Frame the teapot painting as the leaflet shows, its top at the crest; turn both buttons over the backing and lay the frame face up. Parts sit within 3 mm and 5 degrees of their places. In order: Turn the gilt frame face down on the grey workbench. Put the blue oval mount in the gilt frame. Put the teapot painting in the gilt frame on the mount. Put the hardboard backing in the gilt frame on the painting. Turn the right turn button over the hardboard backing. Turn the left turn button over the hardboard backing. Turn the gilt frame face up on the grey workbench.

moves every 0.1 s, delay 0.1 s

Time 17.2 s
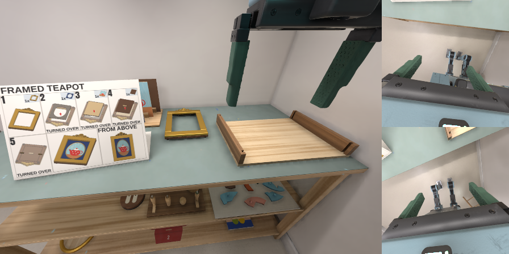C533 R528521290500600500600500497110e593502269 L436515274500600500600500497110e383485225

hold
R500498500 L500498500
R500492499e500492498 L500492499e499494500
R500485498e500484496 L500485499e499487500
R500479499501500500500e499480496 L500479499501500500500e500482500
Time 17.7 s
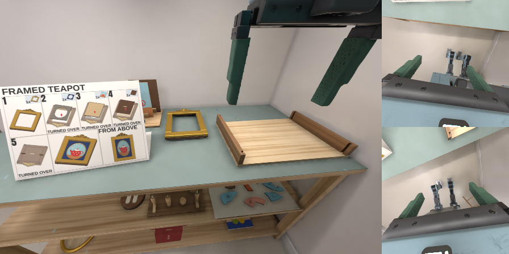C533 R528520290500600500600500497110e593503269 L436514275500600500600500497110e383487226

R500475500e497478496 L500475499e501480500
R500475500e497477496 L500475500e502479499
R500477500e498478496 L500478500e502479499
R500479500e499479496 L500480500e501480499
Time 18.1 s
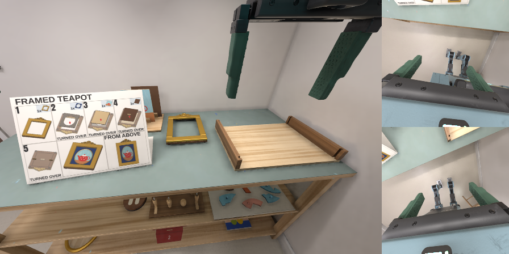C533 R528518292500600501600500497110e592501269 L436513277500600501600500497110e384486228

R500480500e499479496 L500480500e501480499
R500480500e499479497 L500479500e501480499
R500479500e498479497 L500478500e501479499
R500478500e498479497 L500478500e502479499
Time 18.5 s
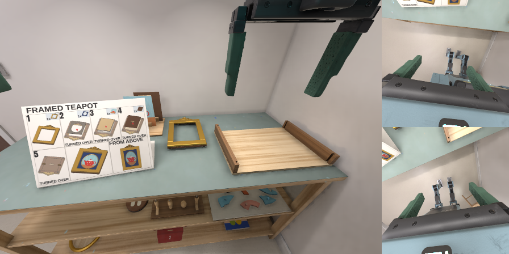C533 R528519295500600501600500497110e591501270 L436513280500600501600500497110e384486230

R500479501e498479497 L500480501e502480499
R500481501e499480497 L500481501e501480499
R500486501e501482498 L500485501e500481500
R500492501499500500500e502487499 L500492501e499485500
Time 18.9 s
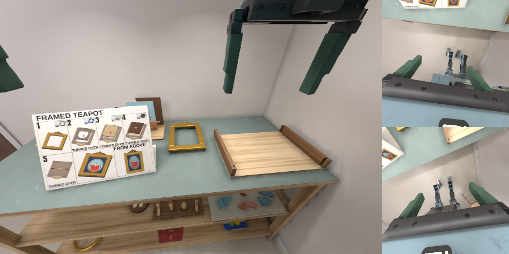C533 R529520298500600501600500497110e591502272 L436514283500600501600500497110e385487232

R500498501 L500499502499500500500e499494501
R500501501
hold
L500498499
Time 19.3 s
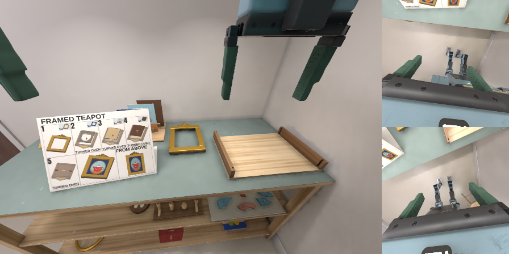C533 R529522299500600500600500497110e591503272 L436516284500600500600500497110e385487233

hold
B500499501
B503496504
B506491510
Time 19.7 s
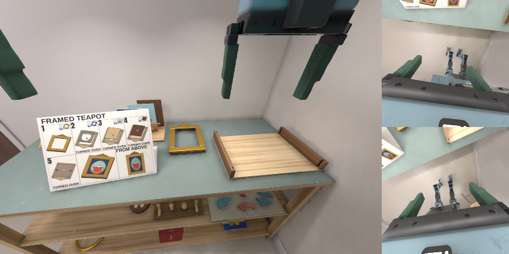C533 R529521299500600500600500497110e591503273 L436516284500600500600500497110e385487233

B510485516
B513480522
B516475527
B519472531
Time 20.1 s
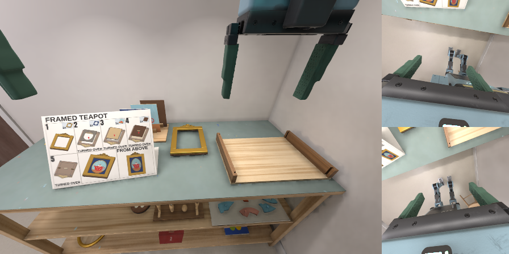C533 R529521299500600500600500497110e591503270 L436516284500600500600500497110e383487234

B521469534
B523467536
B524466538
B524465539
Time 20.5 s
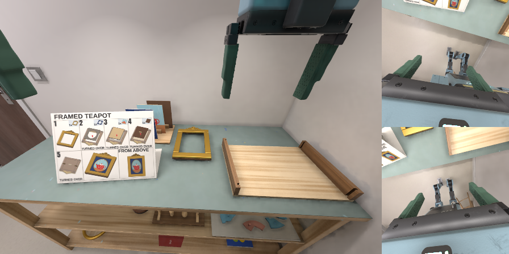C533 R529521299500600500600500497110e591503272 L436515284500600500600500497110e384487233

B523465538
B523467537
B521469534
B519472531
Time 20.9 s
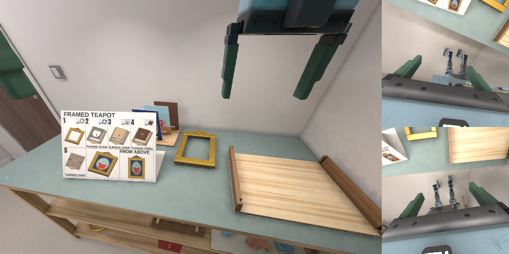C533 R529521299500600500600500497110e591503272 L436515284500600500600500497110e384487233

B517476527
B514480523
B510484517
B506490511
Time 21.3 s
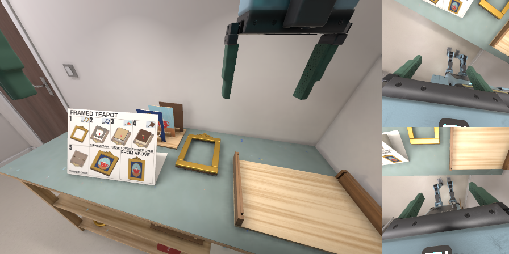C534 R529521299500600500600500497110e591503272 L436515284500600500600500497110e384487233

B503495505
hold
hold
hold
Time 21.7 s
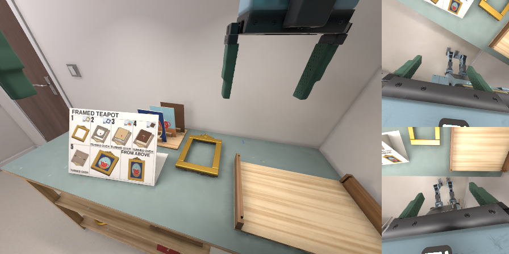C533 R529521299500600500600500497110e591503272 L436516284500600500600500497110e385487233

hold
hold
L500501500499499499500
L500506500495498496500
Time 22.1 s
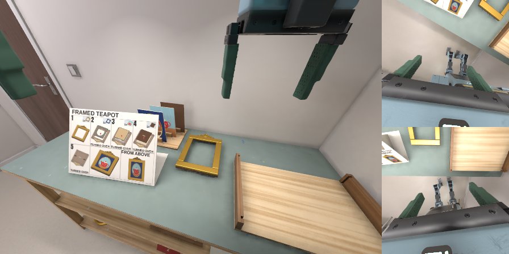C533 R529521299500600500600500497110e591503272 L436516284501600499600499498110e384487233

L500513500489495492500e495506506
L501519500483491487500e492510507
L502522499478487483500e489514510
L503523500474485480500e486517512
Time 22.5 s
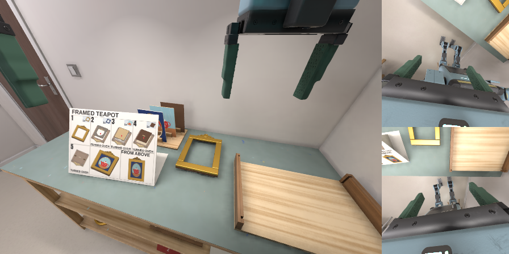C533 R529521299500600500600500497110e591503272 L437523283520595477598482513110e381492237

L504521502472482478500e485519511
L503518506471480478500e485521510
L501514509471480479500e486521510
L499510511474481481500e488520508
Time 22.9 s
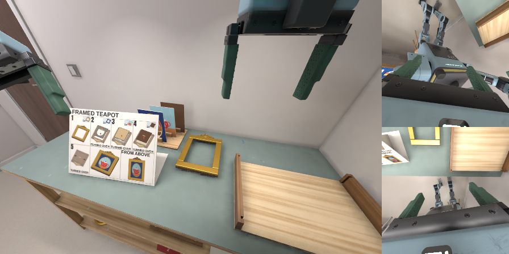C533 R529521299500600500600500497110e591503272 L438531286559566453579466551110e375501241

L498508512478484484500e490517505
L497506511483487488500e492513504
L498504508489492493500
L499502503496496497500
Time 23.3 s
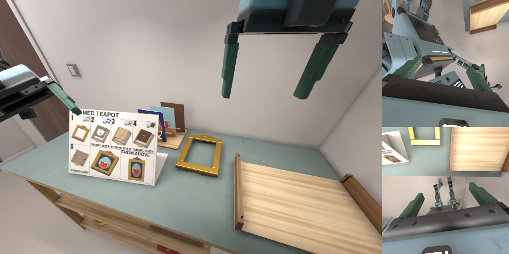C533 R529521299500600500600500497110e591503272 L437534290578540452561470574110e371506243

hold
hold
L500500500
R500500500500500500460 L500500500500500500460
R500509507500501500460 L499501497497499498460
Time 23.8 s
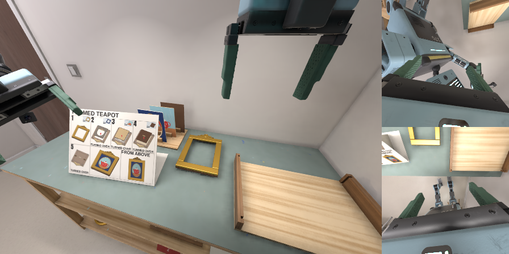C533 R529521299500600500600500497110e591503272 L437534290579539453560470574110e371507243

R500520517501502500460 L496502491493496495460
R499530527502503500472 L493503487490493493469
R499535533502503500500 L492503484488492491500
R500538534502503499500 L492503483487492490500
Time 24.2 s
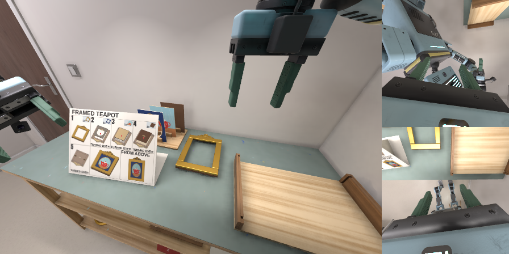C533 R528531307500600502600500494062e591510277 L435535286585527455551474582062e364515236

R501538534503504499500e500509506 L491503484487491490500e479534473
R502532528503504500500e500503501 L492503486489492491500
R502522520e500504502 L494501489492495494500
R501518517502502500500 L496501492493496495500
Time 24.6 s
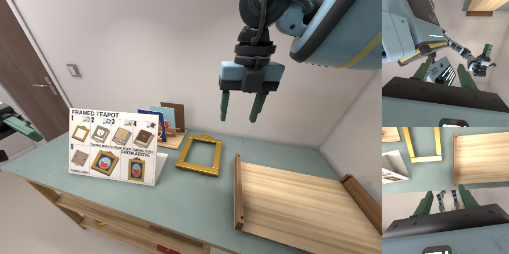C533 R529546321501600505599499488062e591513279 L432536279593507463538484591062e356530226

R501518517 L496500493494496495500e493523485
R501520516501502500500 L496502493494496495500e496513485
R501518516501502500500 L497501492494496496500e499499484
R501518516502502500500 L496501491493496495500
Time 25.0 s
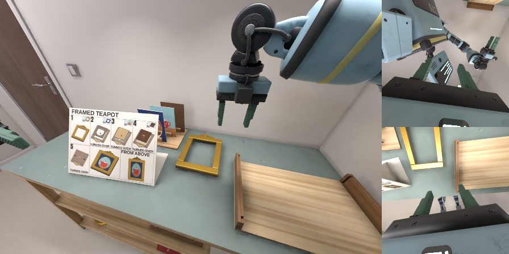C533 R529554328501600507599500486062e590517281 L430536276595497469531490595062e354535219

R502520516502502499500 L495502492493496495500
R501523521502502499500 L495503491492495494500
R500531528502503500500 L493504488489492491500
R500538532502504500500 L495503499489492491500
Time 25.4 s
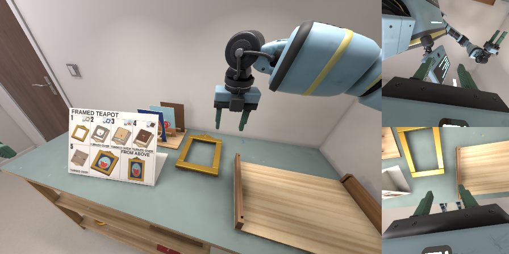C533 R530564337502600509598499483062e587523285 L428537272596485477523499597062e356525211

R501541533503504500500 L502500518491494493500
R502538531503503500500 L508499531494497496500
R501534526502503500500 L512497534
R501530523502502500500 L513495534
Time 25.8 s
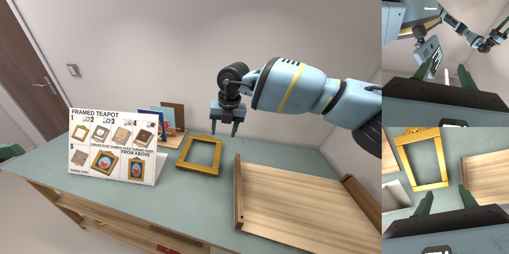C533 R530581350503599512597500477062e582532289 L429537280596474487516509598062e354536217

R501528519502502499500 L512495532
R501527515 L510496531e506570533
R500526513501501500500 L511496531
R501529514 L514496533500499500500
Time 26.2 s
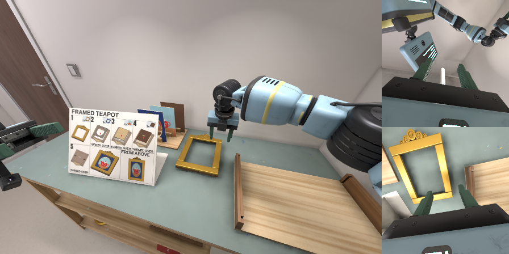C533 R531594358504599513597499475062e577539292 L434536294596474487516509598062e356565232

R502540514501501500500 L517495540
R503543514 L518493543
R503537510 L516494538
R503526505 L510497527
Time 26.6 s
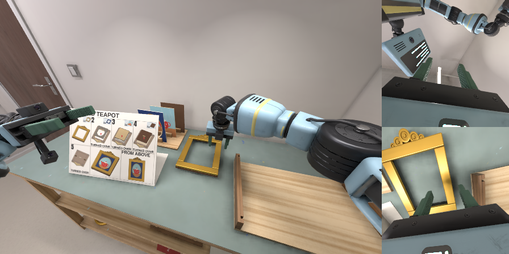C533 R531611364504599514596500473062e572549293 L442534311596474487516509598062e366576252

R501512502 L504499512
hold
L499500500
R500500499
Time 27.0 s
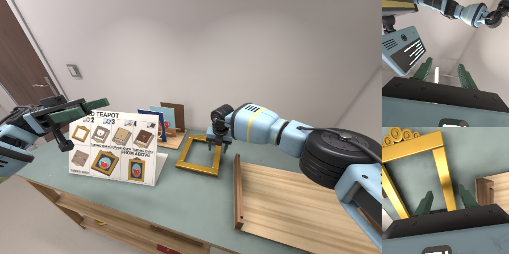C533 R532615365504599514596500474062e572551293 L443533316596474487515509598062e368576255

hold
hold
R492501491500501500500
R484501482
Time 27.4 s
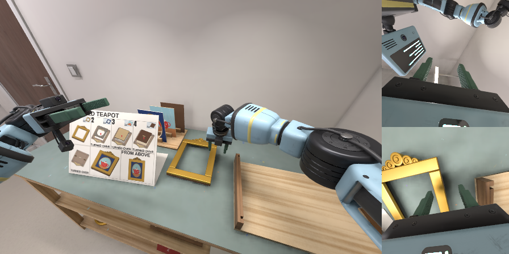C533 R532616365504599515596500473062e572551293 L443533316596474488515509598062e368576255

R482502480
R485502483500501500500
R492501491
hold
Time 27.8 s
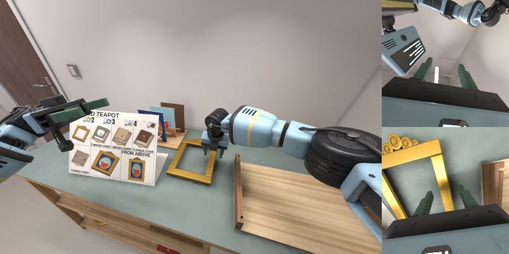C533 R525616357505599515596500472062e574550293 L443533316596474488515509598062e368576255

hold
R499513502
R499526504
R499529504
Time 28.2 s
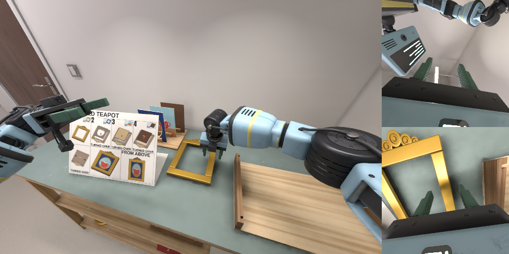C533 R524620357505599514596500472062e572553293 L443533316596474488515509598062e368576255

R499523503
R499514501
R500505500
hold
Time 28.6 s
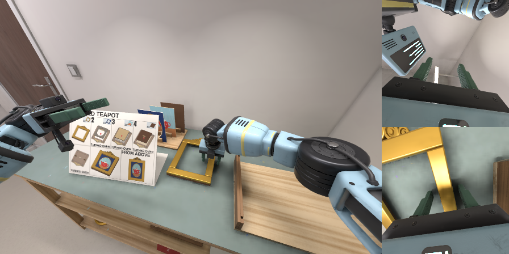C533 R524628358505599514596500472062e570557293 L443533316596474488515509598062e368576255

R500500500500500500460
R500500500500500500460
R500500500500500500460
R500500500500500500460
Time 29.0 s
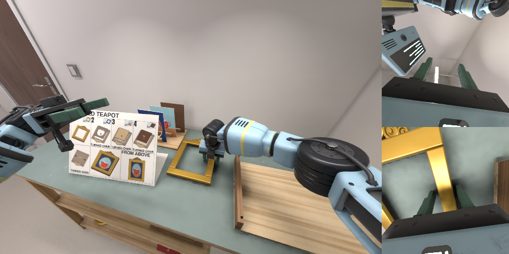C533 R524629358505599514596500472037e571557293 L443533316596474488515509598062e368576255

R499500500500500501469
hold
hold
hold
R505485499 L500500500500501500500
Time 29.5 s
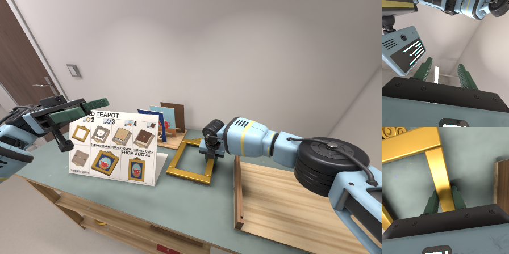C533 R524629358505599514596500472031e570557293 L443533316596474488515509598062e368576255

R511468497 L500501500500503500500
R514455498502499501500 L500500499500503500500
R512451497503497502500 L500500498500503500500
R507448495505494503500 L500500498500504500500
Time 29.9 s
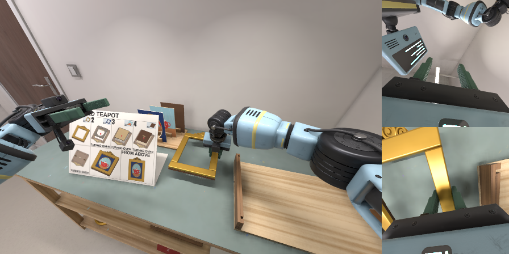C533 R529612357503599517597501474031e580548292 L443533316595474484519509598062e369576257

R502448493507492504500 L501500499500504500500
R497448490509490505500 L501499499500503500500
R494447488510489505500 L501499499500504500500
R493446489510489505500 L502499498500504500500
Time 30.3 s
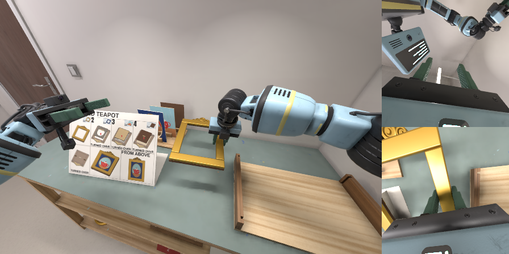C533 R528589353494595529599509490031e591537287 L443533316594474478525509596062e371577259

R492445491510489506500e518477487 L503499498500504500500
R491448491511488506500 L503499497500504500500e502498505
R491451491511487506500 L505499495500504500500
R491454491511487506500 L506498494501504500500
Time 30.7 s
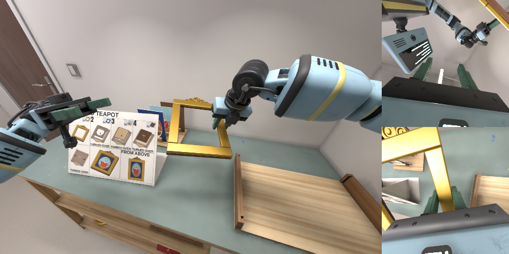C533 R525565349480588542598517511031e599528282 L445532314592474472531509595062e372576261

R490460490511487506500 L508499494500504500500
R488465489511487506500 L509497494500504500500
R487471489511488507500 L510497493500504500500
R485475490512488507500 L512498493500504500500
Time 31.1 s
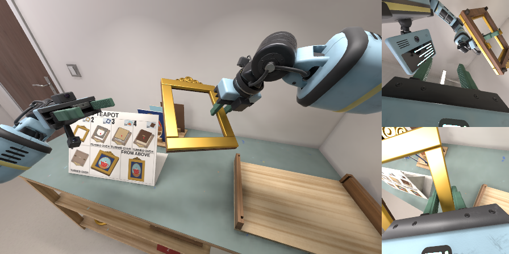C533 R520550344463578551592522533031e604526278 L449531311591474467537509593062e374576263

R485479490512487506500 L514498492500504500500
R486483490511487506500 L516498491500504500500
R486486490511487506500 L517497489500504500500
R485486489511487506500 L518495489500504500500
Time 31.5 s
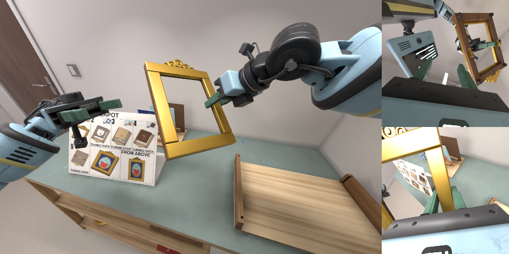C533 R513541339445563555580520557031e609529276 L457530307588474460543509590062e376577266

R484485488511487506500 L518494489500504500500
R483484489511487507500 L517495489500504500500
R483484489511487507500e504507499 L517496491500504500500
R484484489511487506500e503505499 L516497492500503500500
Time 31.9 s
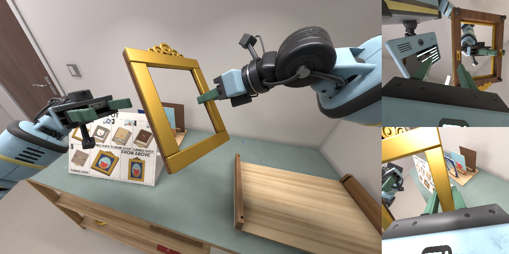C533 R506535335431549552566516573031e611532275 L464528303586474456548509587062e380578269

R484484490510488506500 L515498491500503500500e505499505
R487487491508490505500 L511499492500503500500
R490490493506492504500 L507500495500503500500
R495496496503496502500 L504501498
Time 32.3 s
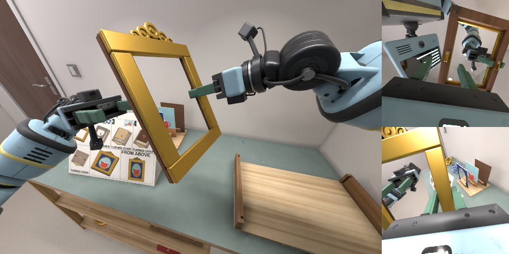C533 R500530331420538546553509584031e611535276 L469528300584474452552509585062e382578272

hold
hold
R500499500499500501500
hold
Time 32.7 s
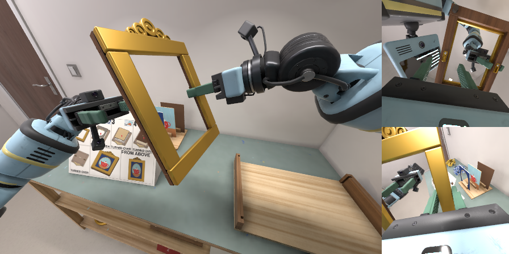C533 R500529330419537546552509585031e611535276 L469528300583474451552509585062e382578272

R500500500 L501500499
L508499495
L516497491
L521496488
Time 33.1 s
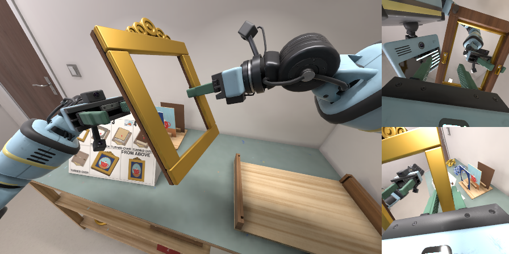C533 R500530330419537546552509585031e611535276 L473527298583474451552509585062e383578272

L522495487
L520496488
L516497490501499500500
L509498494
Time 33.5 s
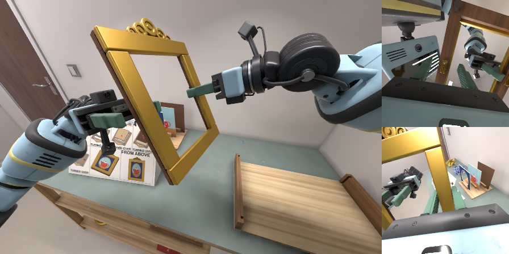C533 R500530330419537546552509585031e611535276 L481526292584474452552509585062e386579275

L503499498
hold
L500500500500500500460
L500500500500500500460
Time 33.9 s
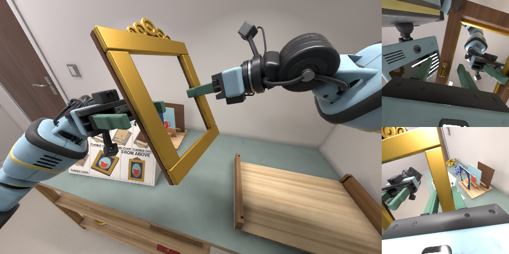C533 R500530330419537546552509585031e611535276 L482525292584474452552508585054e386579275

L500500500500500500460
L500500500500500500461
hold
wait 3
R500500500500500500531
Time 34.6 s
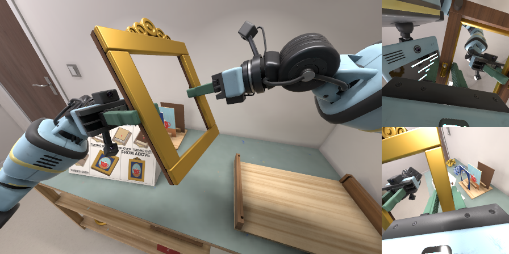C533 R500530330419537546552509585031e611535276 L482525292584474452552508585031e386579275

hold
hold
hold
hold
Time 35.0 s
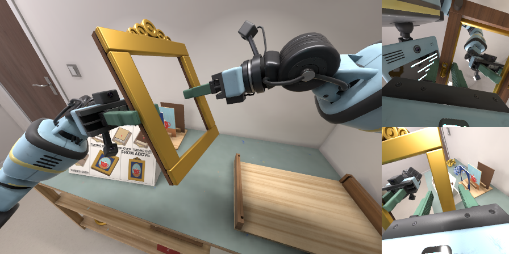C533 R500529330419537546552509585062e611535276 L482525292584474452552509585031e386579275

hold
R505494497
R514483493
R524475491499500500500 L501503501503501500500
R532473491496501500500 L502509504508503502500
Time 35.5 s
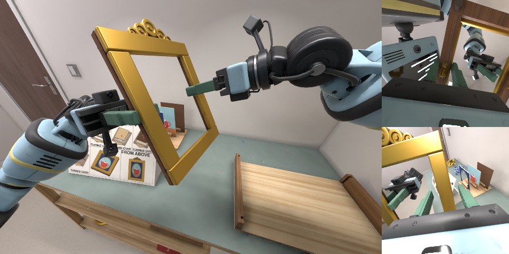C533 R504525329419537546552509585062e614533273 L482526292584475452552509585031e387579275

R536481496491502500500 L504514508512505503500
R534495504486503500500 L505518511515506504500
R531505510484504499500 L505519513517507505500
R530509512483504499500 L505520513518507506500e517484517
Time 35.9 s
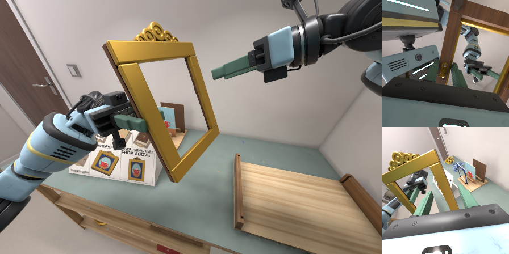C533 R519519328421544542555522580062e619533268 L484533296581490442558496581031e393576281

R529510512483504500500 L505520513518507506500
R527509511483504499500e501498498 L504520514517507505500
R526509511483504499500e500496499 L504520514517507505500
R526510511483504499500 L504520514517506505500
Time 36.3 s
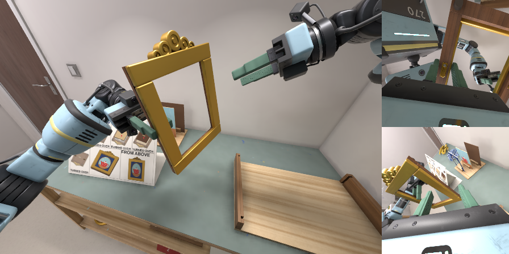C533 R533523334424556533561543567062e620533268 L486543303572516433569480569031e401569288

R526510511483504499500 L504520514517506505500
R527511511483504499500 L504522515517507505500
R527509511484504499500 L503520516518507505500
R527508511484504499500 L504520517517507505500
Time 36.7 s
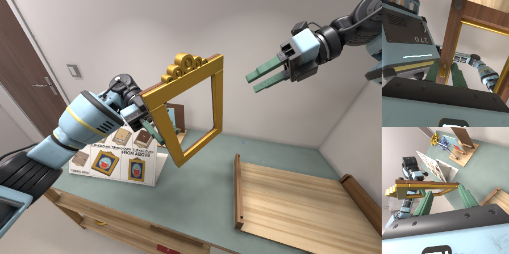C533 R545528339426564522565558550062e618533269 L487553310563540433578470555031e409563292

R527508510483504499500 L504520517517507506500
R527509511483504499500 L504520517517507506500e512482506
R524508510485504500500e490495507 L504519517517506505500e508480505
R517506507489503500500 L504519517517506505500e507479503
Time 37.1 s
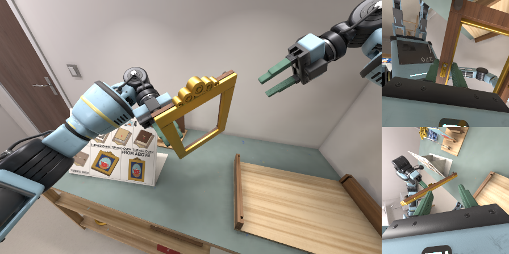C533 R556531343427568509567568530062e613531273 L489561317551561440586466538031e415555294

R510503503493502499500 L504518517518507505500e508480502
L504519518517507505500e510487502
L503520520517507505500
L503522522517507505500
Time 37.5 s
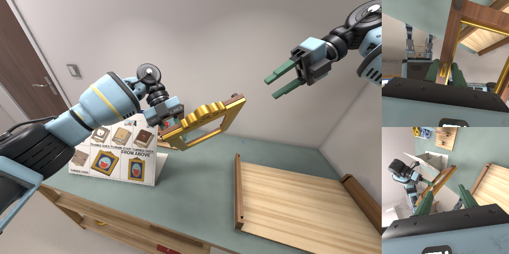C533 R559532344428569506568569524062e612530274 L490569324540578451592466522031e420549296

R500499500 L504524524517507505500
L505527525517506505500
L506529528517506504500
L506530530517507504500
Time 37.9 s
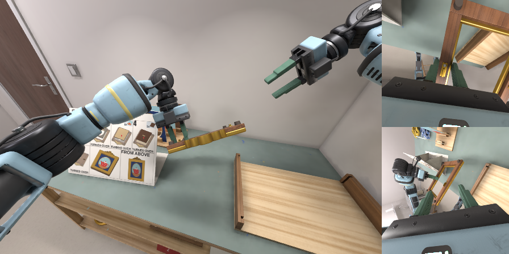C533 R559532344428569506568569525062e612530274 L493582337527592472596472501031e426549297

L507533533517507505500
L508537536517507505500
L509539536517507505500
L509539534517507505500
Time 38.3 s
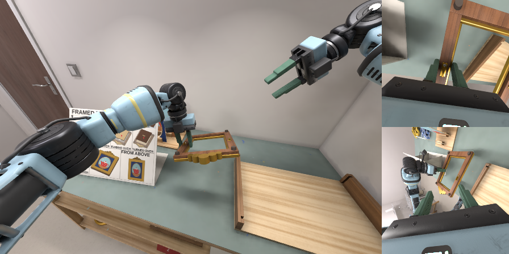C533 R559532344428569506568569525062e612530274 L495596350518598492597481486031e436551297

L510540534517506504500
L511540535517506504500
L510536531515506504500
L507528525512505503500
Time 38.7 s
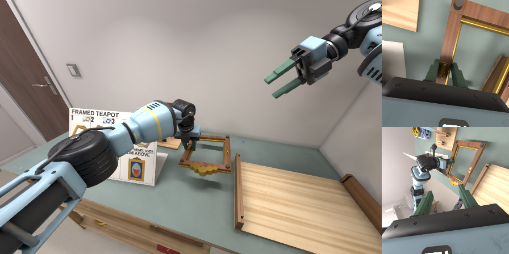C533 R559532344428569506568569525062e612530274 L499613365510598515596495473031e447558296

L504518517508503502500
L502507508
L501501501501500499500
hold
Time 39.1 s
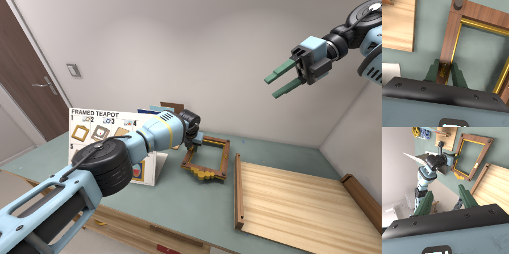C533 R559532344428569506568569525062e612530274 L501620371507597525595501469031e452560295

hold
hold
L501512501
L501523502
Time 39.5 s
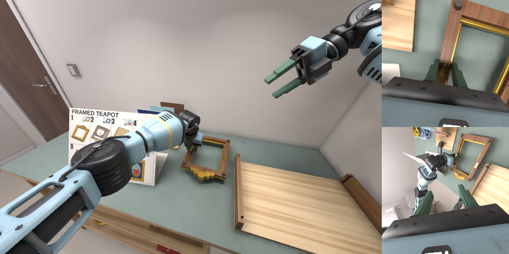C533 R559532344428569506568569525062e612530274 L501620371507597525595501469031e452561295

L500521502499500499500
L500511501
L500504501
L499502499500500500525
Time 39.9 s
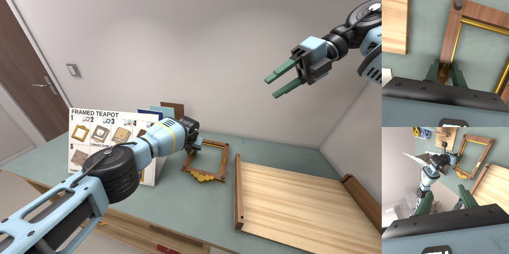C533 R559532344428569507568569525062e612530274 L501628372508597524595500469031e456564294

hold
L500502500
hold
L500497499
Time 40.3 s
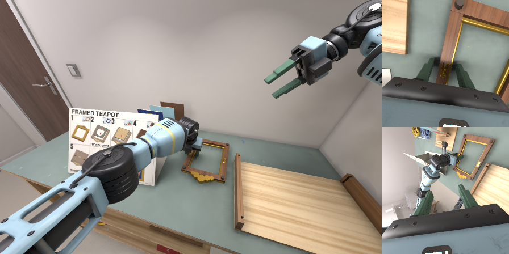C533 R559532344428569506568569525062e612530274 L501628372508597525595500469056e456564294

L498484496
L496468492
L496456492
L499450492
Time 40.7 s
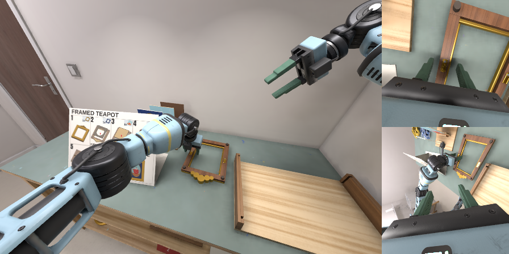C533 R559532344428569506568569525062e612530274 L500619370508597525595500469056e446558296

L501447491
L501449491
L500458492
L500469494
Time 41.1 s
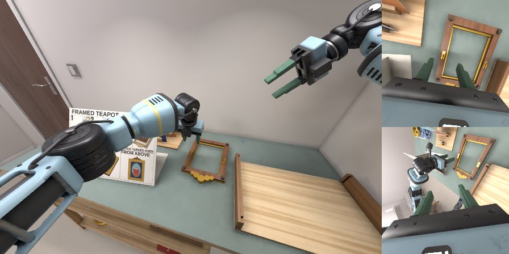C533 R559532344428569506568569525062e612530274 L500596366508596525595500469056e441547297

L500484497
hold
hold
hold
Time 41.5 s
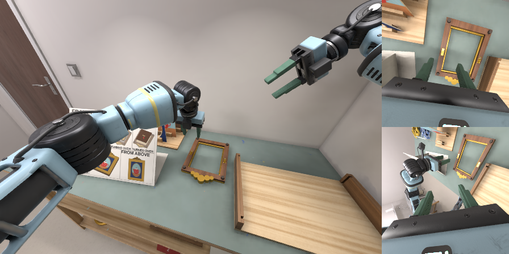C533 R559532344428569506568569525062e612530274 L500591365508597524595500469056e441545297

B500502497
B500506491
B500511485
B501515479
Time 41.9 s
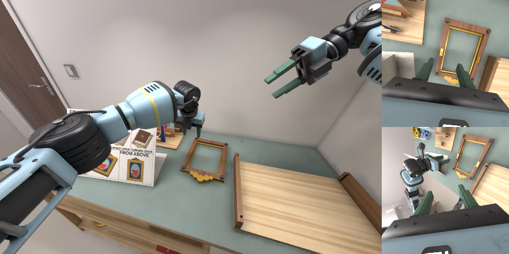C533 R559532344428569506568569525062e612530275 L500591365508597524595500469056e441545296

B502518473
B502521467
B502525463
B502528459
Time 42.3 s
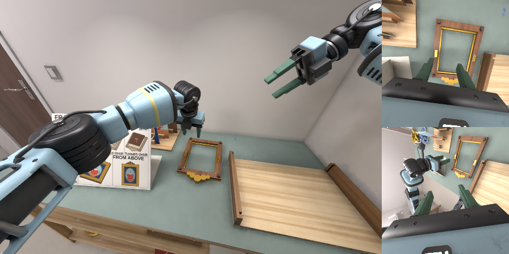C533 R559532344428569506568569525062e612530274 L500591365508597524595500469056e441545297

B502530454
B503533451
B503535448
B503536446
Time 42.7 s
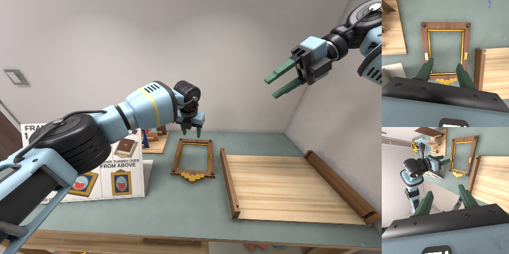C533 R559532344428569507568569525062e612530274 L500591365508597524595500469056e441545297

B504537445
B504537444
B504537444
B503537445
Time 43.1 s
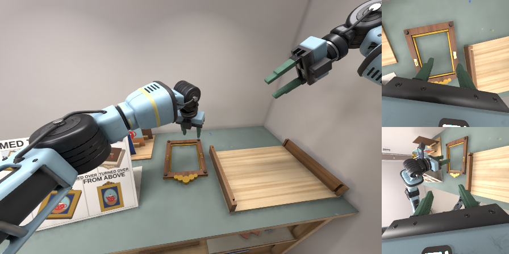C533 R559532344428569507568569525062e612530274 L500591365508597524595500469056e441545297

B503536446
B503534448
B503533450
B503531454
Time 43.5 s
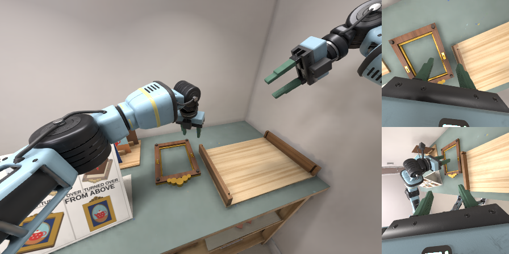C533 R559532344428569507568569525062e612530274 L500591365508597524595500469056e441545297

B503528458
B502525463
B501521468
B501518473
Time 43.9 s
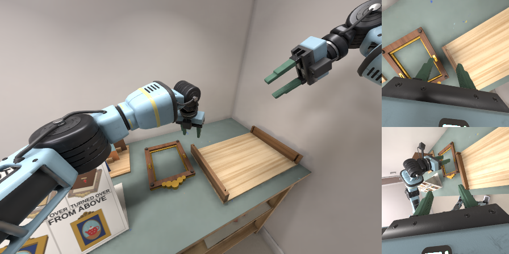C533 R559532344428569507568569525062e612530275 L500591365508597524595500469056e441545296

B501514478
B501510484
B500506491
hold
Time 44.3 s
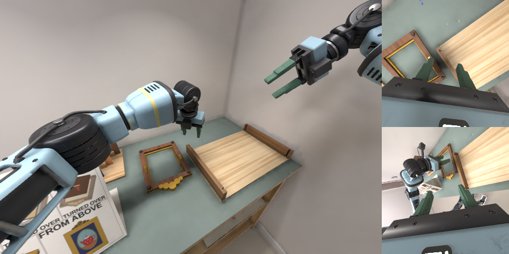C533 R559532344428569506568569525062e612530274 L500591365508597524595500469056e442545297

hold
hold
hold
hold
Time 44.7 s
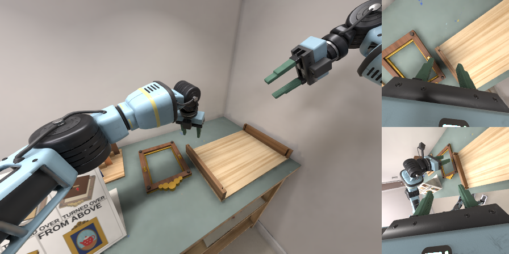C533 R559532344428569506568569525062e612530274 L500591365508597525595500469056e441545297

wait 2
R500501500 L499499500500499500484
R496504500 L492497498499494499500
R493507501 L484494495499489499500
R489510501 L478492493499485498500
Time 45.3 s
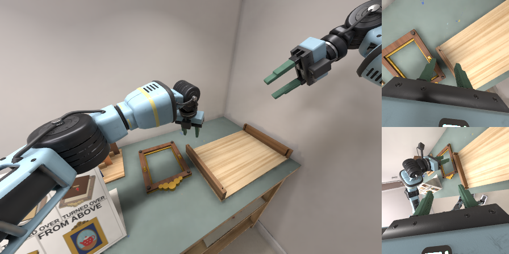C533 R557534344428569507568569525062e612531274 L496589364507597524597499477040e437544297

R487513501 L475491493498482498500
R486515503 L472490492498481498500
R485516504 L472489491498481498500
R484518502500501500500 L472489492498481498500
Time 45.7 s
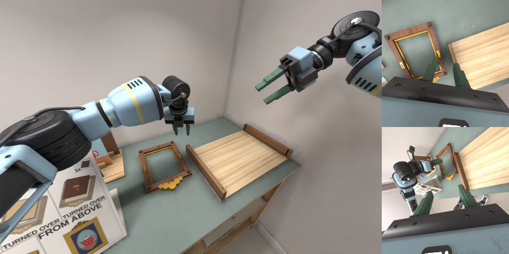C533 R552539345428569507568569525062e612534275 L486585361504597524600496502040e426542296

R484519501 L472489492498482498500
R485519501 L472490492498482498500
R485519502 L473491492498481498500
R485518501 L474491492498481498500
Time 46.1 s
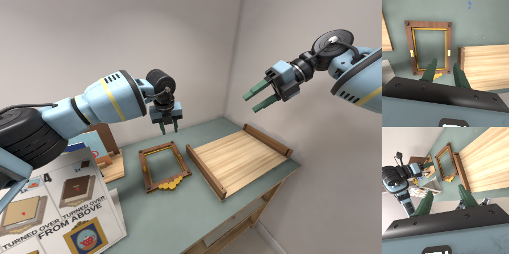C533 R545547346428569507569569524062e612538276 L474581357500598522595493530040e416540294

R484518501 L474491493498481498500
R483518501 L474490493498481498500
R483518501500501500500e498505502 L473490492498482498500
R484518502e497504503 L471490492497482498500
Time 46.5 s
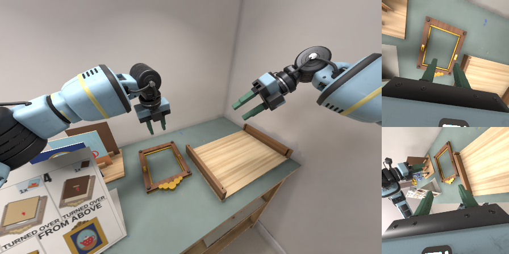C533 R538556346428569507569569524062e611541277 L462577354498598519582491557040e407539291

R485518502 L471491492497481498500
R486519502 L472492492498481499500
R486516502 L474490492499481498500
R485517501 L474492491498481498500
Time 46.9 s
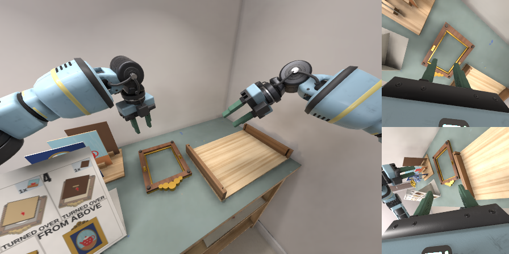C533 R531563347428569508569569523062e609544279 L450572350495599515562491578040e399537288

R484518501 L472493491498481498500
R485518501 L469494491498482498500
R485518501500501500500 L467496489498482498500
R484517501 L467497486498481498500e477497484
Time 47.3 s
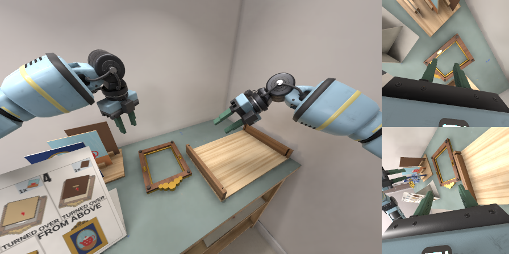C533 R525571348428569508569569523062e606548281 L437569346495599511537491592040e391537283

R484516502 L466497485498481498500e476492481
R484517503 L465498484498481498500e476494480
R483519503 L463501484498481498500e476500479
R483518503 L461501484498481498500
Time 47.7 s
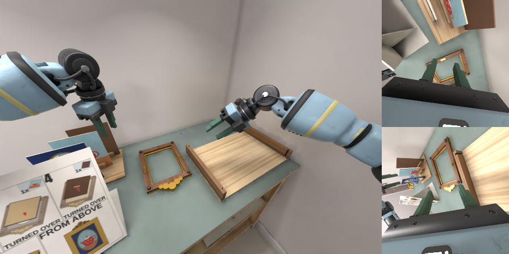C533 R517579349428569508569569523062e602552284 L422569339496600507508493599040e380536274

R484517502 L459501484498481498500
R485517501501501500500e492503503 L459502484498482498500
R486518501 L459504483498482498500
R488514501 L461504483498481498500
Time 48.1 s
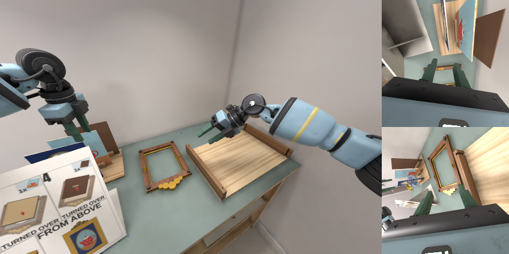C533 R509588350428569509569568523062e598555286 L401570331498600503476496597040e370538264

R491515501 L463506483498482498500
R493508502 L469503487498485499500
R495506501 L476502491498489499500
R497503501 L487501496499494500500
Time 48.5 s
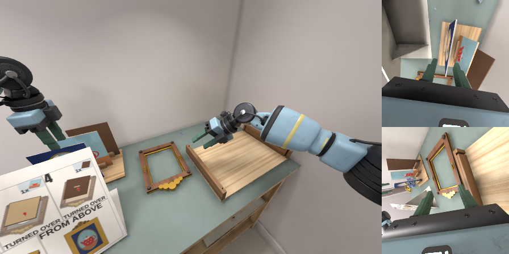C533 R506592350428569509569568523062e596557287 L389572326500600500456500590040e364541256

hold
L500500500
hold
L500501500
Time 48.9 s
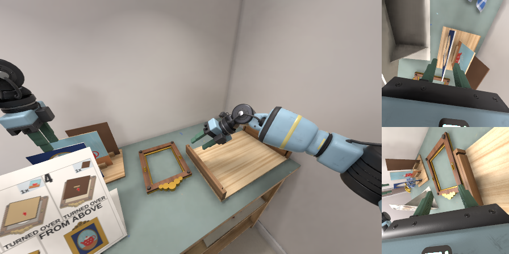C533 R506593350428569509569568523062e595557287 L387572325500600500453500588040e364541255

L499509502
L498518503
L498521504
L499519503
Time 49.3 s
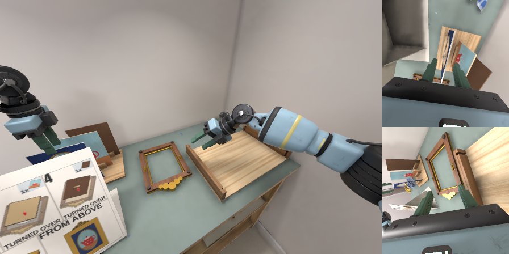C533 R506593350428569509569568523062e595557287 L386578326500600500453500588040e364543255

L500511502
hold
L500500500
L500500500501500500460
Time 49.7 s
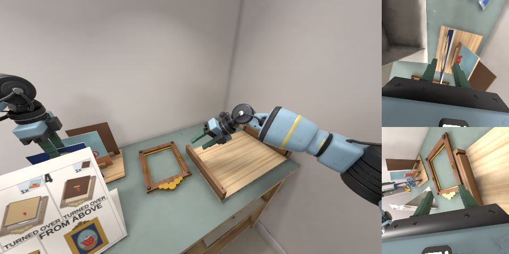C533 R506593350428569509569568523062e595557287 L386581327500600500453500588040e363544255

hold
hold
hold
hold
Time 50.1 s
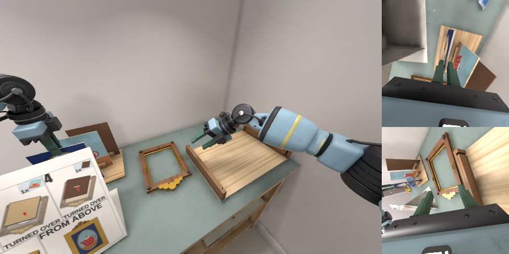C533 R506593350428569509569568523062e595557287 L386581327500600500453499588003e363544255

hold
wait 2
L500484500
L503470501
L517470508501500500500
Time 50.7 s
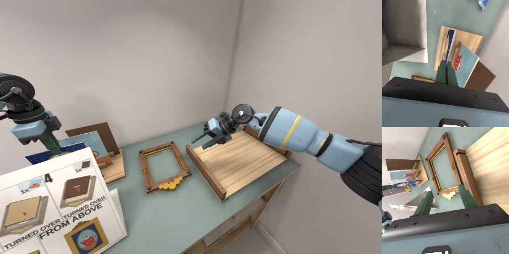C533 R506593350428569509569568523062e595557287 L386577327500600500453500588002e364542256

L532480516502500502500
L543490522503500502500
L548497524504500502500e522492526
L550499523504500502500e525491527
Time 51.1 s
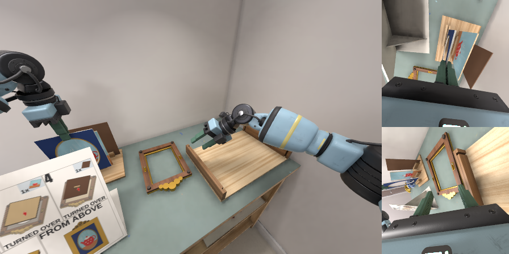C533 R506593350428569509569568523062e595557287 L403569335497600505453495588002e373538267

L550497523504500502500e528492527
L550496524505501502500
L550497522507501503500
L550500518510501505500
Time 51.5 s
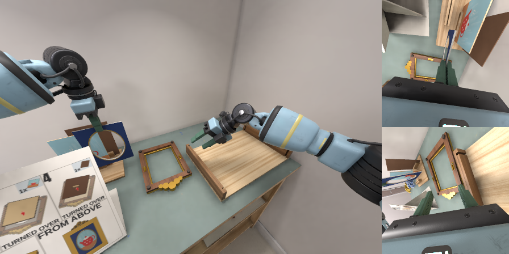C533 R506592350428569509569568523062e595556286 L423567344494599510454488588002e386534278

L547506511513501507500
L539507502515501508500
L531507495516501508500
L526507492517501508500
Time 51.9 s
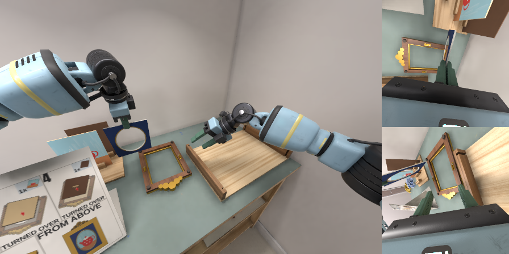C533 R506592350428569509569568523062e595556286 L442569348483594530457465584002e392533283

L524509492517501509500
L523512493516501509500
L522515493516501509500e514500508
L521519492516501509500
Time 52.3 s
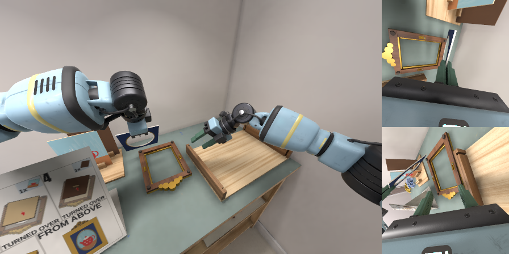C533 R506592350428569509569568523062e595556286 L452574344472580553465440572002e397534286

L521523491516501509500
L521528491516501509500e527509514
L521529492516501509500e534501514
L521530493516501509500e543497513
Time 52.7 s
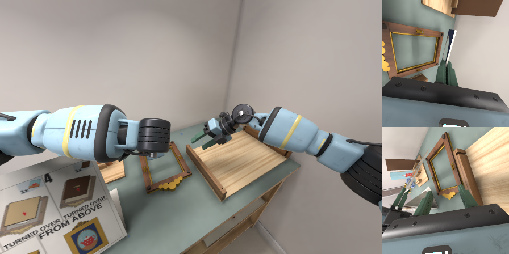C533 R506592350428569509569568523062e595557286 L462585341463560571476420555002e409536292

L522528494516501509500e551497513
L519530493515501509500e553502510
L516530493513501507500e551507506
L509529495508501504500e535514504
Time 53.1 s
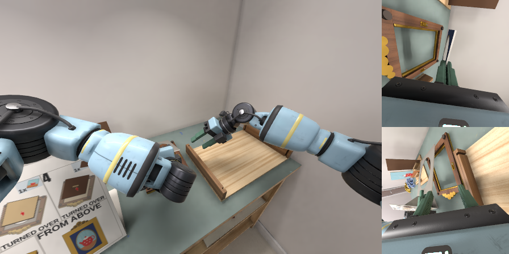C533 R506592350428569509569568523062e595556286 L470598337458536584489407534002e432536296

L504524498504500502500
L501517499
hold
hold
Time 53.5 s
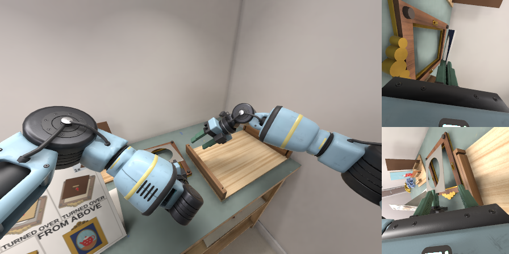C533 R506592350428569509569568523062e595557286 L473607337457529586492405529002e437542297

hold
hold
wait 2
L499504501
L499507503
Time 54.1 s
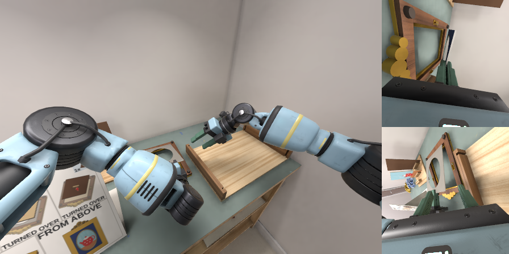C533 R506592350428569509569568523062e595557287 L472607337457530585491405529002e436542297

L499508502
L500506500
L501504500
L502501501
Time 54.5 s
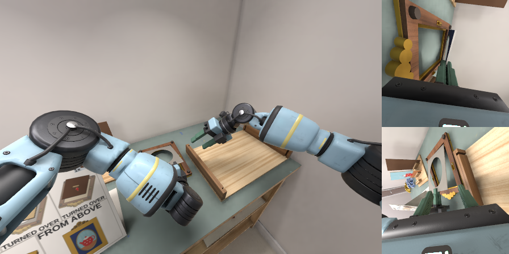C533 R506592350428569509569568523062e595557286 L472610338457530585491405529002e437544297

L502500501
L502501501501500499500
L501504500502500498500
L499506500502499496500
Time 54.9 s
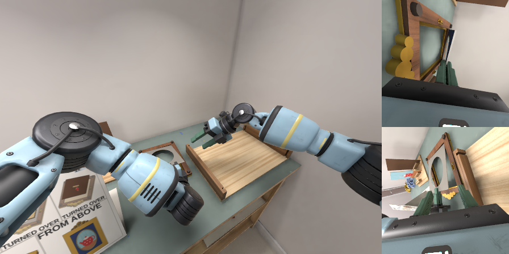C533 R506592350428569509569568523062e595557286 L473611338458529586490404528002e438545297

L498506501
L498505502
L498503503
L498502504500500500520
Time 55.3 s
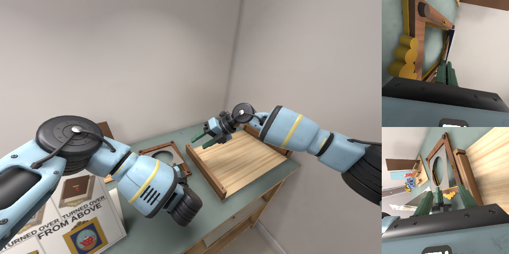C533 R506592350428569509569568523062e595557286 L472613339458529586487404526002e437547297

hold
hold
hold
L500500500499500499500
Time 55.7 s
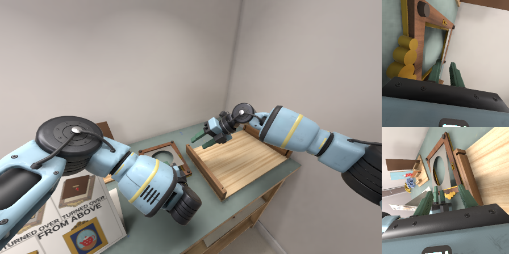C533 R506592350428569509569568523062e595557286 L472613339458529586487404526022e437547297

L500502500495500497500
L501505500491500495500
L500507500487500494500
L500508499484500493500
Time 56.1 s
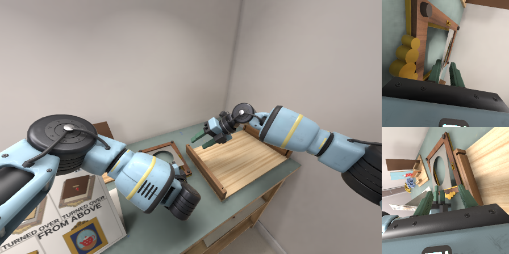C533 R506592350428569509569568523062e595557286 L472615339460543581481410538022e432546297

L501509499483500492500
L501508500483500492500
L500507499484500492500
L500506498486500492500
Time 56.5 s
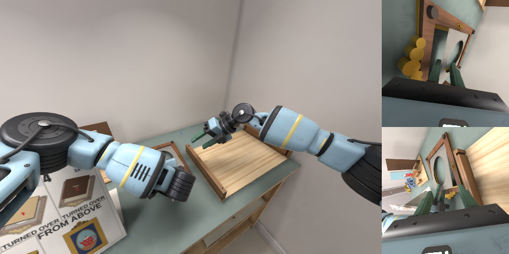C533 R506592350428569509569568523062e595557286 L472619339466566567471425559022e424544296

L502504496490500495500
L504502493494500497500
L505500490
L506496488e505495500
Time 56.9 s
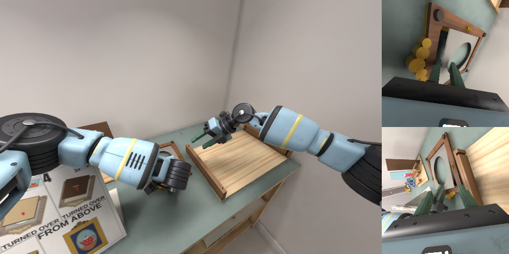C533 R506592350428569509569568523062e595557286 L474620336470575560467433567022e421544296

L507489486
L507485487
L504490492
hold
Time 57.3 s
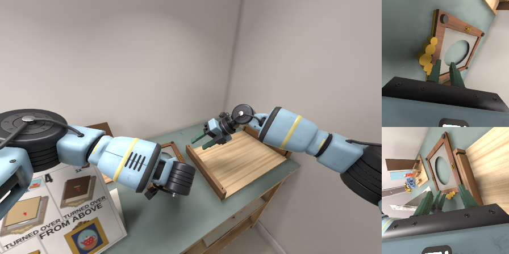C533 R506593350428569509569569523062e595557287 L476616331470574560467433567022e423542296

L500500500
hold
L500498500500500500518
L497484500499500500500
L492469501498500499500
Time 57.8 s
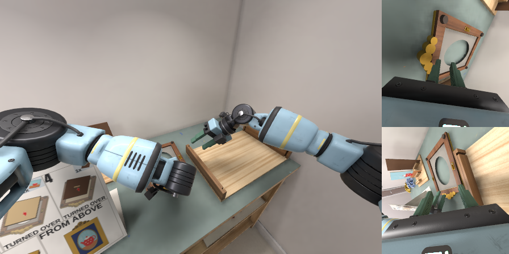C533 R506593350428569509569569523062e595557287 L476613331470575559467434567040e422540295

L479464505494500497500
L466467510491499495500
L458471513489499494500
L456474514488500494500
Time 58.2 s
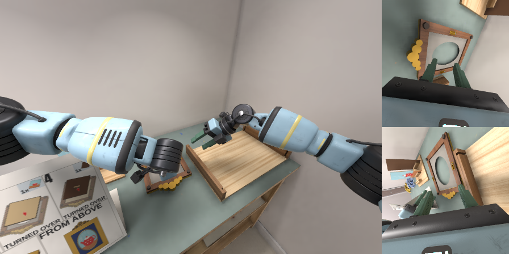C533 R506593350428569509569569523062e595557287 L463598335475583550462444574040e404532289

L456475514488500494500e460490477
L456474514488499494500
L456474514488499494500
L455473515488499494500
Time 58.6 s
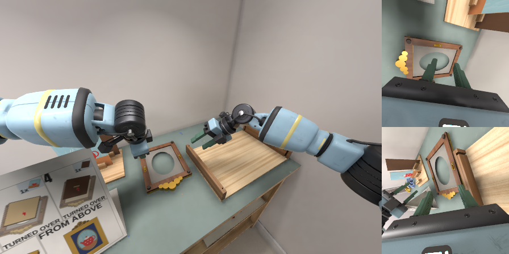C533 R506592350428569509569568523062e595557287 L443586341483593533457463582040e389529279

L456473515488500494500
L457473513488500494500
L455476510489499495500
L453479507490499495500
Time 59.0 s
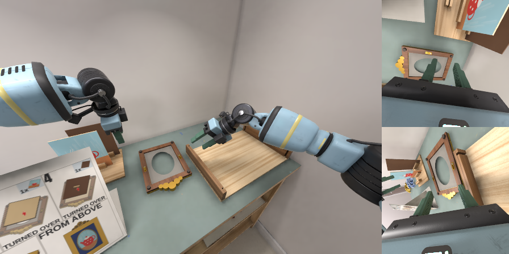C533 R506592350428569509569568523062e595557287 L426576346492598518454480587040e383528275

L450485503491500496500
L447490500492500497500e493499493
L447496497493500497500e491500491
L450499494495500498500
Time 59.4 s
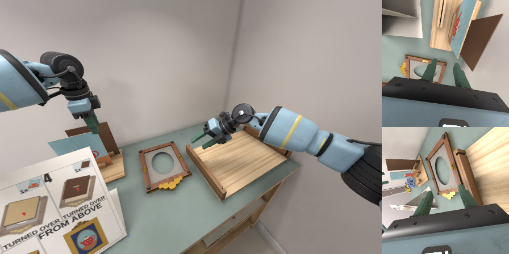C533 R506592350428569509569568523062e595557286 L404570347498600504453495588040e380528272

L458502493497500499500
L468505494
L482502497
hold
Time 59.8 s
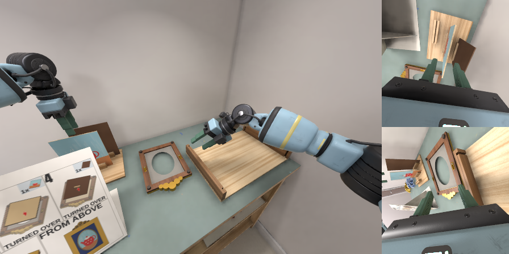C533 R506593350428569509569568523062e595557287 L387571344500600500453500588040e376531269

L500500500
hold
L500502500500499500500
L499510500
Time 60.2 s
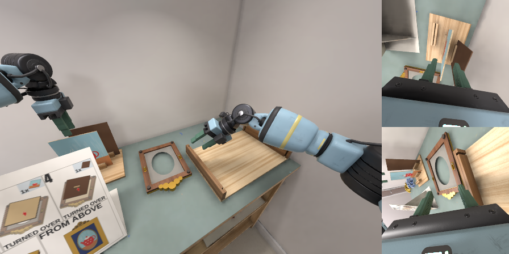C533 R506593350428569509569568523062e595557287 L386572344500600501453499588040e376531269

L498519500
L498522500
L498519500
L499510500
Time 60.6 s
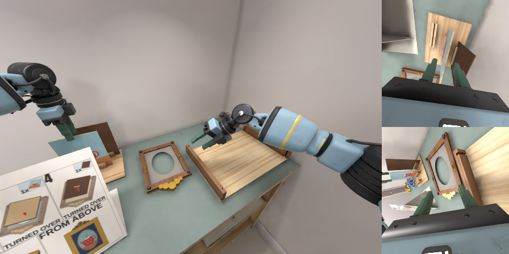C533 R506593350428569509569568523062e595557287 L386579344500600500453500588040e374534268

hold
hold
L500500500499500500460
hold
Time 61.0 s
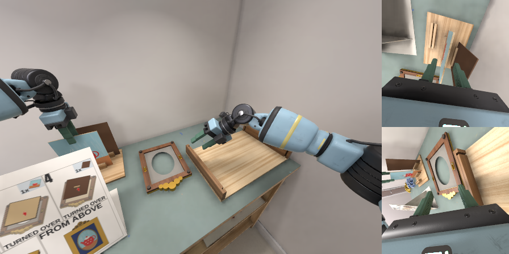C533 R506593350428569509569568523062e595557287 L386581344500600500452500588040e374535268

L500500500500500500500
hold
hold
hold
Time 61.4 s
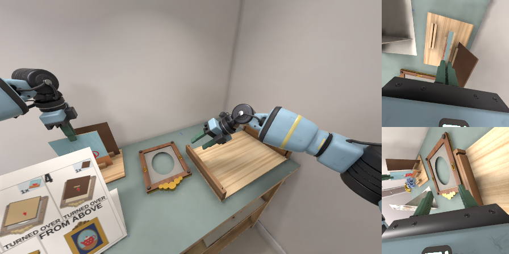C533 R506593350428569509569568523062e595557287 L386581344500600500452500588002e374535268

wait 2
L501484501
L505470502
L519471503503500501500
L534481505505500503500e507487502
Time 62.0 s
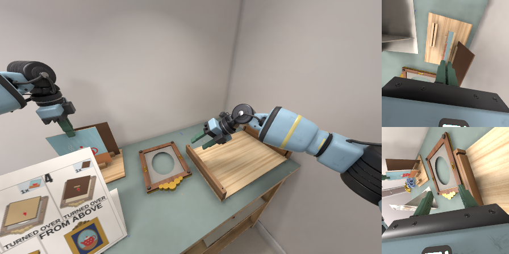C533 R506593350428569509569568523062e595557287 L387573345500600501452499588002e376531269

L544489508507501504500
L550495510508501504500
L553499509508500504500
L552502508507500504500
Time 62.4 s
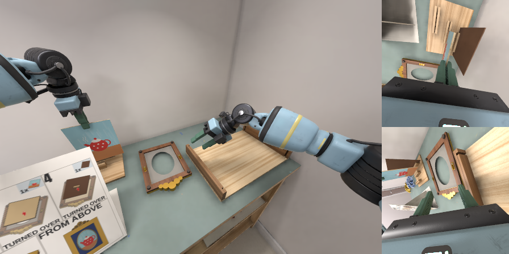C533 R506592350428569509569568523062e595557287 L407568348494599512454487588002e382527273

L552502506509501505500
L551502503511501506500e517491510
L549504498513501507500e516489508
L546506494515501508500e515491507
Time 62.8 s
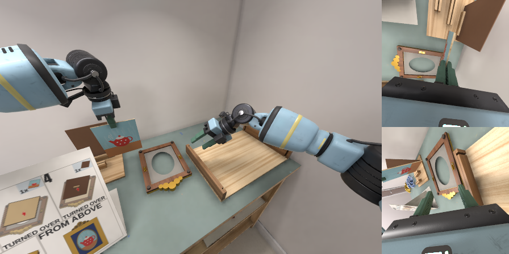C533 R506593350428569509569568523062e595557286 L430569350485595526456470585002e389524278

L540507492516501508500e514493506
L533509491516501508500
L528510491516501508500
L526512491516502509500
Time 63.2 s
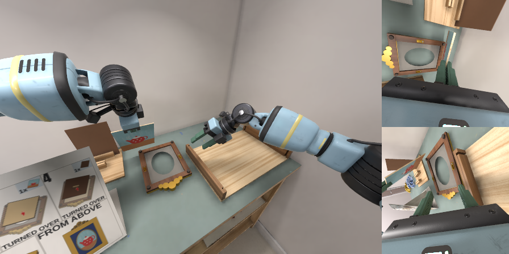C533 R506592350428569509569568523062e595557286 L448573346473581552464442573002e396521281

L525517492516501509500
L525522493516501509500
L524526493516501509500
L523527492516501509500
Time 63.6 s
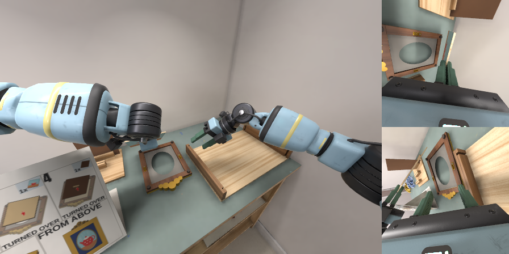C533 R506592350428569509569568523062e595557286 L458581343465564568474424559002e408523288

L522529492516501509500
L522531492516501509500
L521533494515501508500e547526514
L519533495513501507500
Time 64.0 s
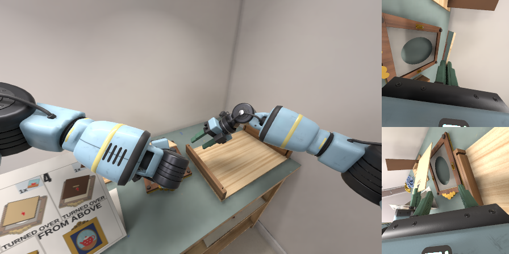C533 R506592350428569509569568523062e595557286 L468594340459541582486409539002e427533295

L512530496508501504500
L506525497503500502500
L502515498501500501500
hold
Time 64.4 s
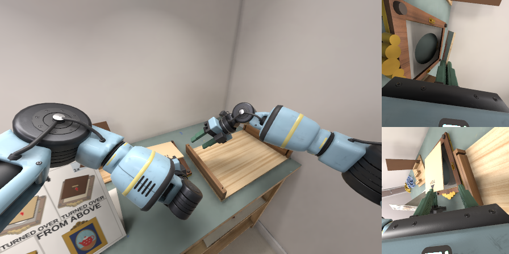C533 R506591350428569509569568523062e595556286 L473606338457530585491405529002e436542297

L500501500
hold
hold
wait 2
L499498496501500500500e503496499
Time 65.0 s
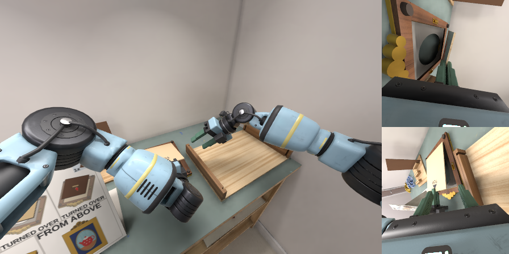C533 R506592350428569509569568523062e595556286 L472606338458530586492405529002e436542297

L497498493e504493499
L498503495e506496499
L499509498e507501500
R500497501 L500507500e506501500
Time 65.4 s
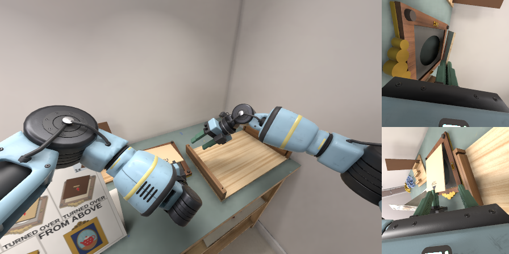C533 R506593351428569509569568523062e595557287 L472609337458529586491404528002e438542297

L499508499
L501502500
hold
L502500500
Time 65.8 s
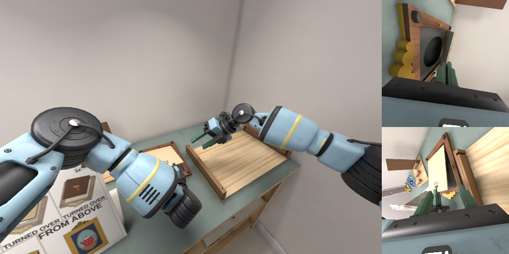C533 R506592350428569509569568523062e595557287 L472611336458529586491404528002e439542297

L502500501
L502502501502499498500
L500504501503498496500
L499505502502499497500
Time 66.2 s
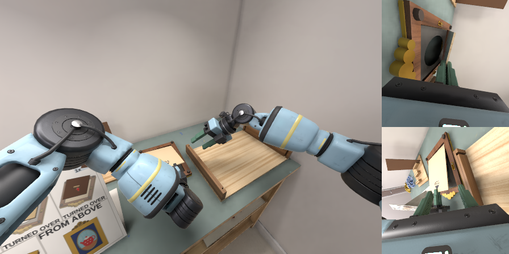C533 R506593350428569509569568523062e595557287 L473611337457529586489404527002e439544297

L498504502
L497502503
L497500503500500500520
L498500502
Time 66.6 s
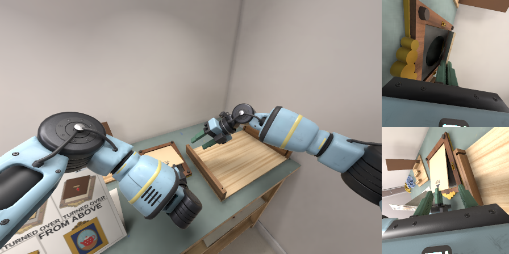C533 R506593350428569509569568523062e595557287 L472613338457528586487404525002e439544297

L500500501
hold
L500501500499500499500
L500503500495500497500
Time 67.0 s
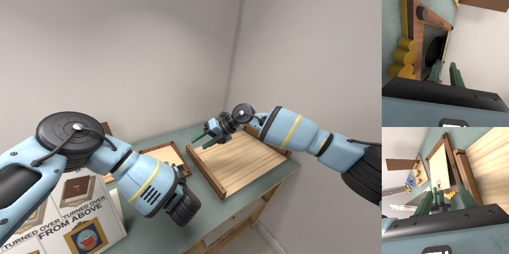C533 R506593350428569509569568523062e595557287 L471613338457529586487404526022e438544297

L501505499490500495500
L501507499486500493500
L500508499484500492500
L500508499484500492500
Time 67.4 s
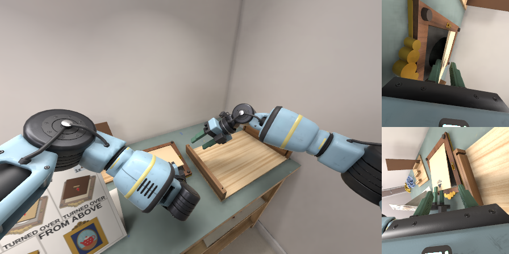C533 R506592350428569509569569523062e595557287 L472615338461546580479411541022e431542297

L500508498484500492500
L500509499484500492500
L501508499485500493500
L503505496490500495500
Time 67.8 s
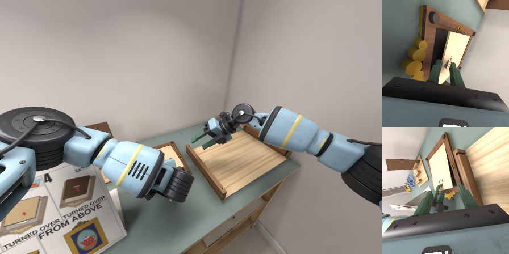C533 R506592350428569509569568523062e595557287 L472619337468570564468429563022e423542296

L504503493494500497500
L505500490
L506497489
L507490487
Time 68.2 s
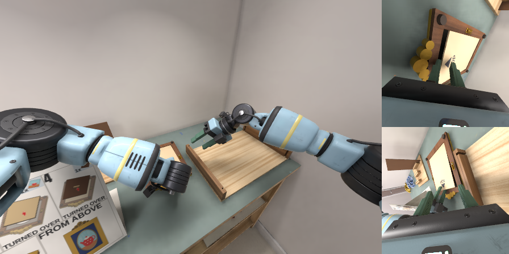C533 R506593350428569509569568523062e595557287 L474620334470574560467433566022e423542296

L506484486e504487499
L504488491
hold
hold
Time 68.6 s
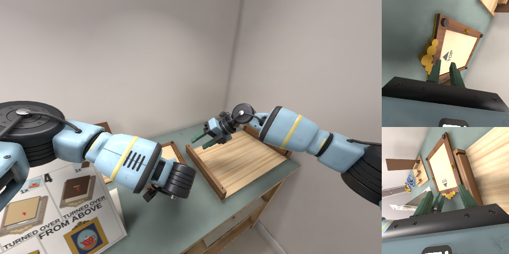C533 R506592350428569509569568523062e595557287 L476615329470574560467433566022e424538296

hold
L498485500499500499518
L493470501498500499500
L480466507494500497500
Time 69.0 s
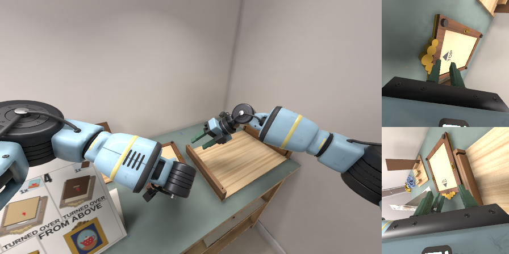C533 R506593350428569509569569523062e595557286 L475610330471575559466434567029e421534294

L467470513491500495500
L459475517489499494500
L456479519488499494500
L456479517488500494500e460493478
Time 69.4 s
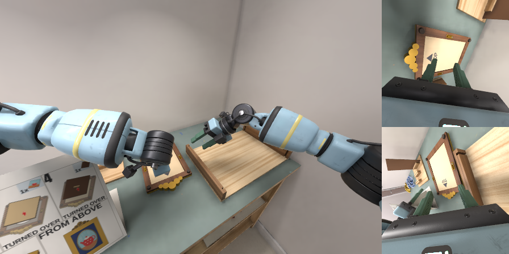C533 R506593350428569509569568523062e595557287 L460598335476585548461447575040e401529286

L456477515489500494500
L456476514489499494500
L456476515488499494500
L456477515488499494500
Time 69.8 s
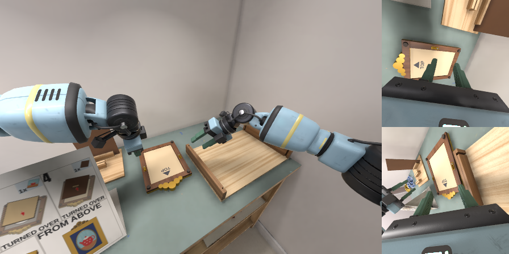C533 R506592350428569509569568523062e595556286 L438586343486594530456467584040e387527278

L456477515488500495500
L454479516489500495500
L451482517490499495500e498499498
L451484516491499496500e503498502
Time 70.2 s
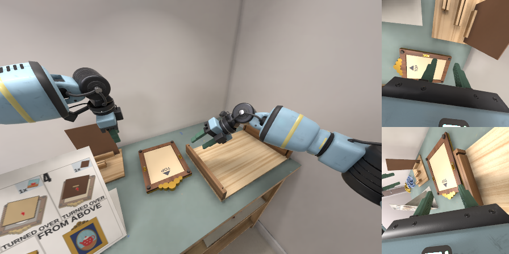C533 R506592350428569509569568523062e595557286 L418577350494599513453486587040e384528275

L454487515493500497500e507500506
L455492515494500497500e510503509
L454493516495500498500
L460495514497500499500
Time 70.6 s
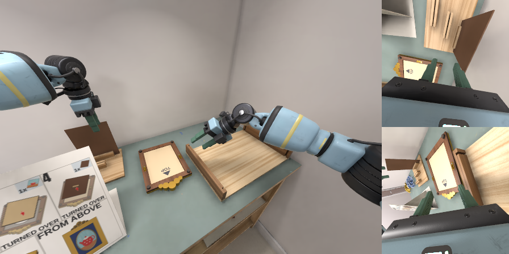C533 R506592350428569509569568523062e595556286 L400573356499600504453496588040e389528279

L468498512
L481498507500500501500
L493499503
hold
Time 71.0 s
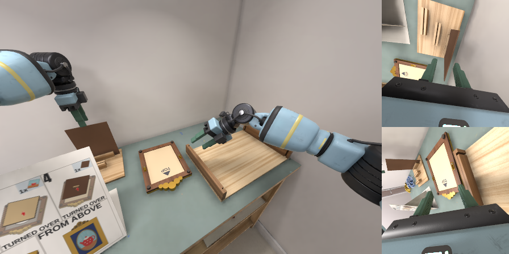C533 R506592350428569509569568523062e595557286 L388571359500600501453499588040e394530283

hold
L497509503
L494517505
L495520504
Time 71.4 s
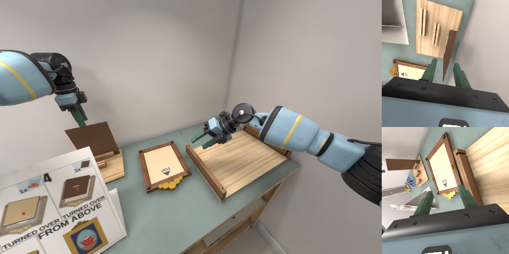C533 R506592350428569509569568523062e595557287 L387574360499600502452498588040e394532284

L498518502
L500511500
L500503500
hold
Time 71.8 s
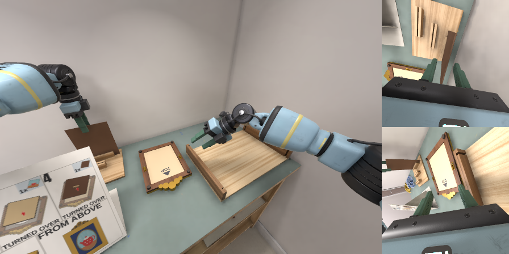C533 R506592350428569509569568523062e595557286 L387580361499600502453498588040e394534284

L500500500499500500460
hold
hold
hold
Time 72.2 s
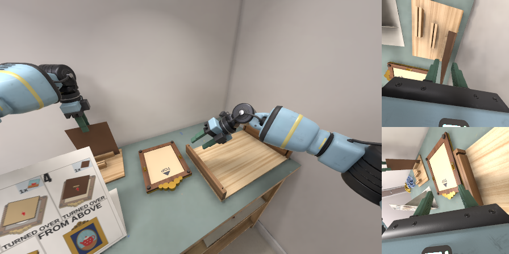C533 R506592350428569509569568523062e595557286 L387580361499600501453499588016e394534284

hold
hold
hold
hold
L500484500
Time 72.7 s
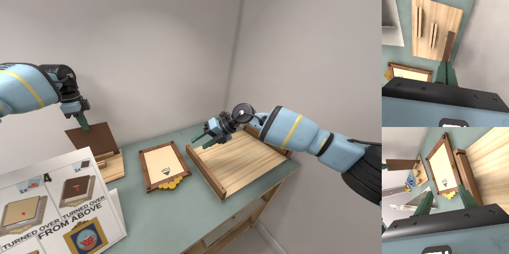C533 R506592350428569509569568523062e595557286 L387580361499600501453499588002e394534284

L504469500501500500500
L520470502504500502500
L535481505507500504500
L545492508508501505500
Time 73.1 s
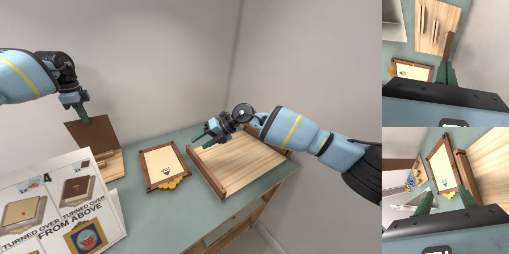C533 R506592350428569509569568523062e595557287 L395569362496600507453492588002e394528283

L551499510509501505500
L553501510511501505500e504491499
L552500506512501506500
L550501498514501507500
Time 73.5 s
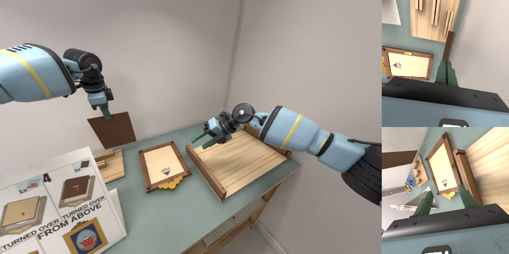C533 R506592350428569509569568523062e595557286 L417569366487597522455474586002e396524282

L548504490515501508500
L543506483516501508500
L540507480516501508500
L537509477516501509500
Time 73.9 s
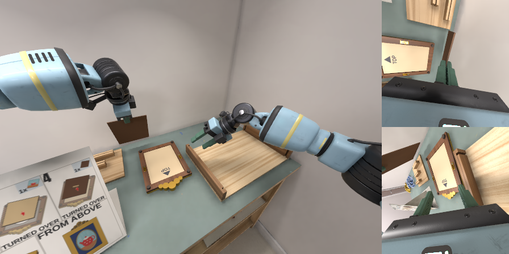C533 R506592350428569509569568523062e595557286 L439572359474584548463445575002e395520280

L536512477516501509500
L535517478516501509500
L533523478516501509500e526499513
L531527479516501509500e533503516
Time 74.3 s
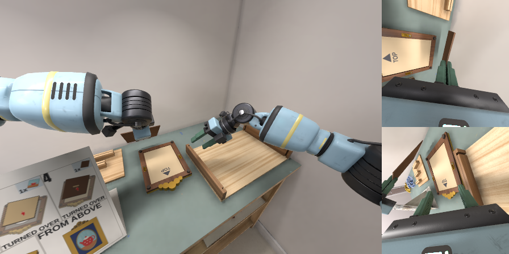C533 R506592350428569509569568523062e595557286 L452579350466567565472426561002e403519284

L530529481516501509500
L530531482517501509500
L530530483517501509500
L527532483515501508500
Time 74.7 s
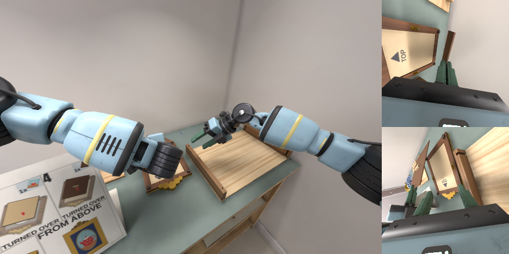C533 R506592350428569509569568523062e595557286 L465592342459543580485410541002e423526293

L522532485513501507500
L512530489508501504500
L505525494503500502500
L501515498
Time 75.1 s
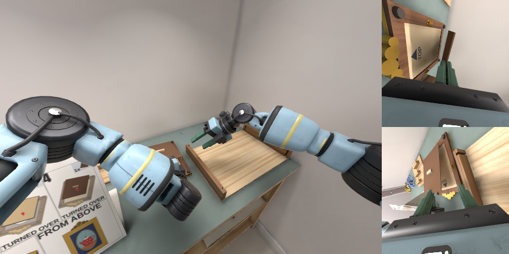C533 R506592350428569509569568523062e595557286 L472605337457530585491405529002e436539296

hold
hold
hold
L500500500501500500500
hold
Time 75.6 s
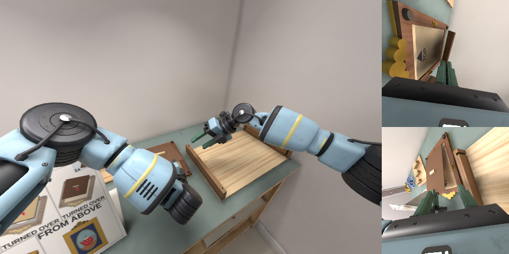C533 R506592350428569509569568523062e595557286 L472606337457529585491405529002e437540297

hold
hold
L500504500
L501508500501501500500
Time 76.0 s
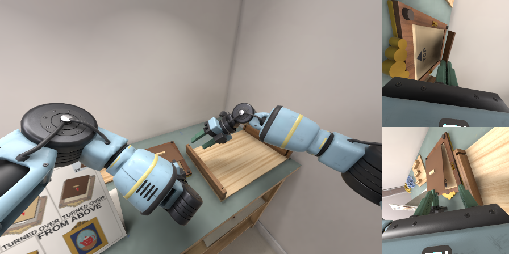C533 R506592350428569509569568523062e595557286 L472607337457529586491404528002e437540297

L502509500
L502507500
L502504500
hold
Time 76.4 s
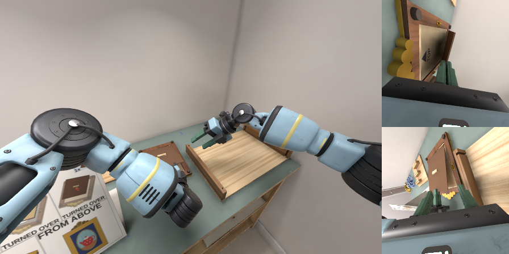C533 R506592350428569509569568523062e595557286 L472610337458529586492404528002e439543297

L502500501
L502500502
L502501501501500498500
L501503501502499496500
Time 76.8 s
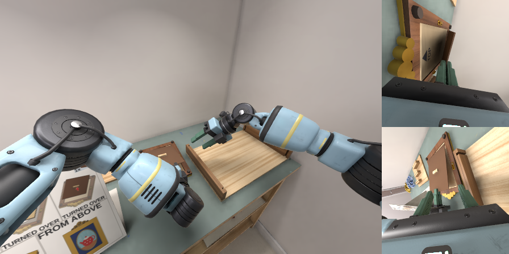C533 R506592350428569509569568523062e595557286 L473610337457529586490404527002e439543297

L500504501502500496500
L499503502
L498501503
L498500504500500500520
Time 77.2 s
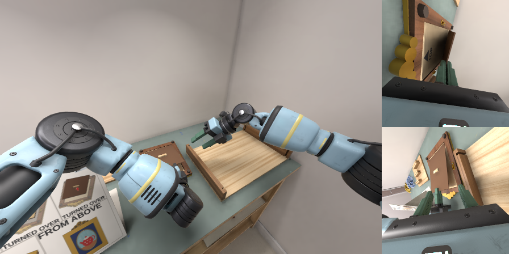C533 R506592350428569509569568523062e595557286 L473611338458529586487404526002e438544297

L499500503
hold
hold
L500500500499500500500
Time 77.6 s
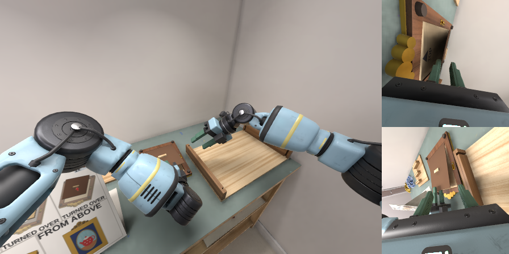C533 R506592350428569509569568523062e595557286 L472611339458529586487404526022e438544297

L500503500495500498500
L500506500490500495500
L500508499486500493500e485493499
L500510499484500492500e482493499
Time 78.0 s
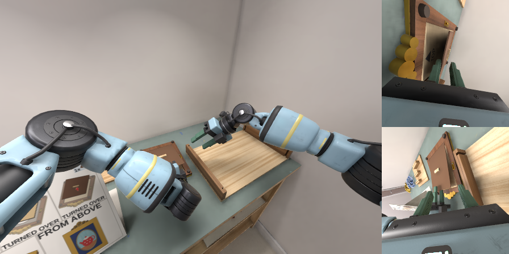C533 R506592350428569509569568523062e595557286 L472614339460543581481410538022e434543297

L501510499484500492500e482495499
L500510498483500492500
L500508499484500492500
L501509499485500493500
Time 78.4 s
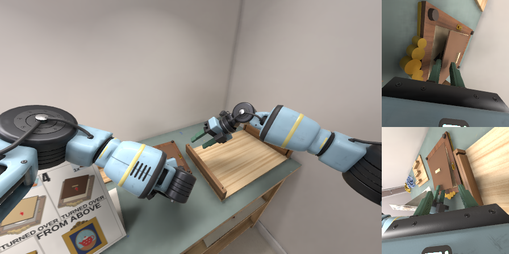C533 R506591350428569509569568523062e595556286 L472617338467566568471425559022e425541296

L503506496490500495500
L504503493495500497500
L505501490497500499500
L506497488
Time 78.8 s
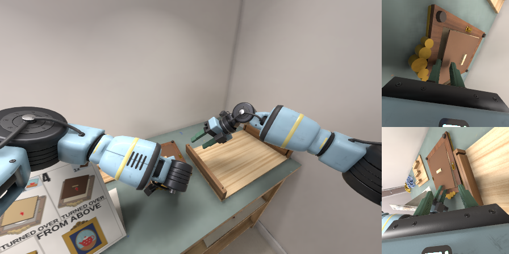C533 R506591350428569509569568523062e595556286 L474619335470574560467433567022e423541296

L507490487500500500500
L507485487
L504490492
hold
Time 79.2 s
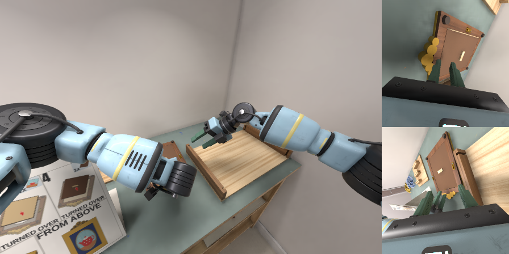C533 R506591350428569509569568523062e595556286 L477615330470574560467433567022e424539296

L500500500
hold
R502500499499501499463 L501497499
R510501497498503497500 L502484496
R520502495497505494500e513488494 L504471492499502500528
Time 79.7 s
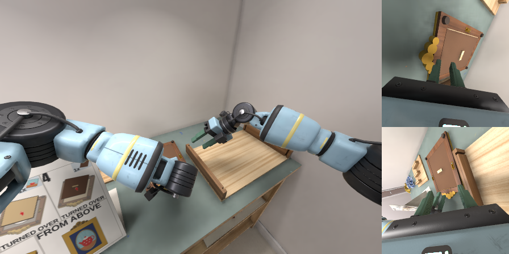C533 R508592349430571510571567520045e597555286 L477612329470574560467433567022e424537295

R528501492496507491500 L505464485497506499500
R533501491495508489500 L505464478495511499500
R535502491495508488500 L503470476493514499500e480476490
R536501492495508488500 L502477476492515499500
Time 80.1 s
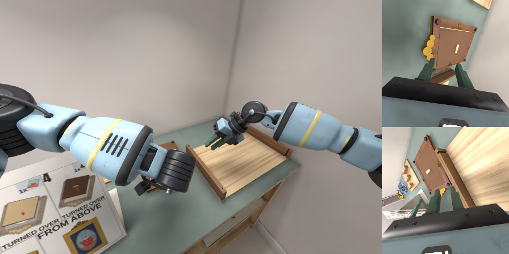C533 R521593346443581512582556507025e604549282 L479598321480579558477438575050e418527292

R536502491495509489500 L501480475492516499500
R535504488494509489500 L500481474492517498500
R535502488494508488500 L501480474492516498500
R533502490495508489500 L501481475493515499500
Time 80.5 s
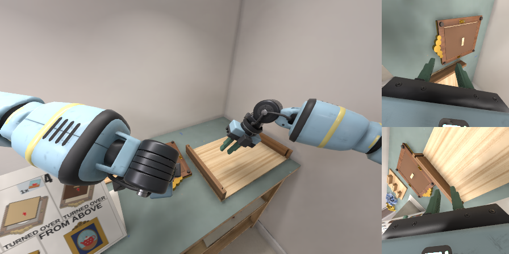C533 R537595342460591512591541492025e611544278 L479589310496586552496448585050e407522287

R527502493496506491500 L502485480494513499500
R520501495497504494500 L503490485495510499500
R510500497498502497500 L502496492
L500499498499501500500
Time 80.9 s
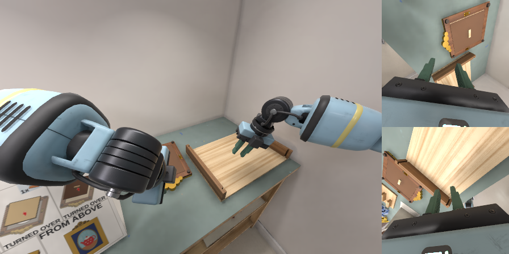C533 R546595339469595510593532483025e614542275 L480584303504589546509454588050e403521285

hold
hold
L500500500
B500498505
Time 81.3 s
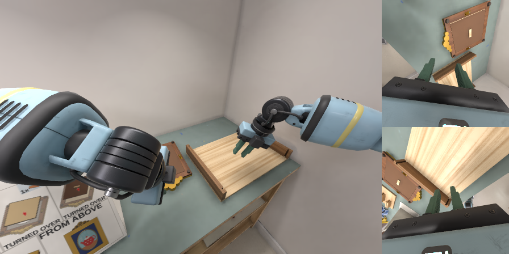C533 R546595339469595510593532483025e613542275 L480584303504589546508454589050e403521285

B500493513
B500488522
B501484531
B501480539
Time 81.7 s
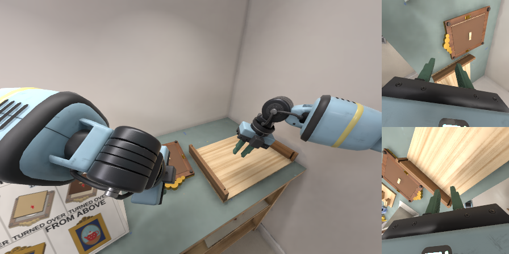C533 R546595339469595510593532483025e613542276 L480584303504589546508454589050e403521285

B502477546
B502473553
B502470559
B502468564
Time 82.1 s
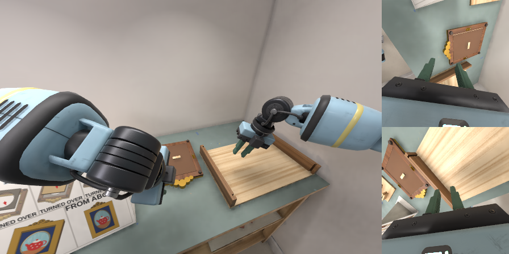C533 R546595339469595510593532483025e613542275 L480584303504589546508454589050e403521284

B503466568
B503464571
B503463573
B503463573
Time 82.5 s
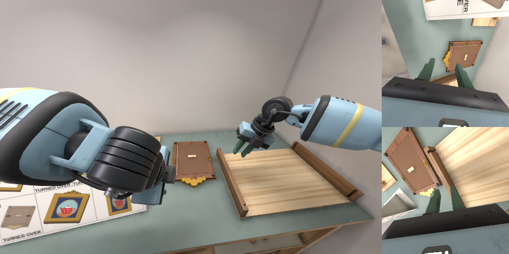C533 R546595339469595510593532483025e613542272 L480584303504589546508454588050e403521287

B503464572
B503465570
B503466568
B503468564
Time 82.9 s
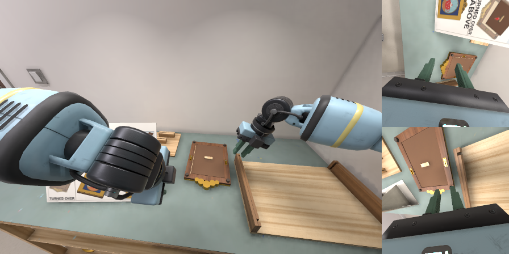C533 R546595339469595510593532483025e613542276 L480584303504589546508454588050e402521284

B502471558
B502474552
B502477545
B501481538
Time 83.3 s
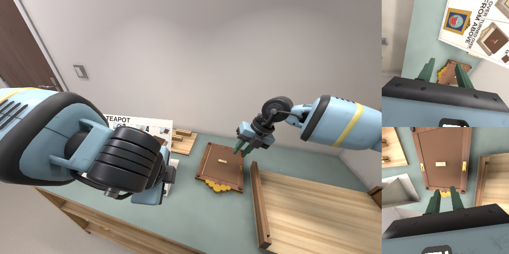C533 R546595339469595510593532483025e613542276 L480584303504589546508454588050e402521285

B500485530
B500489521
B500494512
hold
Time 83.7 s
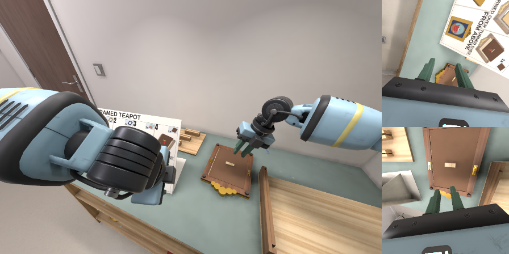C533 R546595339469595510593532483025e613542276 L480584303504589546508454589050e402521285

hold
hold
hold
hold
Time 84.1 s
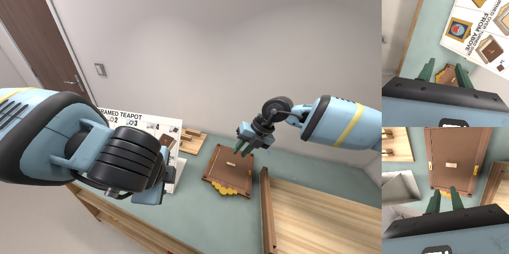C533 R546595339469595510593532483025e613542276 L480584303504589546508454589050e403521284

R507505500499503497500 L497500502500504500500
R515511500497506494500 L494500504500508500500
R522516501496508491500 L491500505500512500500
R526519501495509489500 L490499505500514500500
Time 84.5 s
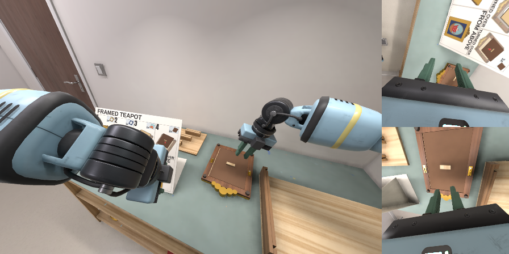C533 R552599339478597508594523475025e613542276 L478584304509589545518454587050e397522282

R527519501494510489500 L490499506500514500500
R526520500494510489500 L490499507500515500500
R522525500495509489500 L490499507500515500500
R516531500496508491500 L491499506500513500500
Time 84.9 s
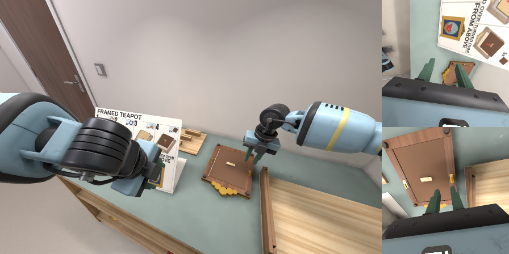C533 R563609340495600502592505460025e611544277 L473584307519589542537454581050e387527277

R511530501498505495500 L493500505500510500500
R506524501e497507503 L495499504500508500500
R502513500500500499500 L497499502
hold
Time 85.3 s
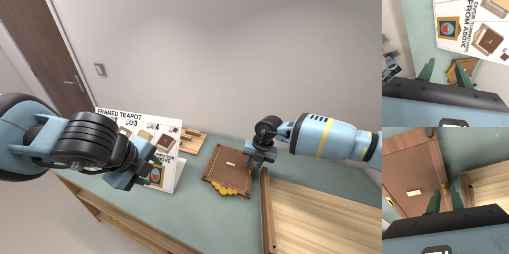C533 R566619340500600500590500456025e610547279 L471584309524589539547454576050e382529274

hold
hold
R501508502
R500515504500499500500
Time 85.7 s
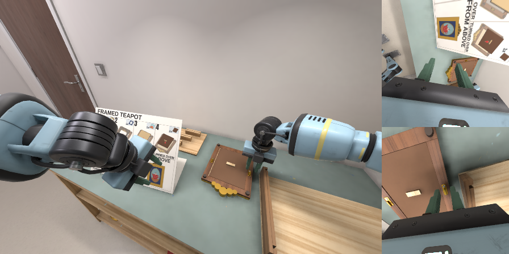C533 R566621340500600500590500456025e609548279 L471584309523589539546454576050e382529274

R499515503
R499510502
R500505500
hold
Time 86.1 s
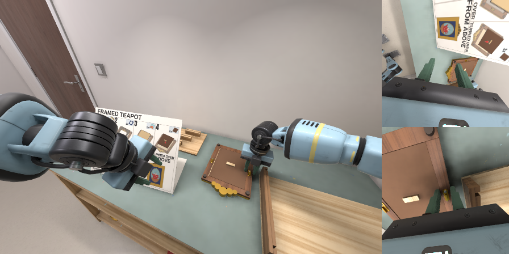C533 R566625341500600500590500457025e608550280 L471584309523589539546454576050e382529274

hold
R500502500500500500475
hold
hold
hold
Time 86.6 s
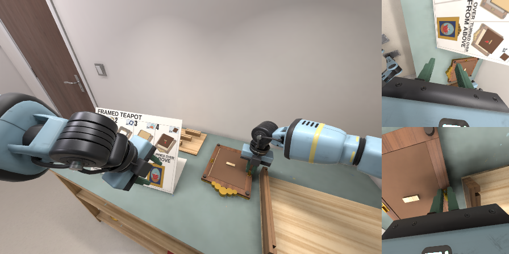C533 R566625341500600500590500457011e608550280 L471584309523589539546454576050e382529274

hold
hold
R501502500500521500500
R501502499500543500500
R501502499500552500500
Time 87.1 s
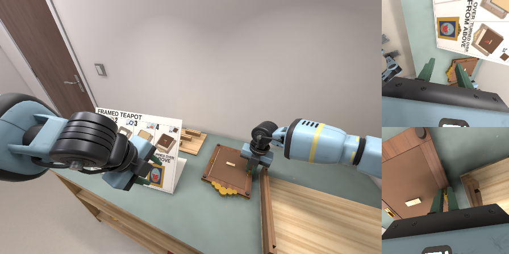C533 R566625341500600500573500431011e608550280 L471584309523589539546454576050e382529274

R501502499500552500500e500497500
R501502499500552500500e500496500
R501502500500553500500e500498500
R501502499500552500500e500499500 Le500497499
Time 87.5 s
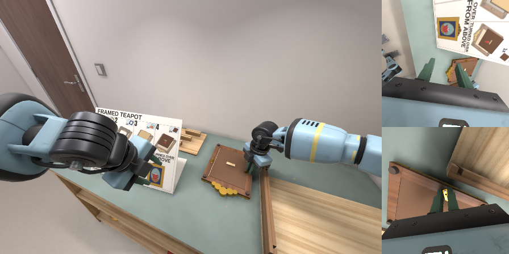C533 R566625341500600500503500400011e608549280 L471584309523589539546454576050e382529274

R501502499500548500500e500499500
R501502499500531500500
hold
hold
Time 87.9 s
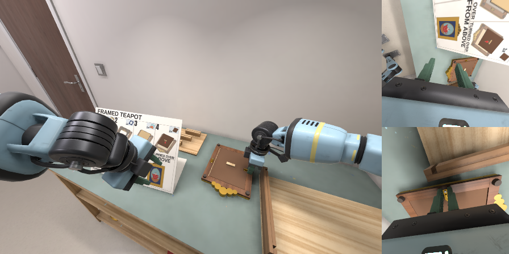C533 R566625341500600500458500409011e608549280 L471584309524589539546454576050e383528274

R501502499499501500514
hold
R501502499500500500500
hold
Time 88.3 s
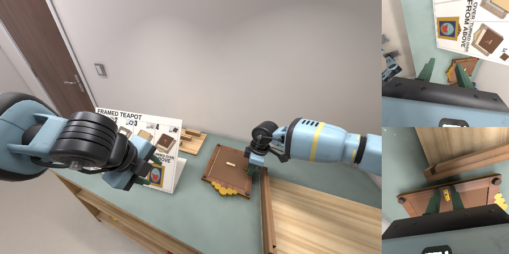C533 R566625341500600500457500410025e608549280 L471584309523589539546454576050e382528274

hold
hold
R498489500500502500500 L499500502501504498500
R495478502500506500500 L498500503502508495500
R489481505500512500500 L497499504503510493500
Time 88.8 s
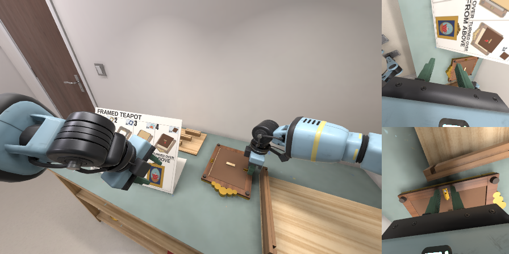C533 R565620341500600500453500411025e608547280 L471584309529588539549452572050e379530272

R485494507500516500500 L496499506504512492500
R483500508500518500500 L496500506504513492500
R483501508500519500500 L496499505503513492500
R483501508500519500500 L496499505503513491500
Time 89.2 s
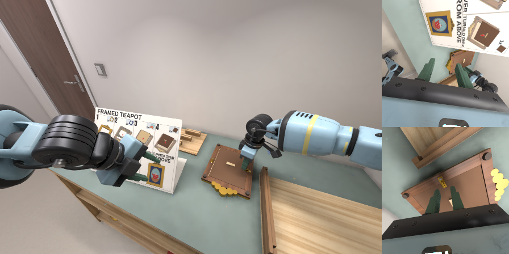C533 R558619344500600500432500427025e602546283 L469583312546581536555442560050e371537265

R484501508500519500500 L495500505504513491500
R484500508500519500500 L495499505504513491500
R484499508500519500500 L496498505504513491500
R484500507500518500500 L495498505504513492500
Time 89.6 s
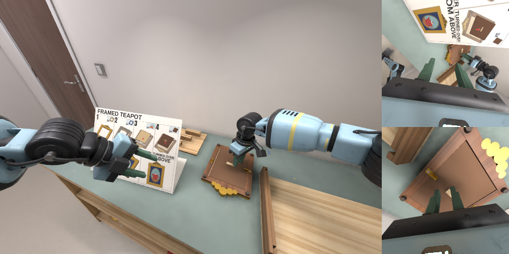C533 R550619348500600500412500453025e595547287 L467583314565570529557430543050e366543259

R484501507500518500500e483498507 L494498505504513492500
R484501507500519500500 L494498505504513491500e496509493
R483500507501519500500 L495498505504513491500
R483500508501518500500 L495498504505513492500
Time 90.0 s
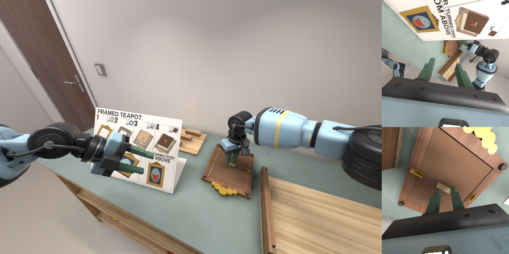C533 R543620351500600500403500477025e587547290 L465583317577561520555421529050e363548256

R484503507500518500500 L495499503504513492500
R485500508500519500500 L495497503504513492500
R485501508500519500500 L495498503504513492500
R484501508500518500500 L495499503504513491500
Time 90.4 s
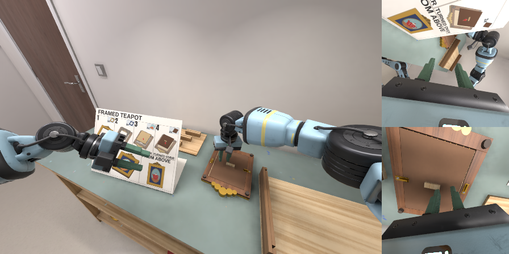C533 R536621355500600500400500509025e579549292 L462582318587548506548413512050e364554256

R483501508500518500500 L495499503504513491500
R483501508500519500500 L494499503504513492500
R485501508500518500500 L494499503504512492500
R488500507500515500500 L495499502504510493500
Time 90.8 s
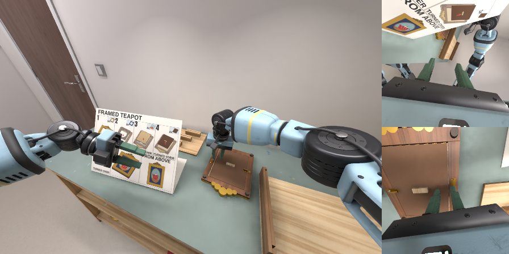C533 R529621358500600500406500533025e569551294 L460581319592538493538408500050e366559259

R490500505500511500500 L496498502503507495500
hold
R499500500501501500500 L500500501500501499500
hold
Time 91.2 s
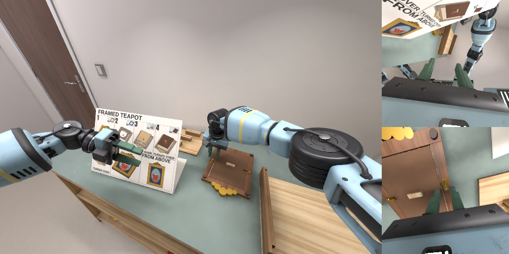C533 R527621359500600500409500543025e565551294 L459581320593534487533406495050e367561261

R500500501500500500500
hold
hold
R501507500
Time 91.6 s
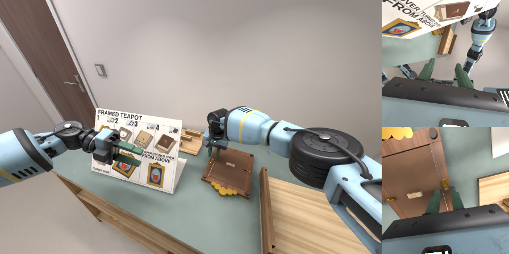C533 R527621360500600500409500542025e565552294 L459581320593534487533406495050e367561261

R501513501500501500500
R500513502
R499508502
hold
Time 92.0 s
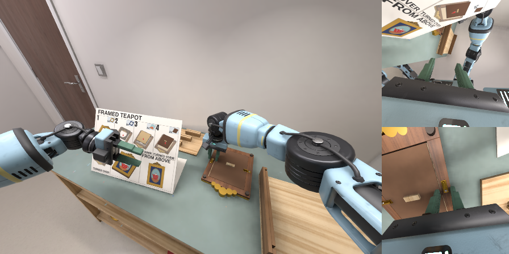C533 R527626360500600500410500543025e563555294 L459581320593534487533406495050e367561261

R500501500
R500501500500500500475
hold
hold
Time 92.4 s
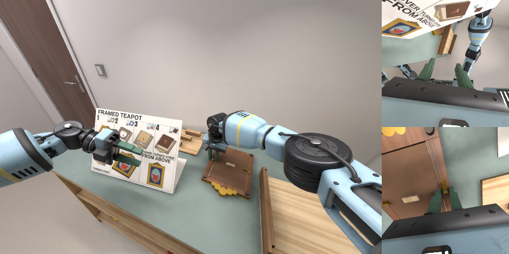C533 R527626360500600500410500543011e563555294 L459581320593534488533406495050e367561261

hold
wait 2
R500501500500478500500
R500501500500456500500
R500500500500449500500
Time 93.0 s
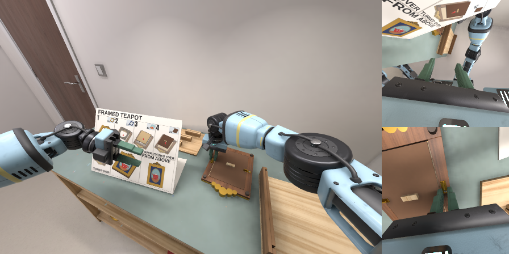C533 R527626360500600500402500522011e563555294 L459581320593534487533406495050e367561261

R501500500500448500500
R501501500500448500500
R501501500500449500500
R501501500500449500500
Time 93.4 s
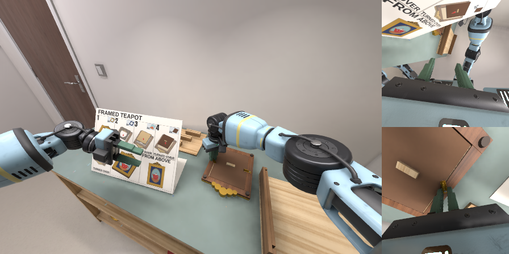C533 R527626360500600500421500438011e563556294 L459581320593534488533406495050e367561261

R501500500500452500500 L500500500
R501500500500470500500
hold
hold
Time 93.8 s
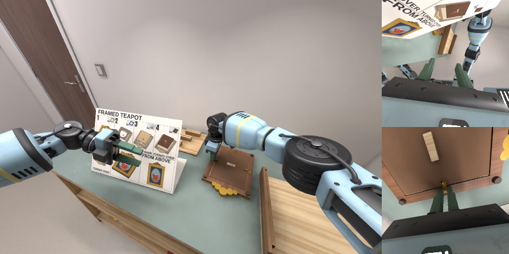C533 R527626360500600500457500410011e563557294 L459581320593534487533406495050e367561261

R500500500500500500514
hold
hold
hold
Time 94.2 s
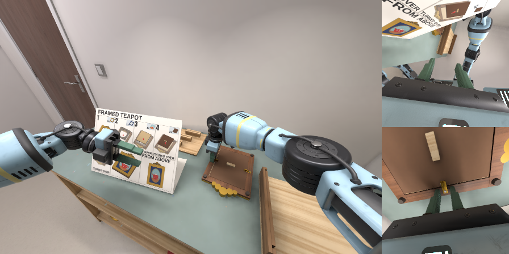C533 R527626360500600500457500410025e563557294 L458581320593534487533406495050e367561261

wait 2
R505487498500500499505
R513477494499500496500
R530483487496500492500
R543498481494500489500
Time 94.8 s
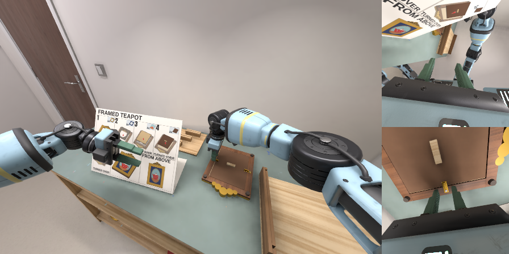C533 R531620358504600498457500410030e569552294 L458581320593534488533406495050e367561261

R541502482494500489500
R530501485496500492500
R515500492498500496500
R504500497
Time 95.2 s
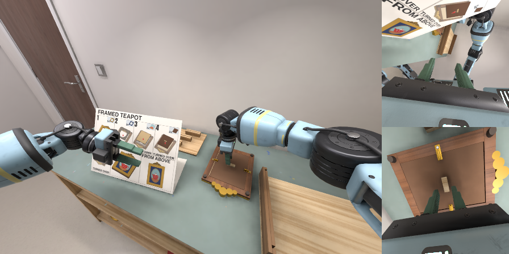C533 R547620351518598492457500410030e578550293 L458581320593534487533406495050e367561261

hold
hold
R500500500
hold
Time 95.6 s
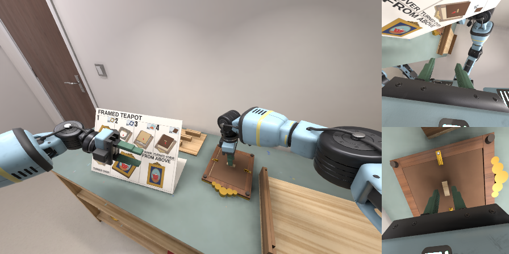C533 R547620351518598491457500410030e578550293 L458581320593534487533406495050e367561261

R500504500
R500510499500501499500
R500513498
R500511499500500500500
R500507500
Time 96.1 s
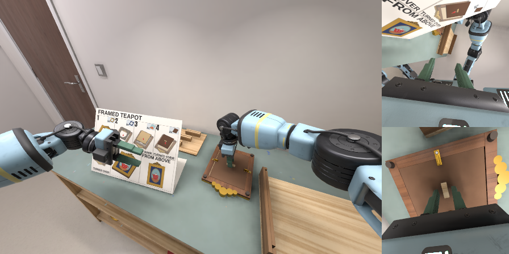C533 R547624350519598491456500410030e577552293 L458581320593534487533406495050e367561261

hold
hold
R500500500500500500470
hold
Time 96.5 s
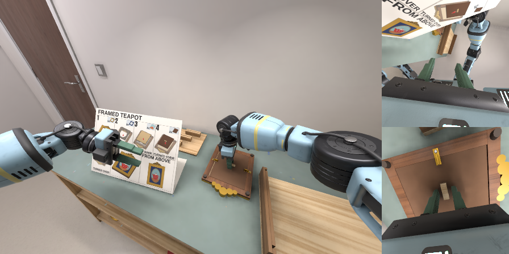C533 R547625350519598491456500410030e577553293 L458581320593534488533406495050e367561261

hold
hold
hold
hold
R497492498502500505500 L501500500500500499500
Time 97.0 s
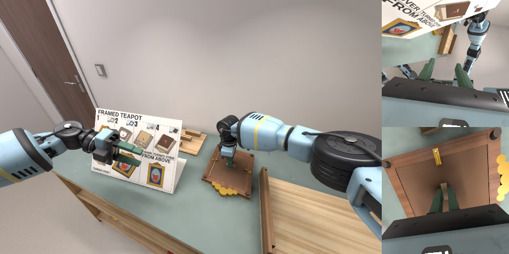C533 R547625350519598491456500410013e577553293 L458581320593534487533406495050e367561261

R494484495504499510500e526486495 L502500500500500498500
R491479493505499514500e533484491 L504500500499500497500
R488478490505498516500 L505500499499500496500
R484475490506498517500 L506500500500500496500
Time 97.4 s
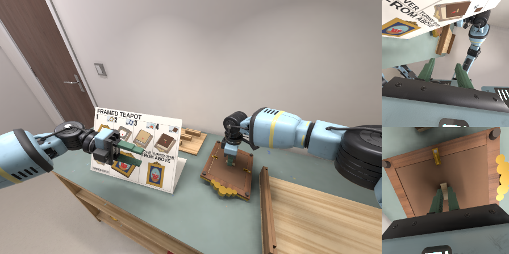C533 R543617347500600498458499409013e590546289 L460580319595530487529404496050e368562261

R482479488506498517500 L507502500500500496500e503510501
R480481488506499517500 L508502500499500496500e504512502
R479483488506499517500 L509503500499500496500
R478485487506498517500 L510503500499500496500
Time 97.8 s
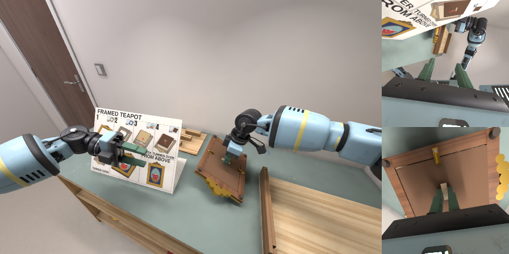C533 R534609342474596508461497408013e602546283 L463581320596524487524403497050e369566262

R476485486506498517500 L511502500500500495500e506514503
R475487485506498517500 L511502500500500495500e506517502
R475488485506498517500 L511503499499500495500e506516501
R475490485506498517500 L512503499499500496500e507516501
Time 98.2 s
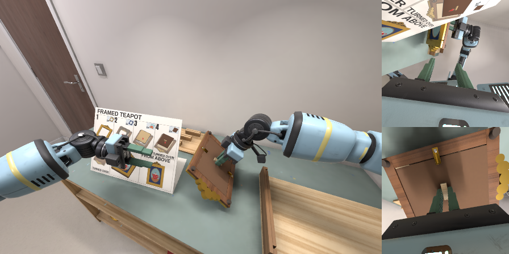C533 R524604335451586515465497406013e610549278 L468582320598517486516401498050e372572263

R475492485506498517500 L512503499499500496500e507517501
R476495485506498517500 L511504499499500495500e507517501
R477495486506498517500 L511503499500500495500e507516500
R477496487506498517500 L511501499500500496500e508515500
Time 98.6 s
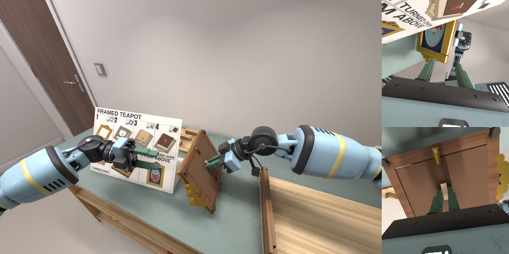C533 R513601329430568521468497405013e615556274 L473583319599510486510400499050e375580263

R478499487506498517500 L510502499499500496500e508515500
R478501487506498518500 L508502499499500496500e507514499
R480503487506498518500 L506502500499500496500e507514498
R482505489506499517500 L505501500499500496500e507514498
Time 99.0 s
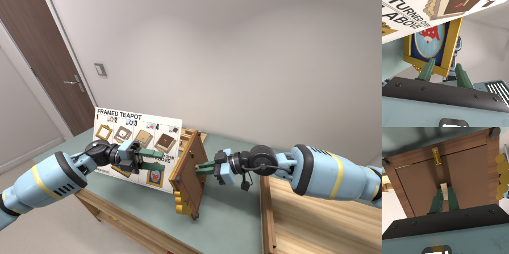C533 R503602324414545524472498404013e616567271 L477584319599504486504400500050e379586263

R485507490506499516500 L505501500500500496500e507513498
R488507493505499514500 L504501500500500496500e506511498
R493506496504499510500 L502500500500500497500e505510498
R496504497502499505500 L501500500500500498500
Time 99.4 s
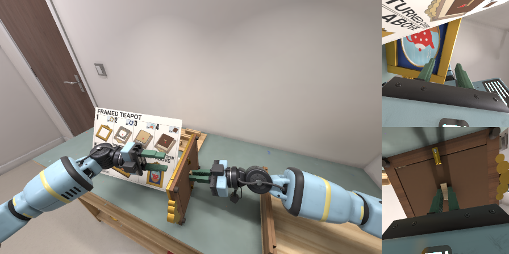C533 R498605321407525526474500404013e615583266 L479584319599498486498400500050e381591263

hold
R499501500
R500501500500500500500
hold
L502500500
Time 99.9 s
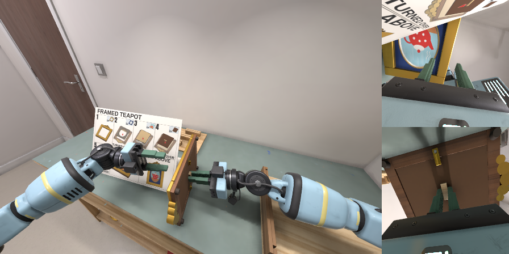C533 R498605320406524525474500403013e614585265 L479584319599497486497400500050e382592263

L511499498e506506502
L521499497e513512503
L524500497e516514503
L521499498499499500500e516513503
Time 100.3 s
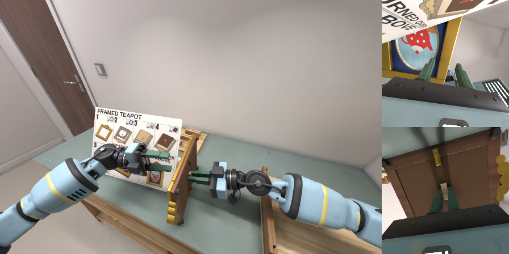C533 R498605320406524525474500403013e614585265 L485584318599497486497400500050e387596264

L519499498e516513502
L516499499e515512502
L510499500
hold
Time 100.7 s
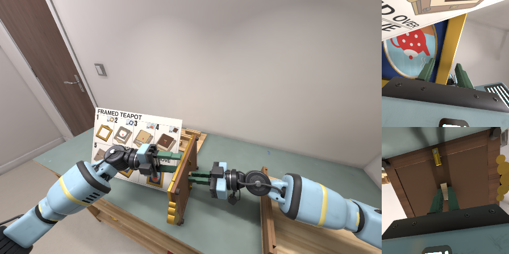C533 R498605321406524525474500403013e614585265 L493584318599497487497400501050e392600265

hold
L500500500500500500460
L500500500500500500460
L500500500500500499460
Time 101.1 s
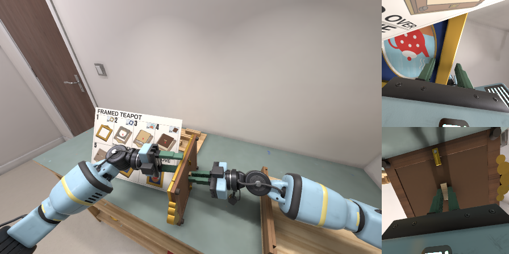C533 R498605320406524525474500404013e614585265 L493584318599497487498400501034e392600265

L500500500500500499469
L500500500
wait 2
R499501500500500500527
hold
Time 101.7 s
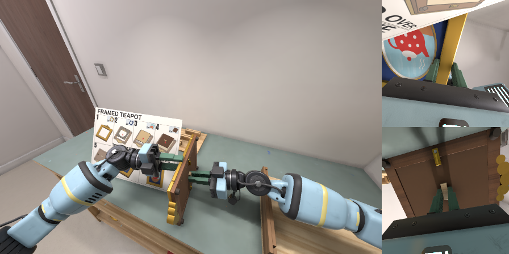C533 R498605321406524526474500404013e614585265 L493584318599497487497400501031e392601265

hold
hold
hold
hold
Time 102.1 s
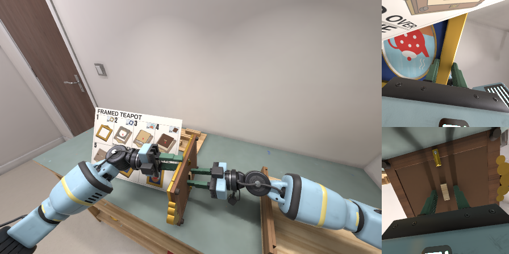C533 R498605320406524525474500404040e614585265 L493584318599497487497400501031e392601265

R508498498
R522494495
R535488493499500497500
R543482491498500492500
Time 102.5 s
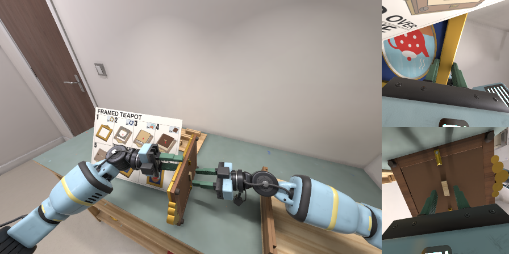C533 R506603318407526525474500404040e621583260 L493584318599497487497400501031e392600265

R545478493497500487500 L505500499501500503500
R541478496495500484500 L512500497503500508500
R538477498495500483500 L520500495504500513500
R537477498495500482500 L525502493505500516500
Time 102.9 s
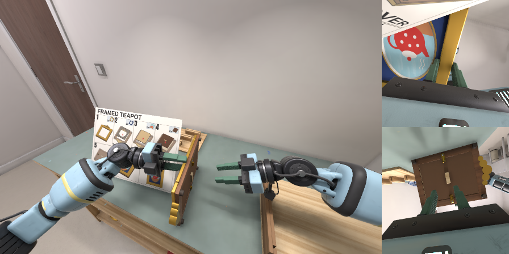C533 R525593316415547524473500404040e631566254 L498584316599509487509400498031e392596269

R538477497495500482500 L527504492505500518500
R540477497495499482500e508471492 L527507492505501518500
R541476497494499482500 L526509493505501518500
R541473498494500482500 L526511493505501518500
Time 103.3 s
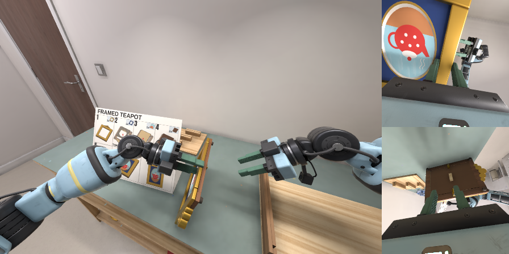C533 R545581315433572518474500404040e635554251 L512587313591539490539408490031e396585279

R541473498495500481500 L525513494505501519500
R540475496495500481500 L523514495505501519500
R535479496495500484500 L521516496505500518500
R528484498496500487500 L519518496505500518500
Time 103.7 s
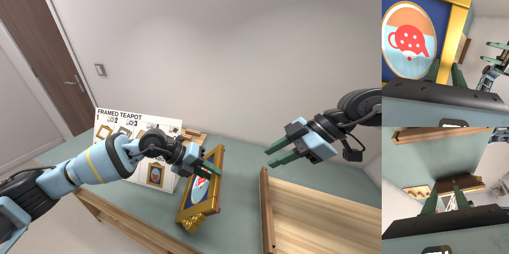C533 R560572313452586514473500404040e635546250 L521592310579561493560422484031e407574289

R518490499498499492500 L517520496505501518500
R507495500499499496500 L516522496505501519500
L516523496505500519500
L516524495505500518500e537483510
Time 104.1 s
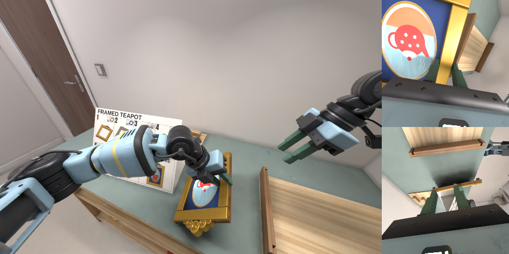C533 R564569313458590511474500403040e635544251 L529601308557582498580444479030e422566295

Re500498499 L514524495504500517500e538485507
L513525495504500517500
L511525496504500517500
L509526496505500517500
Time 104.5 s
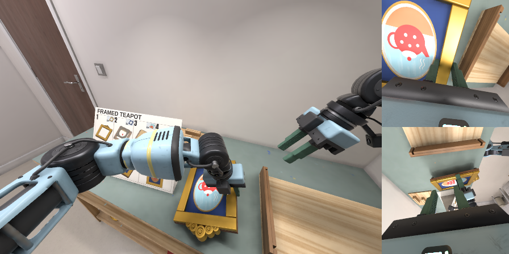C533 R564569313458590511474500403040e635543250 L535613306529595506593473475030e440560297

L507525497504500517500
L506523498504500515500
L504519498503500513500
L502515498502500511500
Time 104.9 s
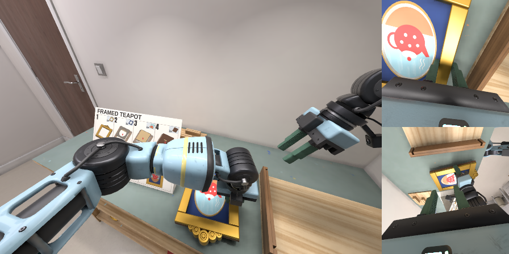C533 R564569313458590511474500403040e635543250 L537622306509599511596494474030e456559295

L501510499502500507500
L500504499
L499501499500500501517
hold
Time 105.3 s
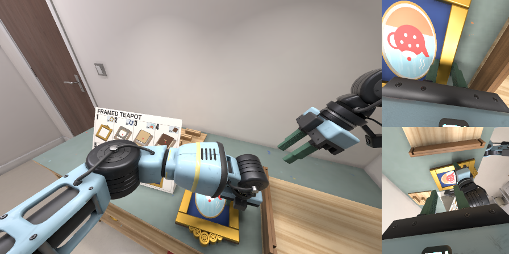C533 R564569313458590511474500403040e635543250 L537625305504599513597500474035e459559294

hold
hold
hold
hold
L499488499
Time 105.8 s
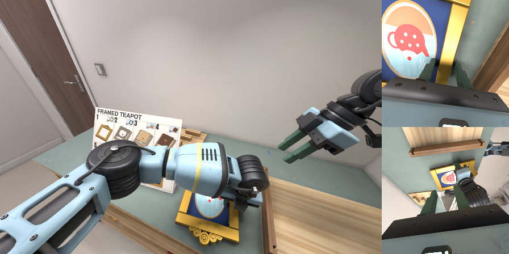C533 R564569313458590511474500403040e635543250 L537625305503599513597500474047e460559293

L496475497
L488466496
L478464497
L468467499
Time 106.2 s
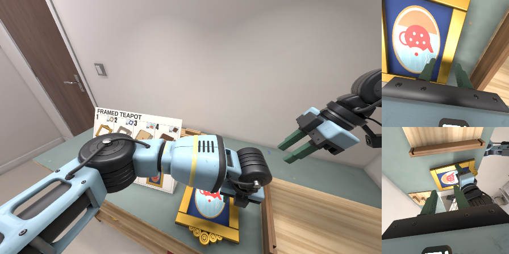C533 R564569313458590511474500403040e635543250 L534614304503599513597500474047e453552296

L461473501
L459476502
L458477502
L458479502
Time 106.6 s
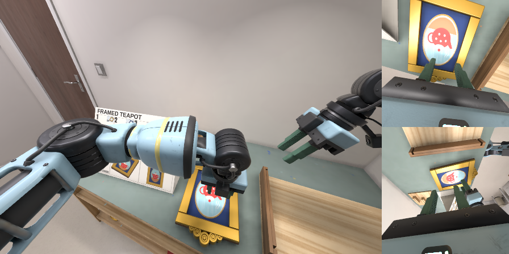C533 R564569313458590511474500403040e635543250 L517601304503599513597500474047e436545297

L460481502
L468484501
L477488500
L488494499
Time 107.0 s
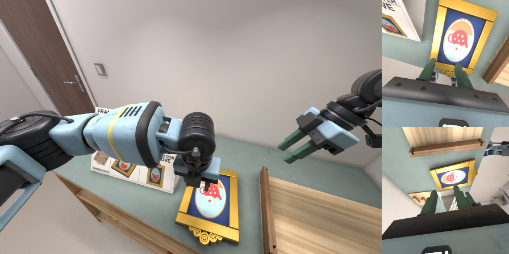C533 R564569313458590511474500403040e635543250 L501593305503599513597500474047e422542296

hold
hold
hold
hold
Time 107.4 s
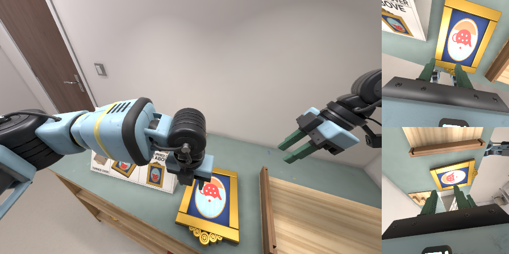C533 R564569313458590511474500403040e635543250 L499593305503599513597500474047e421542296

hold
hold
hold
hold
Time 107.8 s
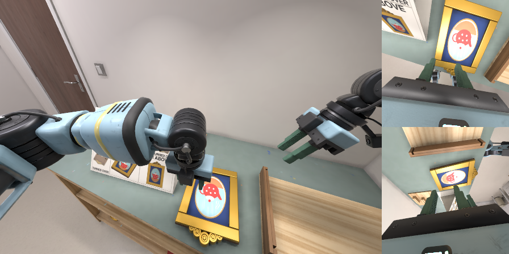C533 R564569313458590511474500403040e635543250 L499593305503599513597500474047e421542296

hold
hold
hold
hold
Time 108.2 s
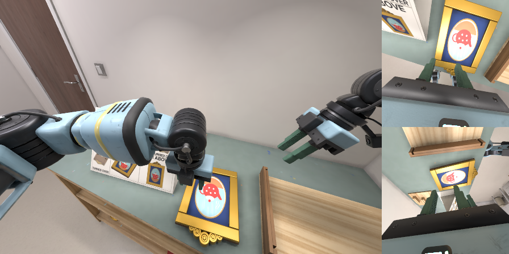C533 R564569313458590511474500403040e635543250 L499593305503599513597500474047e421542296

done
